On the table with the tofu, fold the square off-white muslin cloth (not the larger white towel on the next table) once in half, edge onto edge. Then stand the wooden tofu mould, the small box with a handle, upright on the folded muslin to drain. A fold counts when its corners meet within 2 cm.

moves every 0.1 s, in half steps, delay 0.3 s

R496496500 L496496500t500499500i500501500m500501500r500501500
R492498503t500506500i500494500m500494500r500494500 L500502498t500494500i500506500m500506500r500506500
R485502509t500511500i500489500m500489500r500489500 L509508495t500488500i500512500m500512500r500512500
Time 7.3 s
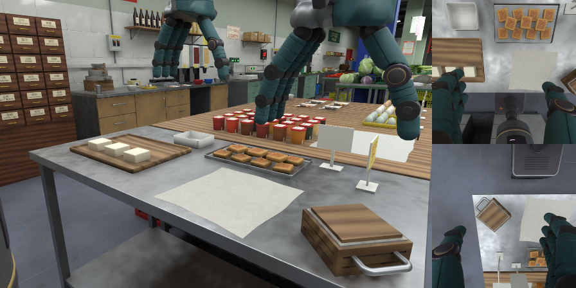C516 R551524373500600500420500561202t500381732i537616735m500616735r463616735e506357309 L482508475500600500580500440202t500620732i537383734m500383734r463383734e401366419

R474510516500502500500t500511500i500489500m500489500r500489500 L519516488500502500500t500489500i500512500m500512500r500512500
R464514520t500509499i500489499m500489499r500489499 L530522485t500491500i500511500m500511500r500511500
R455518526t500507499i500489499m500489499r500489499 L538528482t500493500i500511500m500511500r500511500
R451520531500500498500t500506500i500489500m500489500r500489500 L542532480500502498500t500494500i500511500m500511500r500511500
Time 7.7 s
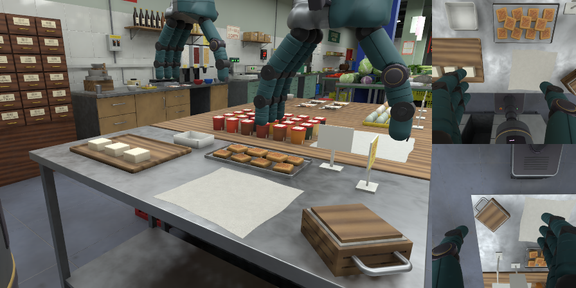C516 R549525374500600500420500561190t500389733i537607735m500607735r463607735e506357309 L483509475500600499580500440189t500611732i537393735m500393735r463393735e402366419

R448522533t500507500i500488500m500488500r500488500 L544534478t500494500i500511500m500511500r500511500
R446524533500502500500t500508500i500487500m500487500r500487500 L544536478502502498500t500493500i500511500m500511500r500511500
R448524533t500508500i500488500m500488500r500488500 L544538478t500492500i500511500m500511500r500511500
R450524533t500509499i500488500m500488500r500488500 L543540476502502498500t500491499i500511500m500511500r500511500
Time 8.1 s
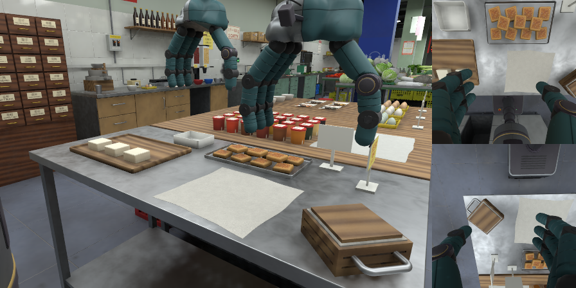C516 R541530380500600500421500562168t500398732i537594735m500594735r463594735e505358315 L491516471499600499579500439167t500602733i537407735m500407735r463407735e409371419

R448526533502500500500t500509499i500488500m500488500r500488500 L542540478500502498500t500491499i500511500m500511500r500511500
R448526533502502500500t500510500i500488500m500488500r500488500 L540540478500502498500t500490499i500512500m500512500r500512500
R448526533t500511500i500488500m500488500r500488500 L538540478t500490500i500512500m500512500r500512500
R450526535t500512500i500488500m500488500r500488500 L539542476t500489500i500512500m500512500r500512500
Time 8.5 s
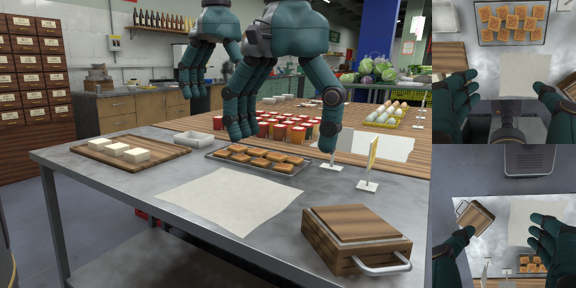C516 R531536387500600499422500562142t500408732i537578734m500578734r463578734e503359323 L501525467499600500578501438144t500592732i537420735m500420735r463420735e418377419

R449528531500500500500t500512500i500488500m500488500r500488500 L538544478502502498500t500489500i500512500m500512500r500512500
R451528531t500512500i500488500m500488500r500488500 L536544478t500489500i500512500m500512500r500512500
R453528531502502500500t500511500i500488500m500488500r500488500 L530542479500502496500t500489500i500512500m500512500r500512500
R457528530t500512500i500495500m500495500r500495500 L526538480500502496500t500489500i500511500m500511500r500511500e523538506
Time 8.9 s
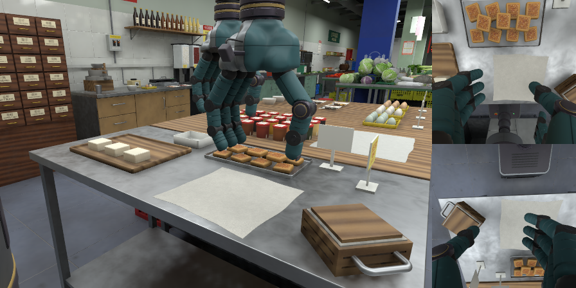C516 R521542394500600500423500563115t500420732i537563734m500563734r463563734e501362333 L510534462499600499578500438118t500581732i537435735m500435735r463435735e427384418

R463524526t500512500i500495500m500495500r500495500 L520532486t500488500i500505500m500505500r500505500e519534508
R470518521t500512500 L515526487502502498500t500488500i500504500m500504500r500504500
R476514516500502500500t500512500 L511522491t500488500
R479514512t500503500i500498500m500498500r500498500 L511524487500502498500t500494500i500501500m500501500r500501500
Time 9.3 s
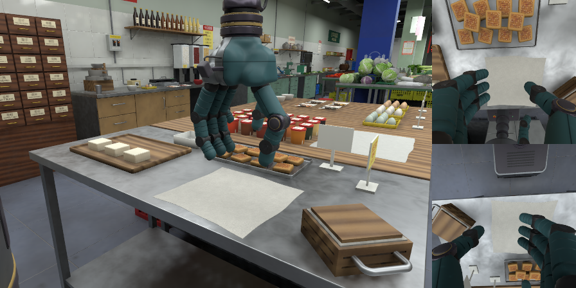C516 R512549400500600500423500564090t500434732i537552734m500552734r463552734e498365343 L517543458499600499577500436091t500568732i537449735m500449735r463449735e433392417

R476518516t500511498i500493499m500493499r500493499 L515530487500502498500t500493499i500504499m500504499r500504499
R472526519502500500500t500504500i500499500m500499500r500499500 L520540484500502498500t500498500i500500499m500500499r500500499
R466534523t500509498i500496499m500496499r500496499 L522548482500502498500t500498500i500501500m500501500r500501500
R463540526502502500500t500500501i500503501m500503501r500503501 L522554482t500490498i500504499m500504499r500504499
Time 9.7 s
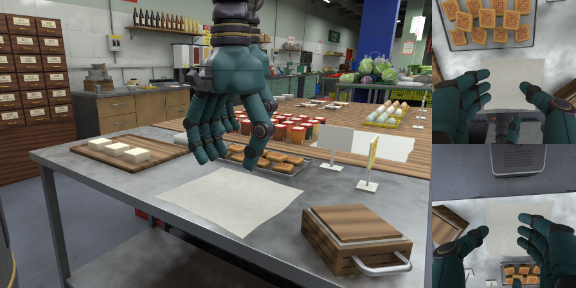C516 R508553404500600499424501565077t500444732i537549735m500549735r463549735e496368349 L520549456499600500576500435078t500557732i537451735m500451735r463451735e437396416

R463544526 L520554482t500498500i500499500m500499500r500499500
R468548523 L518554484t500495500i500501500m500501500r500501500
R474548520i500501500m500501500r500501500 L515552487t500502501i500497501m500497501r500497501
R481546512 L511548489
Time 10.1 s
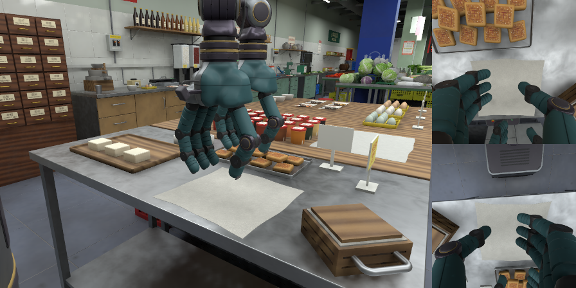C516 R501561409500600500425500566068t500450731i537547734m500547734r463547734e494373357 L525560452499600499576500434068t500551731i537454734m500454734r463454734e442404416

R489536507 L505538492
R494526503 L501528494t500501500
R496514500 L498514498
R496504500 L498504498
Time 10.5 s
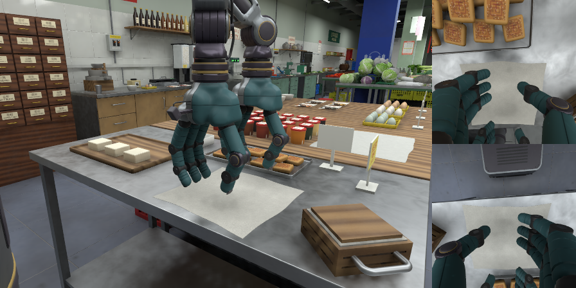C516 R497571413500600499425500566072t500449732i537548735m500548735r463548735e491381367 L528571450499600499576500435071t500551732i537452735m500452735r463452735e447414415

hold
hold
R498496498
hold
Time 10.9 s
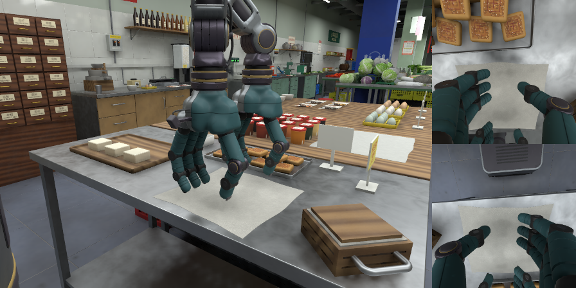C516 R497575413500600500425500566072t500449732i537548735m500548735r463548735e491384370 L528575450500600500576500435072t500552732i537452735m500452735r463452735e448416414

hold
R496494498 L496494500
hold
L496494500
R498496500 L496496498
hold
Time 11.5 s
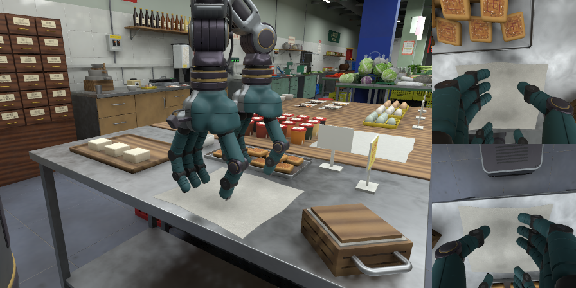C516 R496574413500600500425500566072t500449732i537548735m500548735r463548735e491384370 L528574450500600500576500435072t500552732i537452735m500452735r463452735e448416415

R498498500 L498498500
R496512504 L496512502
R495528506 L492526503
R495538506 L491538505e503542514
R495538506500498498500 L495536506
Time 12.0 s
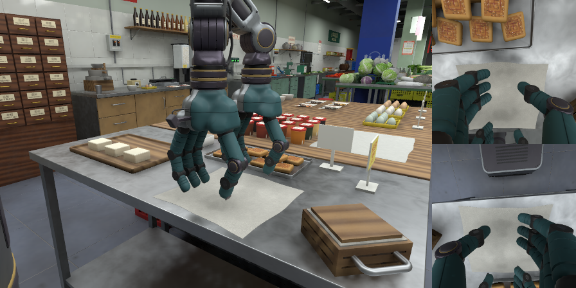C516 R496574413500600500425500566072t500449732i537548735m500548735r463548735e491383370 L528574450500600500576500435072t500552732i537452735m500452735r463452735e448416415

R496528504 L496528502
R496516500 L496516500
R498510498 L496508500
R498510498 L496510498
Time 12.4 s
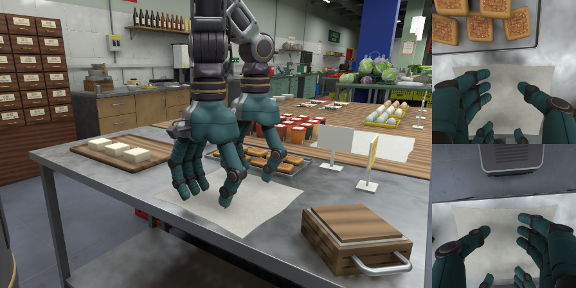C516 R496582414500600500424500566072t500449732i537548735m500548735r463548735e491390375 L527582451500600499576500435072t500552732i537452735m500452735r463452735e449422416

R498508498500500500500i500501500m500501500 L498506500
Rr500501500
hold
Lr500499500
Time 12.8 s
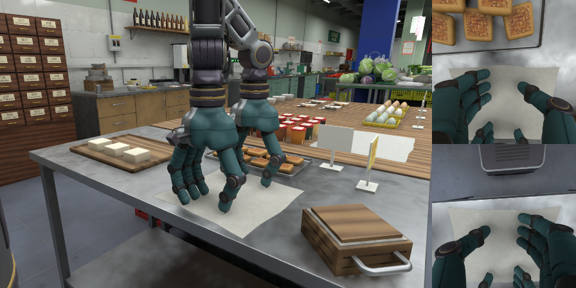C516 R496584414500600500424500565071t500449732i537548734m500548735r463548735e490392376 L527584451500600500576500435072t500552732i537452735m500452734r463452734e449424416

Lm500499500
R498506500
R498502500t500503500i500498500m500498500r500498500 L498502500t500498500i500503500m500502500r500502500
Rt500505500i500496500m500495500r500495500 Lt500495500i500505500m500504500r500504500
hold
Rt500505500i500496500m500495500r500495500 Lt500495500i500505500m500504500r500504500
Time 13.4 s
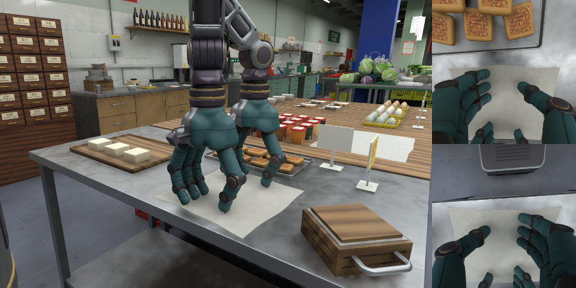C516 R496584414500600500424500565072t500449732i537548734m500548734r463548734e490392376 L527584451500600500576500435071t500551732i537452735m500452734r463452734e450424416

Rt500505500i500496500m500495500r500495500 Lt500496500i500505500m500504500r500504500
Rt500505500i500496500r500495500 Lt500495500i500505500r500504500
Rt500505500i500496500m500496500r500495500 Li500505500m500504500r500504500
Rt500505500i500496500m500496500r500495500 Lt500496500i500505500m500504500r500504500
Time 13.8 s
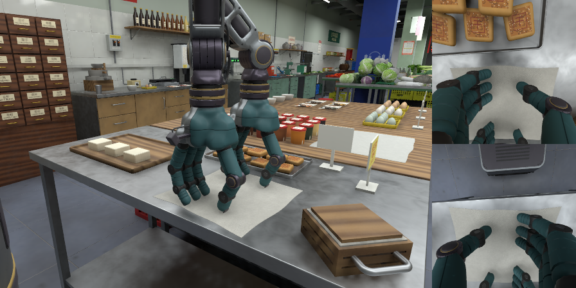C516 R496584415500600500424500565064t500452732i537545734m500544734r463544734e490392376 L527584451500600500576500435064t500547732i537456735m500455734r463455734e449424416

Rt500505500i500496500m500496500r500496500 Lt500496500i500505500r500504500
Rt500505500i500496500m500496500r500496500 Lt500496500i500505500m500503501r500504501
Rt500505500i500496500m500496500r500496500 Lt500496500i500505500m500503501r500504501
Rt500505500i500496500m500496500r500496500 Lt500496500i500505500m500504500r500504500
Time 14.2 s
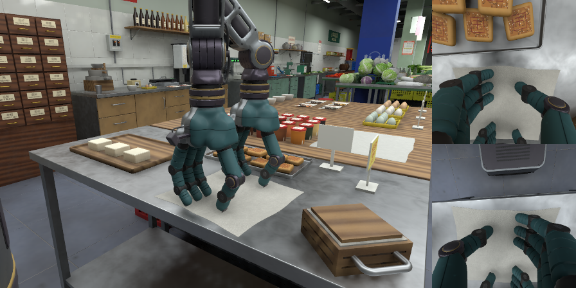C516 R496584414501600500424501565054t500457732i537541734m500539734r463538734e490392377 L527584451500600500576500435055t500543732i537462734m500460734r463459734e449424416

Rt500505500i500496500m500496500r500496500 Lt500496500i500505500m500505500r500505500
R498502498i500496500m500496500r500496500 Lt500496500i500505500r500505500
Rt500499500i500496500m500496500r500496500 Lt500496500i500505500m500504500
Ri500496500m500496500r500496500 Lt500496500i500505500m500504500r500504500
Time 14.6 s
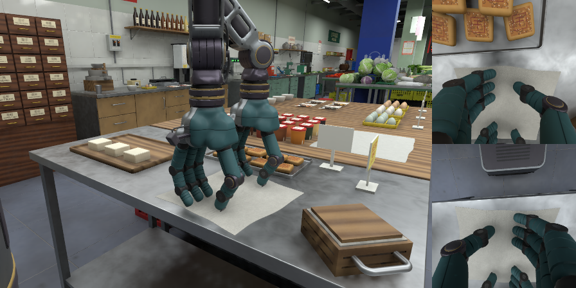C516 R496584414501600499424501565045t500461732i537536734m500535734r463533734e489392377 L527584451500600500576500435047t500539732i537468734m500463734r463464734e449424416

Ri500496500m500496500r500496500 Lt500496500i500505500r500504500
Ri500496500m500496500r500496500 Lt500496500i500505500m500504500r500504500
Ri500496500m500496500r500496500 Lt500496500i500505500r500504500
Ri500496501m500496501r500496501 Lt500496500i500505500m500503500r500504500
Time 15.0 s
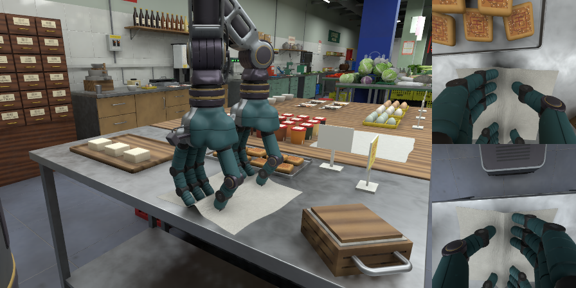C516 R496584414501600500424501565039t500464731i537532734m500531734r463529734e489392377 L527584451500600500576500434039t500535731i537473734m500468734r463468734e449424416

Ri500496501m500496501r500496501 Lt500496500i500505500m500503500
Ri500496500m500496500r500495500 Lt500496500i500505500m500503500r500504500
Ri500495500m500494500r500494500 Lt500496500i500505500m500503500
Ri500495500m500495500r500494500 Lt500496501i500505500m500503501r500504501
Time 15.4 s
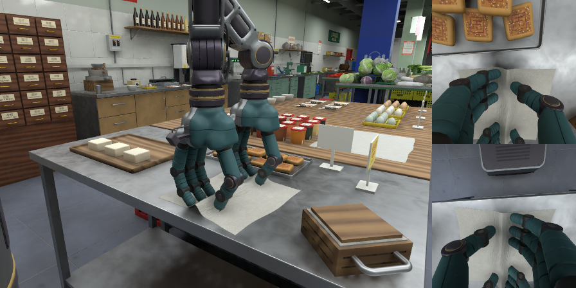C516 R496584415501600500424501565034t500463731i537527734m500525734r463524734e490392377 L527584451500600500576500434031t500531732i537480735m500472734r463472734e449424417

Ri500495500m500495500r500495500 Lt500496501i500505500m500503501r500504501
Ri500495500m500495500r500494500 Lt500495500i500505500m500504500r500505500
Ri500495500m500495500r500494500 Lt500494500i500506500m500506500r500506500
Ri500495500m500495500r500495500 Lt500499500i500506500m500505500r500507500
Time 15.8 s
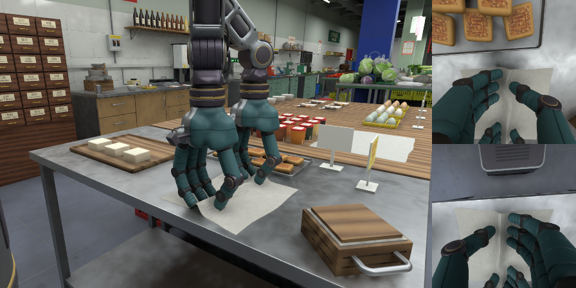C516 R496584415500600500424500565029t500463731i537522735m500519735r463518735e490392376 L527584451500600500575500434024t500528732i537485735m500475734r463475734e449424417

Ri500495500m500495500r500494500 Li500506499m500505500r500502499
Ri500495500m500495500r500495500 Lt500500499m500506500
Ri500495500m500495500r500495500 Lm500506499
Ri500495500m500495500 Lt500498499i500501500m500501499r500501500
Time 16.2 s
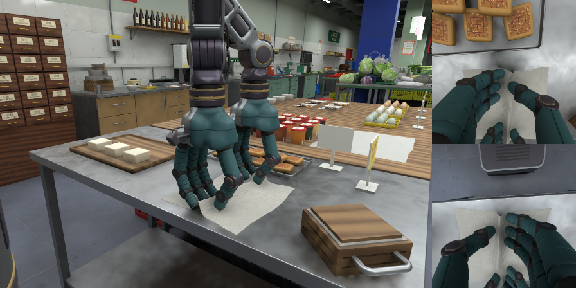C516 R496584415500600500424500565023t500463731i537516734m500513735r463511735e490392376 L527584451500600500575500434016t500525733i537491735m500480735r463478736e449424417

Ri500495500m500496500 Lt500492498i500503499m500503499r500503500
Ri500496500 Lt500487495i500505497m500506497r500506498
Rt500502500i500500499r500498499 Lt500484494i500507497m500508497r500507497
Rt500508498i500498498m500497498r500495498 Lr500506498
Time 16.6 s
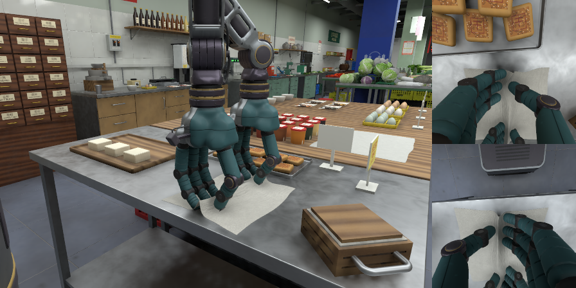C516 R496584415501600500424500565017t500463731i537510734m500507735r463506735e490392377 L527584451500600500576500434015t500526732i537494735m500483735r463480734e449424417

Rt500513497i500495498m500494497r500493497 Lm500504499
Rt500513496i500495498m500494497r500494497 Lt500493498i500502499
Rt500509497i500495498m500495498 Lm500505499
Rt500507498i500496499 Li500502500r500501500
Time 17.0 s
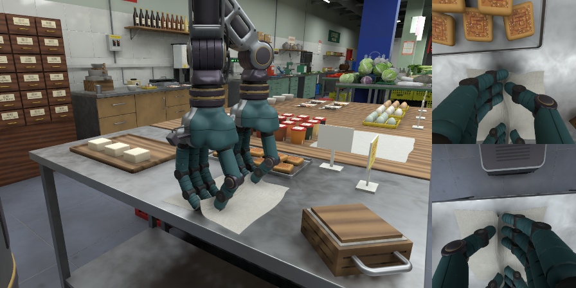C516 R496584414501600500424501565012t500465731i537506733m500504734r463503734e490392377 L527585451500600500576500435000t500515728i537500732m500487733r463486732e449424416

Li500502500m500506499r500502500
Lt500493498
Lt500492497
Lm500507498
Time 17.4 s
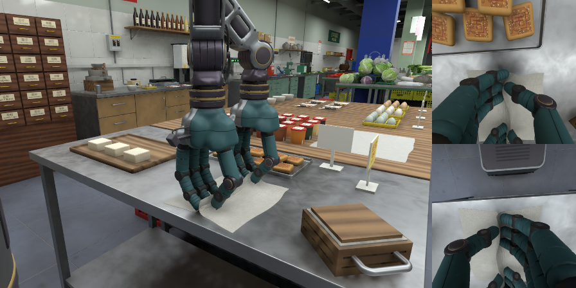C516 R496585414500600500424500565000t500473729i537501731m500501732r463498731e490392377 L527585451500600500576500435000t500515729i537501732m500486733r463488732e449424416

R498494500 L498496498r500502499
R498488500 L498490498
R500470498 L498472496
R500450496 L501450494
R505432492t500506498 L507428493
R509420487e509450455 L511416489
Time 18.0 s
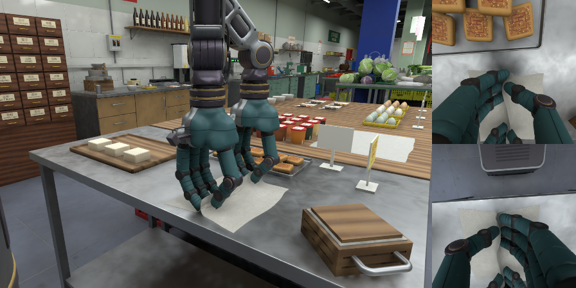C516 R496584414500600500424500565000t500473729i537499731m500502733r463498731e490391376 L527584451500600500576500435000t500514729i537502732m500486734r463490732e449423416

R516418483i500499500 L518414486t500492497
R522418480 L524416482
R529424473 L532422479
R535428467t500506498 L537428476
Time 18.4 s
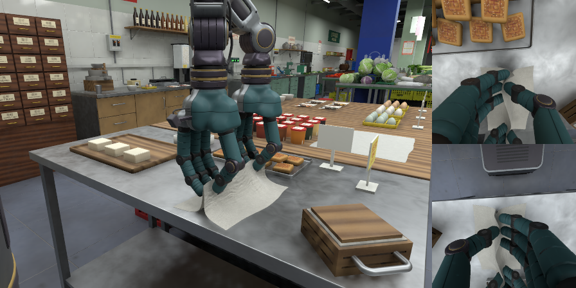C516 R497572413500600501424500565000t500474729i537499731m500502733r463498731e490382369 L529572450501600500576500434000t500514729i537503732m500486734r463490732e448414414

R533440469 L537438474
R529454473 L530452477r500501500e511508489
R516472481 L517472488
R507488493 L506488497
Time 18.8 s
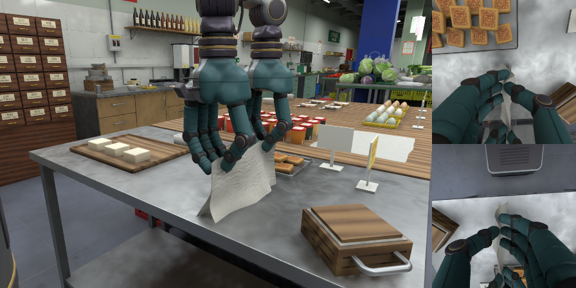C516 R503556408501600501424500565000t500474729i537498731m500502733r463498731e493370355 L535556446501600500576500435000t500514729i537503732m500485734r463490732e448407410

Lm500509498
L498498502
hold
Lm500509497
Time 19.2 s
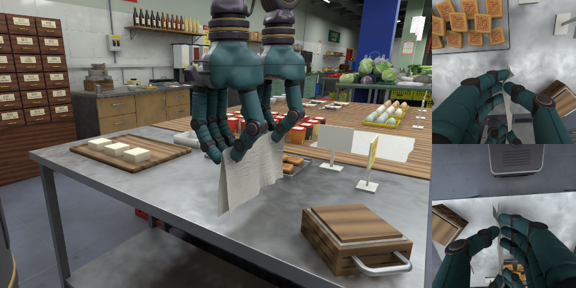C516 R507550405500600501424499565000t500474729i537498731m500502733r463498731e495366348 L540550442500600500576500434000t500514729i537503732m500485734r463490732e449406408

Lt500491496
hold
L496496500
hold
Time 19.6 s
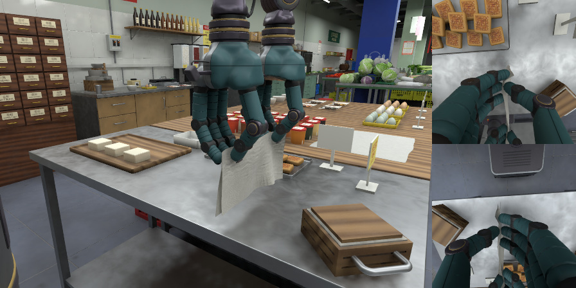C516 R507550405500600500424500565000t500474729i537498731m500502733r463498731e495366348 L540550442500600500576500434000t500514730i537503732m500486735r463490732e449406408

R496496498
hold
hold
hold
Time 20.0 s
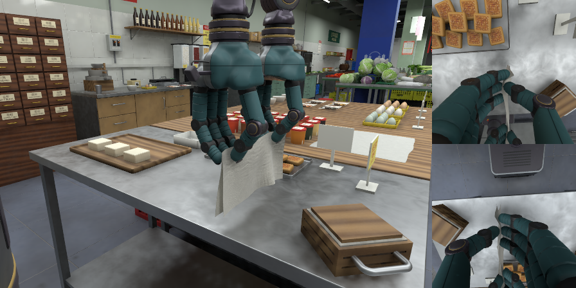C516 R507550405500600500424500565000t500474729i537498731m500502733r463498731e495367348 L540550442500600500576500435000t500514730i537503732m500486735r463490732e449406408

hold
hold
hold
R480502514498500496500 L480502514498500498500
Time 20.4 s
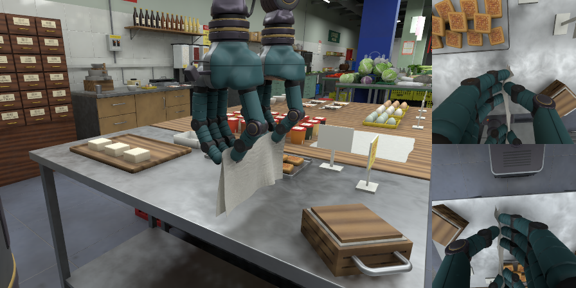C516 R507550405500600500424500565000t500474729i537498731m500502733r463498731e495366348 L540550442500600500576500435000t500514730i537503732m500486735r463490732e449406408

R463508528495500493500 L463508530497500494500
R443514545493500491500 L443514549493500491500r500501500
R439518548493500491500 L441516550493500491500
R445516543493500491500 L447514543493500491500
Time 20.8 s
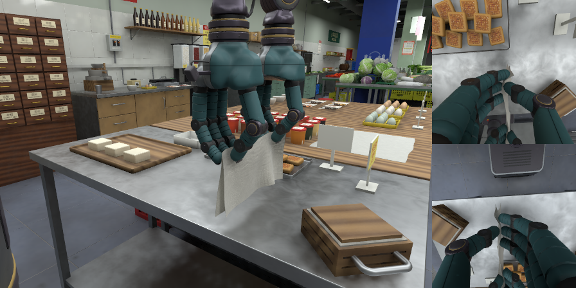C516 R507550405500600500424500565000t500474729i537498731m500502733r463498731e494367349 L539550443500600500576500435000t500514730i537503732m500486735r463490732e448406408

R457514532493500491500 L458512534493498491500
R457516532495500491500 L458516534493498493500
R452522535495500491500 L454522538493500493500
R454524536495500491500 L456522538493500493500
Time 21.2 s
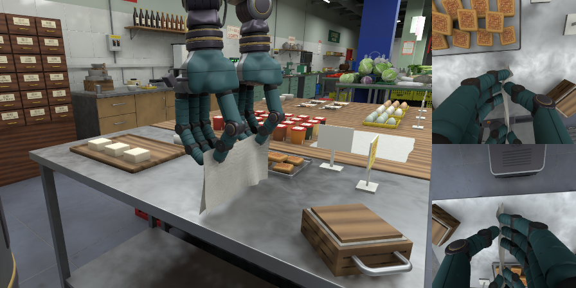C516 R496554414506600494424508565000t500474729i537498731m500502733r463498731e483370363 L529554452506600495575492434000t500514730i537503732m500486735r463490732e439403418

R459524528495500491500 L461522532493500493500
R463528526497500492500 L465526527495500491500
R463532524497500492500 L465532527495500491500e463536551
R465536525495500493500 L465536527495500493500e461542550
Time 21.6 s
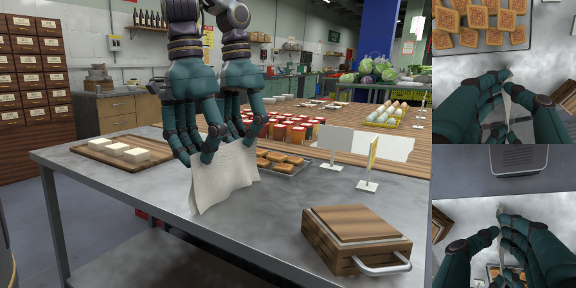C516 R488559421511599489425515565000t500474729i537498731m500502733r463499731e472376374 L521559459511599490575485435000t500514730i537503732m500486735r463490732e431404428

R467538525495500493500 L469538527493500493500e465548547
R472538519495500493500 L474538521493500491500
R476538516497500492500 L478536518493500491500
R479542512497500492500 L480538514495498491500
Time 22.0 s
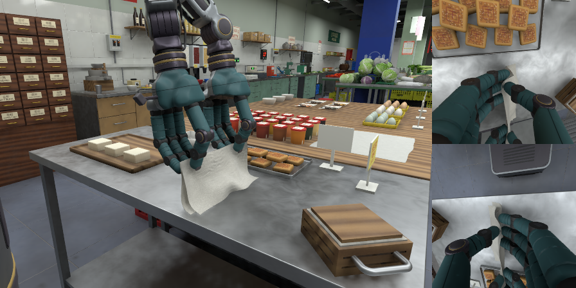C516 R481565427517598485426522564000t500474729i537498731m500502733r463499731e462383384 L514565465516598486574479436000t500514730i537503732m500486735r463490732e423408437

R479546512495500491500 L483544512495498491500
R483542508495500493500 L485542511495500493500
R487532507497500494500 L489532509495500493500
R494516501 L496514502
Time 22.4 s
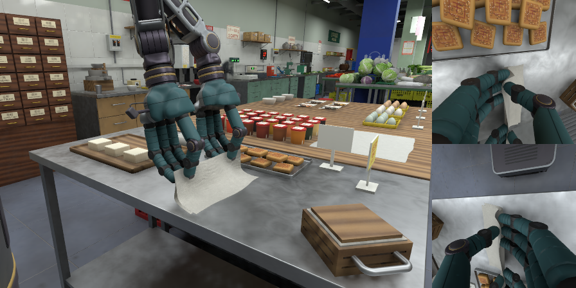C516 R477574431522596481428529563000t500474729i537498731m500502733r463499731e453393392 L509574469522596481572471437000t500514730i537503732m500486735r463490732e416416445

R496504496500498498500
L502494496500500498500
hold
hold
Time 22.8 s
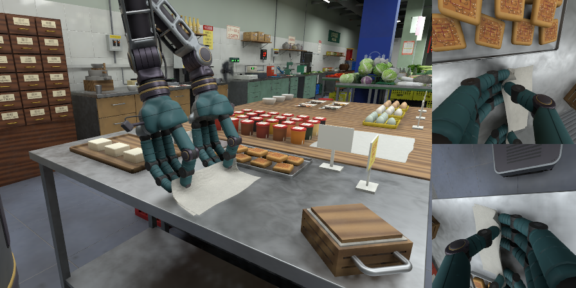C516 R474581433526594477429535562000t500474729i537498731m500502733r463499731e448402397 L507582471525594477571466439000t500514730i537503732m500486735r463490732e412424449

R500498498 L500496500
R498496498t500505499i500504501m500499499r500503501e498508504 Lt500495497i500496500m500506497r500499500
R496494500t500501501i500516503m500512501r500515503 L498494500t500505500i500483502m500497499r500491501
R494494501502500502500t500497503i500521502m500520501r500520502 L496492502502500502500t500514502i500480502m500489500r500484502
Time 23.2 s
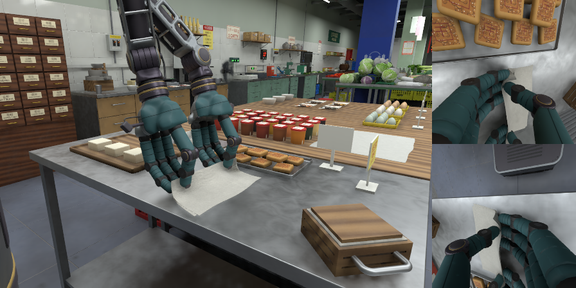C516 R474581433526594478429535561000t500474729i537498731m500502733r463499731e447402397 L507581471526594477571465439000t500514730i537503732m500486735r463490732e411424450

R487494509507500509500t500494503i500521501m500521501r500520501 L485492511507500509500t500516503i500479502m500486501r500484502
R478492518515500516500i500517501m500516501r500517501 L478492516515500516500i500483502m500489501
R474484521518500520500 L474486520518500520500m500495500
R474474520518500520500i500505501 L476474516518500520500
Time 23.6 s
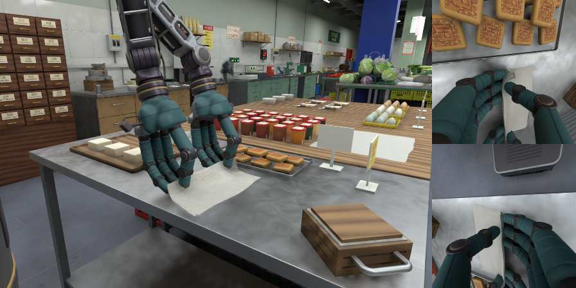C516 R474581433526594478429534561010t500474730i537511733m500512733r463511734e446401397 L506581471526594478571466438007t500518730i537490733m500483734r463482733e411423450

R489452507514500518500 L489452505516500520500
R507434493511500515500 L505432492513500515500i500499500
R520420482511502515500 L520418480511500515500e541454448
R524418476509502515500 L520418478511500515500e539458448
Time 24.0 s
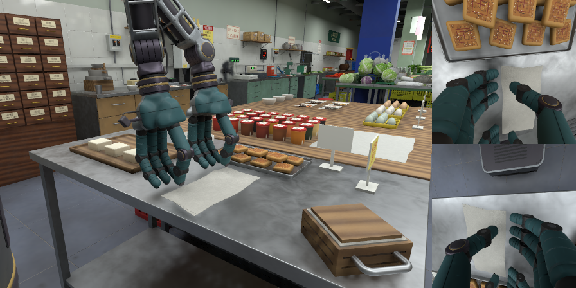C516 R469579438515598488426519564030t500470732i537527734m500528734r463527735e454395393 L501579476515598487574480436029t500530732i537473735m500472735r463472734e418416443

R520430480509500513500 L522432478511500515500e541470448
R516450485507500511500 L516450485511500513500
R507474493503500508500 L507474491
L500490496
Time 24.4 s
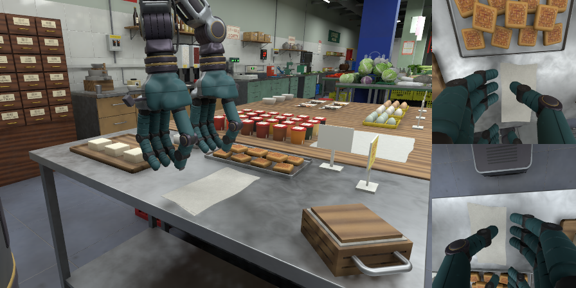C516 R470565436506600496424507565030t500470732i537528734m500528734r463528735e467382381 L503565474506600495576492435030t500530732i537473735m500472735r463472734e425404433

hold
L498498498
hold
hold
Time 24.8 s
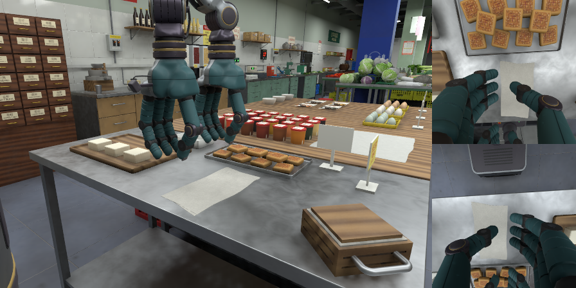C516 R473558434500600500424500565030t500469732i537528734m500528734r463528735e474377374 L505558473500600500576500435030t500530732i537472735m500472735r463472734e430400427

L498496496
L498496496
hold
hold
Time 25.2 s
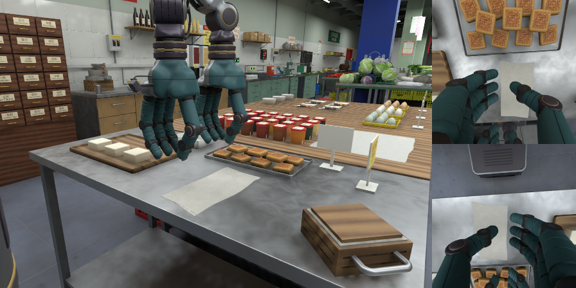C516 R472558435500600500424500565030t500469732i537528734m500528734r463528735e475377374 L505558472501600500576500435030t500530732i537473735m500472735r463472734e430400427

R520494484502492500500t500497500i500503500m500503500r500503500 L490494503t500503500i500497500m500498500r500498500
R541492470502484500500t500492500i500509500m500508500r500509500 L481490510t500508500i500492500m500492500r500492500
R567488452500480500500t500486500i500514500m500513500r500514500 L470484519t500513500i500487500m500487500r500487500
R580486444500478500500t500483500i500517500m500517500r500517500 L462480522t500517500i500484500m500483500r500483500
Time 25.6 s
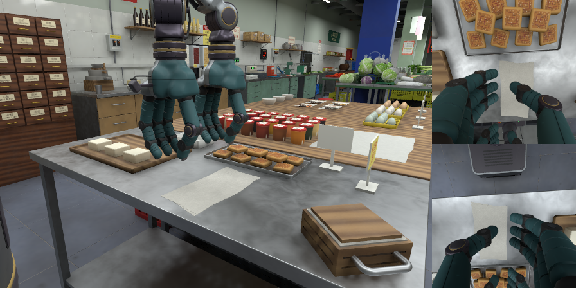C516 R472558435500600499424501565030t500469732i537528734m500528734r463528735e474377374 L505558472501600500576500435030t500530732i537473735m500472735r463472734e430400427

R591486437500478500500t500481500i500517500m500518500r500517500 L453476529t500518500i500482500m500482500r500482500
R593488435500480500500t500481500i500518500m500518500r500518500 L446476533t500519500i500482500m500482500r500482500
R593492435498480500500t500481500i500518500m500518500r500518500 L446474535500500502500t500518500i500483500m500483500r500483500
R591494437498480500500t500481500i500518500m500518500r500518500 L444474537
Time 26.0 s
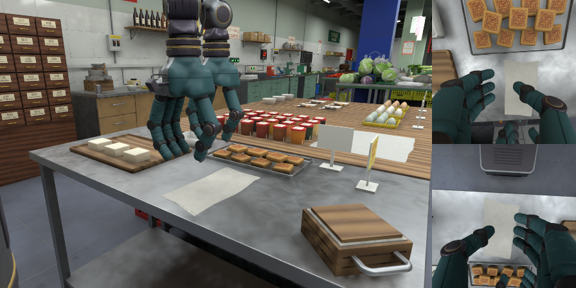C516 R484557427501600500416500554055t500457732i537541735m500541734r463541735e484374367 L500556476501600500576500435054t500542732i537460735m500460735r463460735e426397428

R591496437498480500500t500481500i500518500m500518500r500518500 L446474535
R591498435498480500500t500481500i500518500m500518500r500518500 L444474535
R591498437500480500500t500481500i500518500m500518500r500518500 L446474535e461496524
R591502437500480498500t500481500i500518500m500518500r500518500 L444476533e461498524
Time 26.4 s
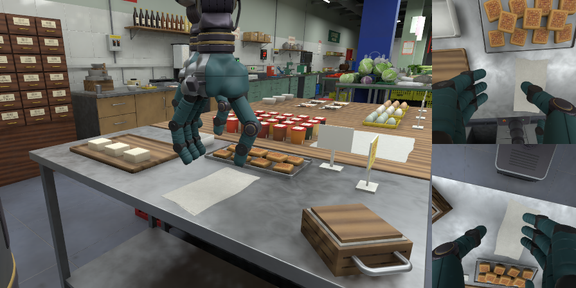C516 R503555414500600500409500540100t500435732i537563735m500563735r463563735e498373354 L489551483500600500576500435095t500562732i537440735m500439735r463439735e419392431

R591504437500480498500t500481500i500518500m500518500r500518500 L444476535i500499500e466498519
R589506437500480498500t500486499i500513499r500513499 L446476535
R591508437500480498500t500491499m500507499 L446474537
R589508439500480498500 L446474533
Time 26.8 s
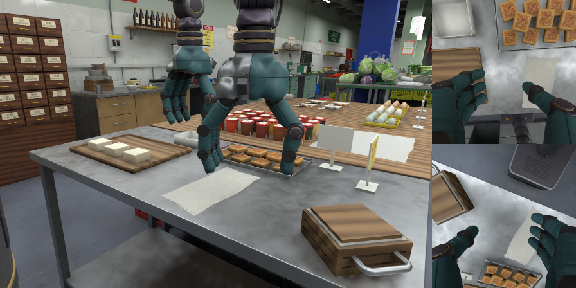C516 R522556401500600500403500526145t500413732i537586735m500586735r463586735e510374340 L478547491500600500576500435099t500565732i537438735m500438735r463437735e410389435

R589512439500480500500i500501500m500501500r500501500 L444474535
R589514439500482500500 L446476535
R589516437500482498500t500499500 L451478531
R582516442500480498500 L457480526
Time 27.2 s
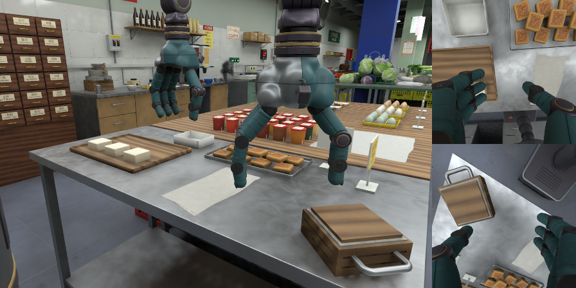C516 R541558388500600500400500510170t500400732i537598734m500598734r463598734e520378328 L468542498500600500576500435099t500565732i537438735m500438735r463437735e402386437

R567512450500480498500 L466484519
R550508465500482498500 L475488514
R526502482500490496500 L487492509
R507498495500496496500 L494494503
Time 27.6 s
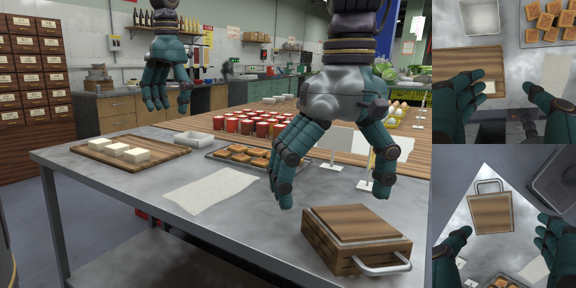C516 R559562375499600500400499495172t500398732i537599734m500599735r463599734e529384316 L458538505500600500576500435099t500565732i537437735m500438735r463437735e396384439

hold
hold
hold
hold
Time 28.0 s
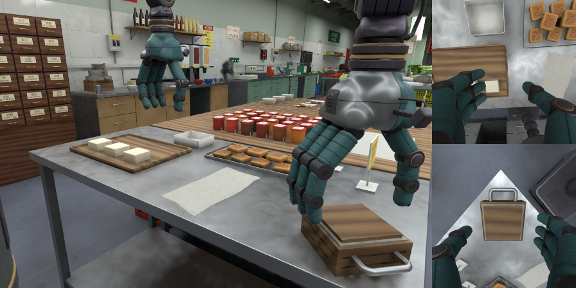C516 R566563370499600500401499486172t500398732i537599734m500599735r463599735e532387311 L455537507500600500576500435099t500565732i537437735m500438735r463437735e394383439

R496496502 L498498500
R496496504
hold
hold
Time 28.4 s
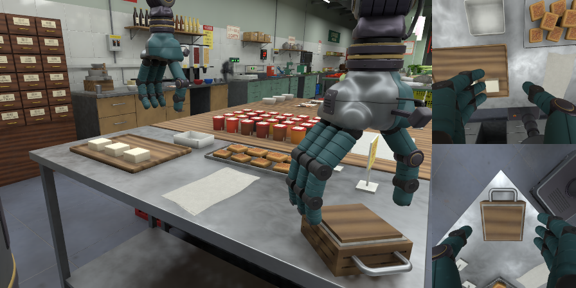C516 R566563370500600500401500486172t500398732i537599734m500599735r463599735e532386312 L455537507500600500576500435099t500565732i537437735m500438735r463437735e394383439

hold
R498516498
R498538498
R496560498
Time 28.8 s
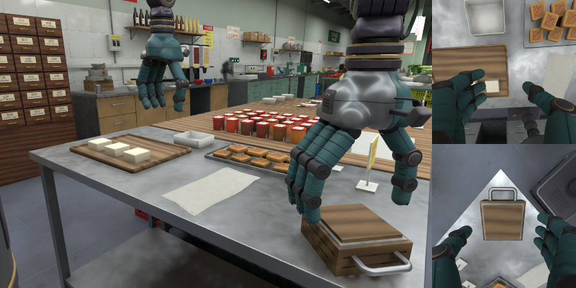C516 R565563371500600500401500486172t500398732i537599734m500599735r463599735e532386312 L455537507500600500576500435099t500565732i537437735m500438735r463437735e394383439

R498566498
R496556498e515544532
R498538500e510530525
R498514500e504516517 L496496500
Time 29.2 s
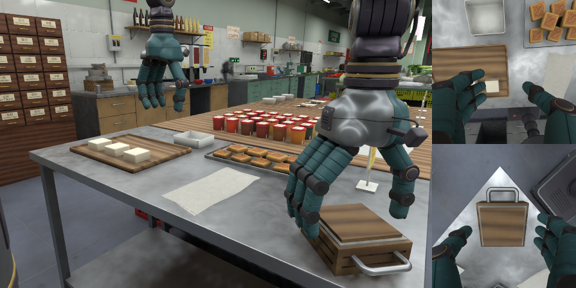C516 R565572371500600499401499486172t500398732i537599734m500599735r463599735e534391315 L455537507500600500576500435099t500565732i537437735m500438735r463437735e394383439

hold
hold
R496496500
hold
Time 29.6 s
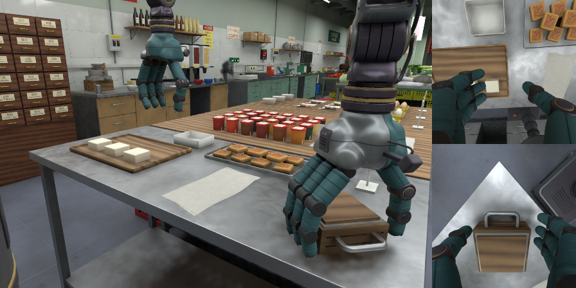C516 R565580371500600500401500486172t500398732i537599734m500599735r463599735e537398319 L455537507500600500576500435099t500565732i537437735m500438735r463437735e394383439

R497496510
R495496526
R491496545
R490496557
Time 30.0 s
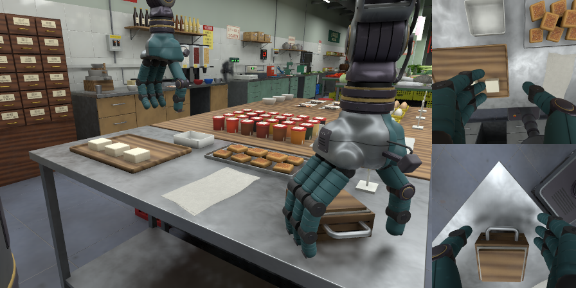C516 R565580371500600500401500486172t500398732i537599734m500599735r463599735e536397319 L455537507500600500576500435099t500565732i537437735m500438735r463437735e394383439

R490496557
R492496543
R493496525
R497496510
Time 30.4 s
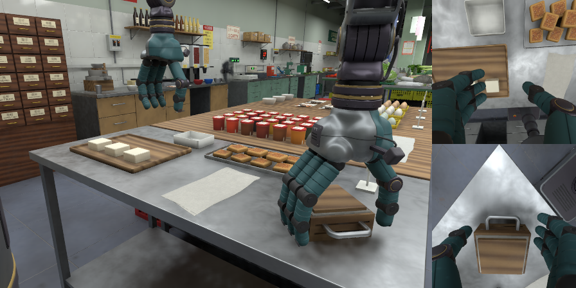C516 R564580380500600500401500486172t500398732i537599734m500599735r463599735e536399323 L455537507500600500576500435099t500565732i537437735m500438735r463437735e394383439

hold
hold
hold
hold
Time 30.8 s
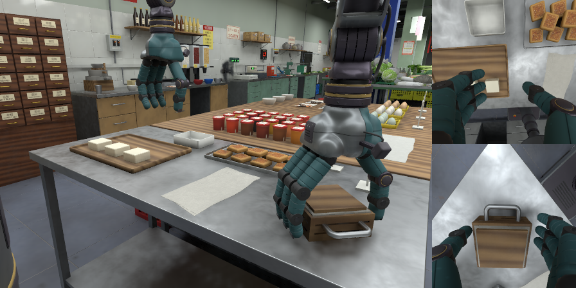C516 R564580385500600499401500486172t500398732i537599734m500599735r463599735e535401328 L455537507500600500576500435099t500565732i537437735m500438735r463437735e394383439

hold
hold
R498496496
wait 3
R494498521500502500500
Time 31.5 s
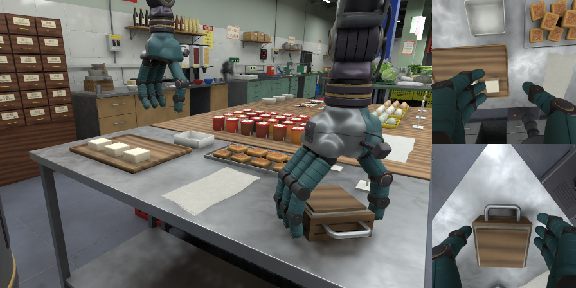C516 R564580385500600500401500486172t500398732i537599734m500599735r463599735e535400327 L455537507500600500576500435099t500565732i537437735m500438735r463437735e394383439

R492498541500504500500
R491496549500504500500
R492496541
R494496523
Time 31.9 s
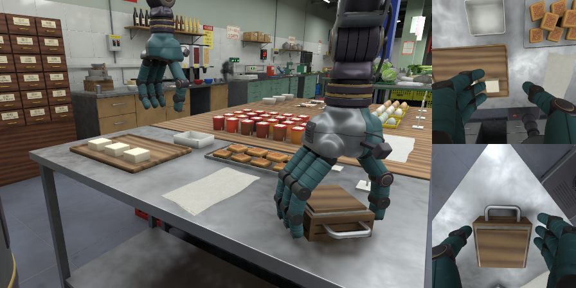C516 R564580385500600500401500486172t500398732i537599734m500599735r463599735e535401328 L455537507500600500576500435099t500565732i537437735m500438735r463437735e394383439

R495496508
R500494498502502498500
L498496498
hold
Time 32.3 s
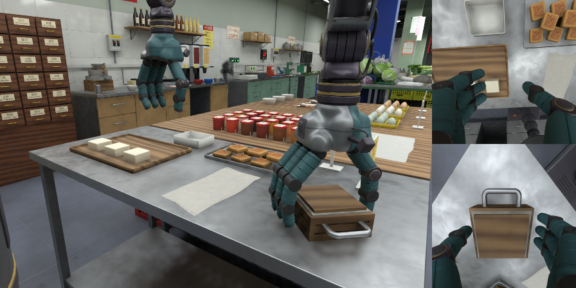C516 R562580394500600499401500488172t500398732i537599734m500599735r463599735e534403333 L455537507500600500576500435099t500565732i537437735m500438735r463437735e394383439

Rt500503500i500497500m500498500r500497500
R498498500t500509500i500491500m500492500r500491500
Rt500512500i500487500m500489500r500488500
Rt500510500i500487500m500488500r500488500
Rt500507500i500487500m500488500r500488500
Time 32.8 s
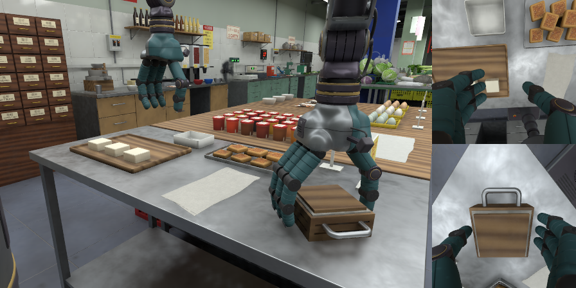C516 R562580395500600500401500489171t500399732i537598734m500598735r463598735e534403333 L455537507500600500576500435099t500565732i537437735m500438735r463437735e394383439

Rt500505500i500487500m500488500r500488500
Rt500506500i500487500m500488500r500488500
Rt500496500i500494500m500489500r500489500
Rt500499500i500499500m500501500r500499500
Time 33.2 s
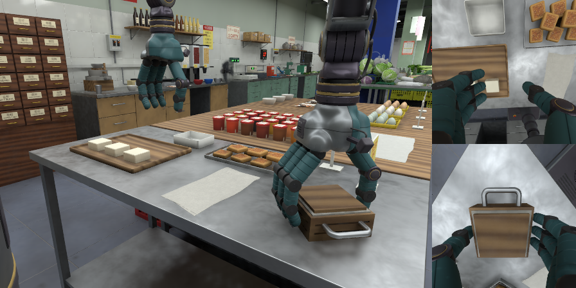C516 R562580395500600500401500489146t500410732i537583734m500584735r463584734e534403333 L455537507500600500576500435099t500565732i537437735m500438735r463437735e394383439

Rt500512501i500495500m500497500r500496500
Rt500527501i500490500m500493500r500492500
R498496498t500535500i500485500m500485500r500486500
Rt500532500i500484500m500484500r500485500
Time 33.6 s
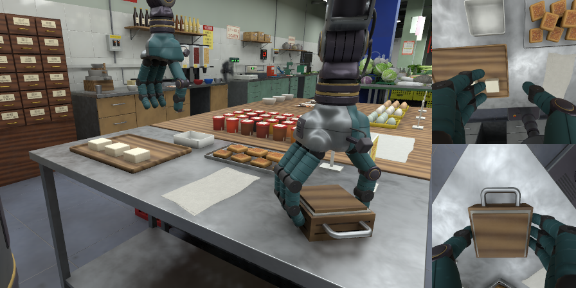C516 R562580395500600500401500489138t500408732i537575734m500575735r463575734e534403333 L455537507500600500576500435099t500565732i537437735m500438735r463437735e394383439

Rt500536499i500479499m500479499r500480499
hold
R498488500
R498476500
R498456500
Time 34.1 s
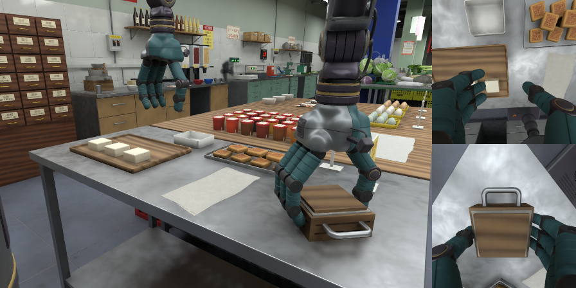C516 R562580395500600500401500489134t500413732i537575734m500575735r463575734e534403333 L455537507500600500576500435099t500565732i537437735m500438735r463437735e394383439

R498440500
R498432500
R498442500
R498464500
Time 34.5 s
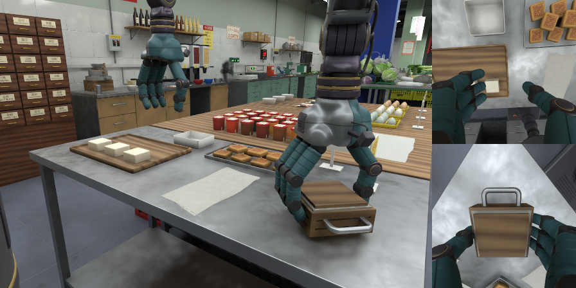C516 R562576394500600500401500489134t500413732i537575734m500575735r463575734e533400332 L455537507500600500576500435099t500565732i537437735m500438735r463437735e394383439

hold
hold
hold
R481482512500512500500 L496496498
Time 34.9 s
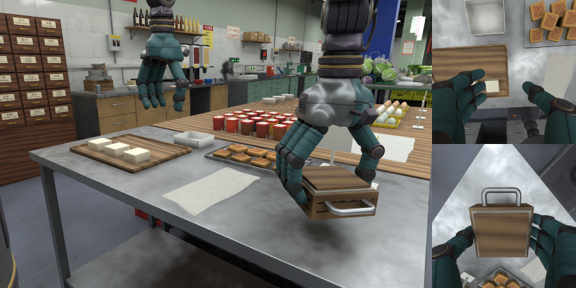C516 R562567395500600500401500489134t500413732i537575734m500575735r463575734e531394328 L455537507500600500576500435099t500565732i537437735m500438735r463437735e394383439

R459476526500526500500
R433468548500532498500
R418468558498532498500
R409470569498530500500
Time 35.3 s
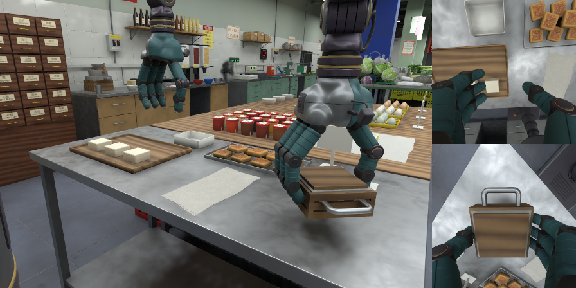C516 R560567396500600501400500495134t500413732i537575734m500575735r463575734e531394329 L455537507500600500576500435099t500565732i537437735m500438735r463437735e394383439

R407476567498530500500
R409482565500530500500
R413484562500530500500
R427486551500530500500
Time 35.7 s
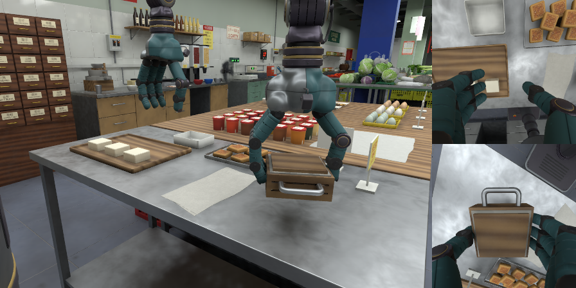C516 R544562408500600500402500519134t500413732i537575734m500575735r463575734e522388339 L455537507500600500576500435099t500565732i537437735m500438735r463437735e394383439

R438490542500530500500
R442492540502530500500e459504550
R435494546502530502500e454506554
R422498555502528500500e450512559
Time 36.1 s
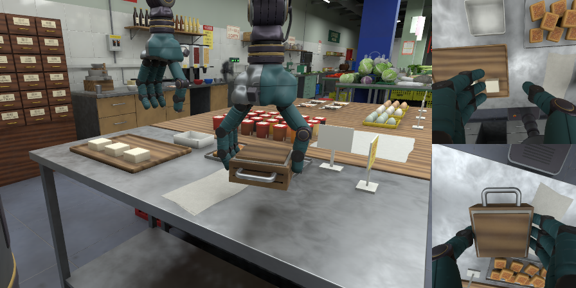C516 R528561420501600499409501541134t500413732i537575734m500575735r463575734e512386352 L455537507500600500576500435099t500565732i537437735m500438735r463437735e394383439

R414504560500526500500e445520565
R411512563500516500500e445528567
R418520560e454534562
R435524546e467536551
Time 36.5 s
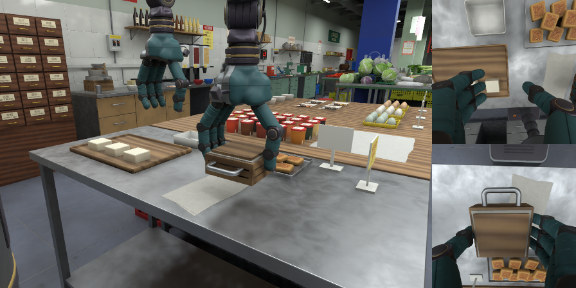C516 R514562431500600500420500560134t500413732i537575734m500575735r463575734e502385362 L455537507500600500576500435099t500565732i537437735m500438735r463437735e394383439

R455520530e478532538
R479508514e494520518
Re506512505
R502490496504500500500
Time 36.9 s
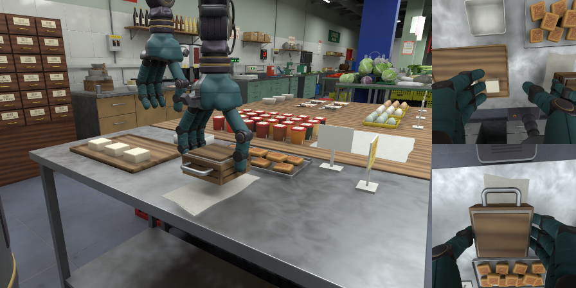C516 R499568442500600498423501564134t500413732i537575734m500575735r463575734e491390375 L455537507500600500576500435099t500565732i537437735m500438735r463437735e394383439

hold
hold
hold
hold
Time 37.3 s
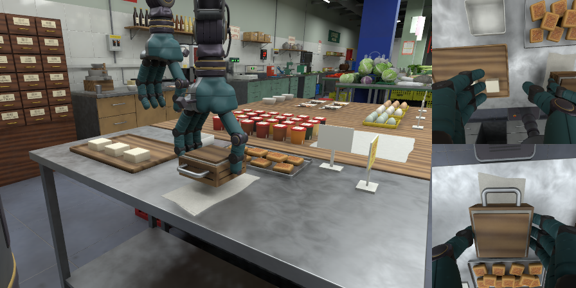C516 R497569444500600500423500564134t500413732i537575734m500575735r463575734e489392377 L455537507500600500576500435099t500565732i537437735m500438735r463437735e394383439

R502492496
hold
R502492496
hold
hold
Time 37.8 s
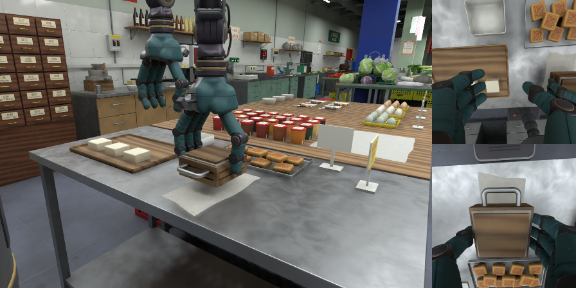C516 R498569444500600500423500564134t500413732i537575734m500575735r463575734e490392376 L455537507500600500576500435099t500565732i537437735m500438735r463437735e394383439

hold
R500512498
R500530498
R500538496
R500530496
R500520496
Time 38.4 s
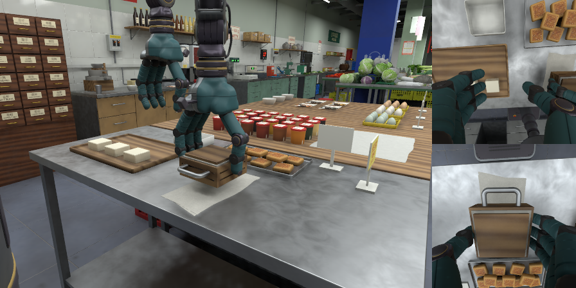C516 R498570444500600500423500564134t500413732i537575734m500575735r463575734e490393377 L455537507500600500576500435099t500565732i537437735m500438735r463437735e394383439

R498512496
R500502498
hold
hold
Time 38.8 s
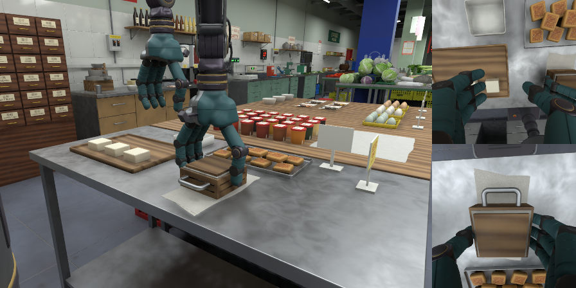C516 R498579444500600500423500564134t500413732i537575734m500575735r463575734e491399380 L455537507500600500576500435099t500565732i537437735m500438735r463437735e394383439

hold
R500496498t500529500i500483500m500483500r500483500
R500502498t500513501i500493500m500493500r500493500
Rt500499500i500501500m500501500r500501500
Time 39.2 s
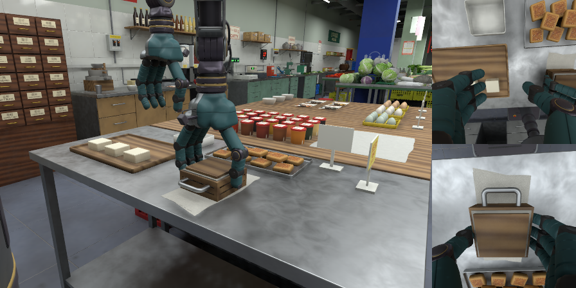C516 R498580444500600500423500564134t500413732i537575734m500575735r463575734e490399381 L455537507500600500576500435099t500565732i537437735m500438735r463437735e394383439

Rt500499500i500501500m500501500r500501500
Rt500499500i500502500m500502500r500502500
Rt500499500i500502500m500502500r500502500
Rt500497500i500505500m500505500r500505500
R496494496t500494500i500511500m500511500r500511500
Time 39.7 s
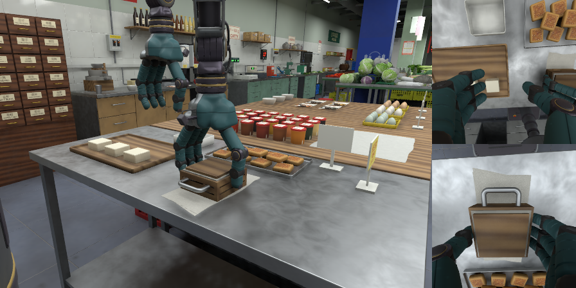C516 R498580444501600500423501564138t500410732i537576734m500576735r463576734e490400381 L455537507500600500576500435099t500565732i537437735m500438735r463437735e394383439

R498476496t500491500i500515500m500515500r500515500
R500452496t500488500i500518500m500517500r500517500
R502422498t500489500i500515500m500515500r500515500
R502404496
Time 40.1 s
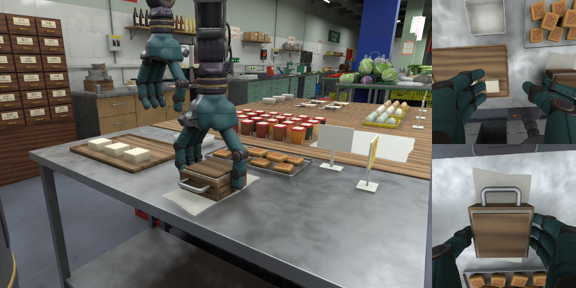C516 R498580444500600500423500564146t500407732i537581735m500582735r463582735e490400381 L455537507500600500576500435099t500565732i537437735m500438735r463437735e394383439

R509396487
R520400476t500500501
R538416458t500501501
R554432443t500501500
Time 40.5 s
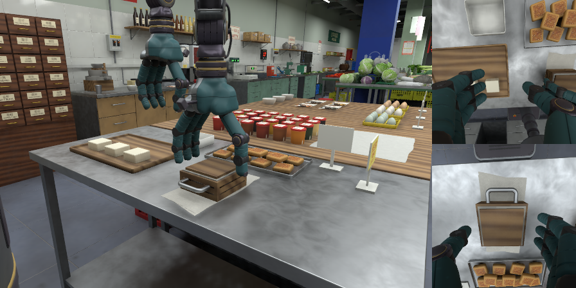C516 R498567443500600501423500564177t500395732i537601735m500601735r463601735e490390375 L455537507500600500576500435099t500565732i537437735m500438735r463437735e394383439

R565450430
R570462427
R574468425
R574470425
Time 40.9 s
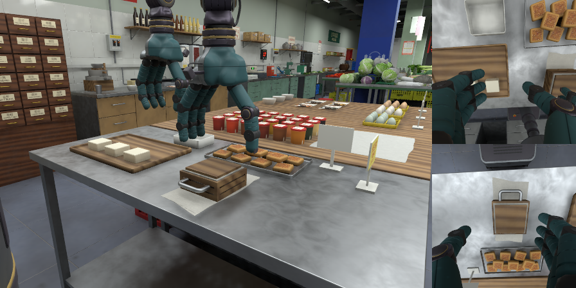C516 R505549436501600501423500564178t500395732i537602735m500602735r463602735e493377362 L455537507500600500576500435099t500565732i537437735m500438735r463437735e394383439

R570468425
R565470428
R552474443
R538482460
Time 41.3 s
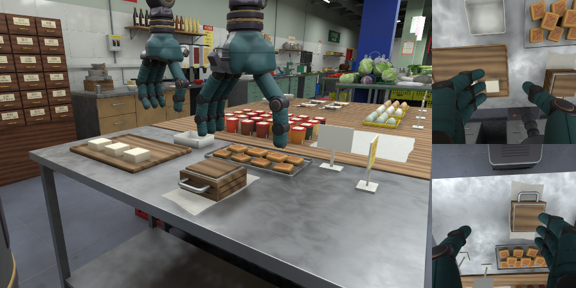C516 R519543422500600501423499564178t500395732i537602735m500602735r463602735e500371348 L455537507500600500576500435099t500565732i537437735m500438735r463437735e394383439

R518490480
R505496492
hold
R498496500
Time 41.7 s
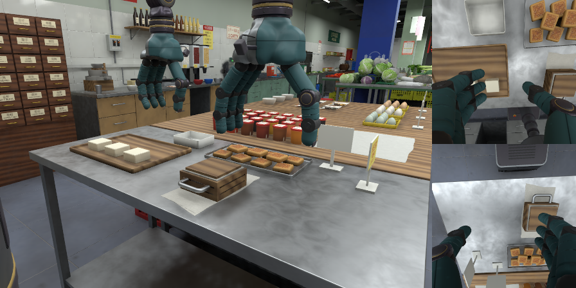C516 R529538411500600501423499564178t500395732i537602735m500602735r463602735e505367337 L455537507500600500576500435099t500565732i537437735m500438735r463437735e394383439

hold
hold
hold
R496498498
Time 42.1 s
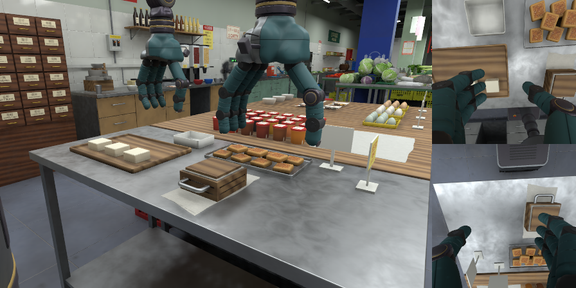C516 R531538409500600500423499564178t500395732i537602735m500602735r463602735e505367337 L455537507500600500576500435099t500565732i537437735m500438735r463437735e394383439

hold
hold
hold
hold
hold
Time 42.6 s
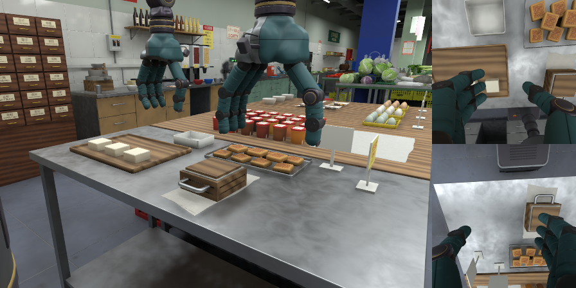C516 R531538409500600500423500564178t500395732i537602735m500602735r463602735e505367337 L455537507500600500576500435099t500565732i537437735m500438735r463437735e394383439

hold
hold
hold
hold
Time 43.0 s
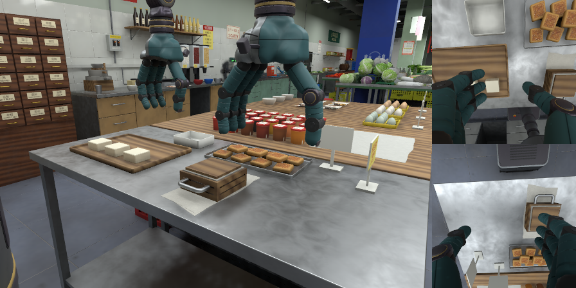C516 R531538409500600500423500564178t500395732i537602735m500602735r463602735e505367337 L455537507500600500576500435099t500565732i537437735m500438735r463437735e394383439

hold
hold
hold
hold
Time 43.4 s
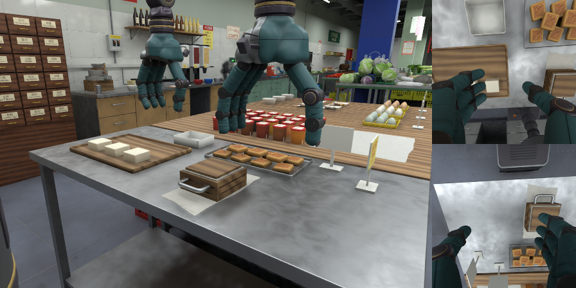C516 R531538409500600500423500564178t500395732i537602735m500602735r463602735e505367337 L455537507500600500576500435099t500565732i537437735m500438735r463437735e394383439

done
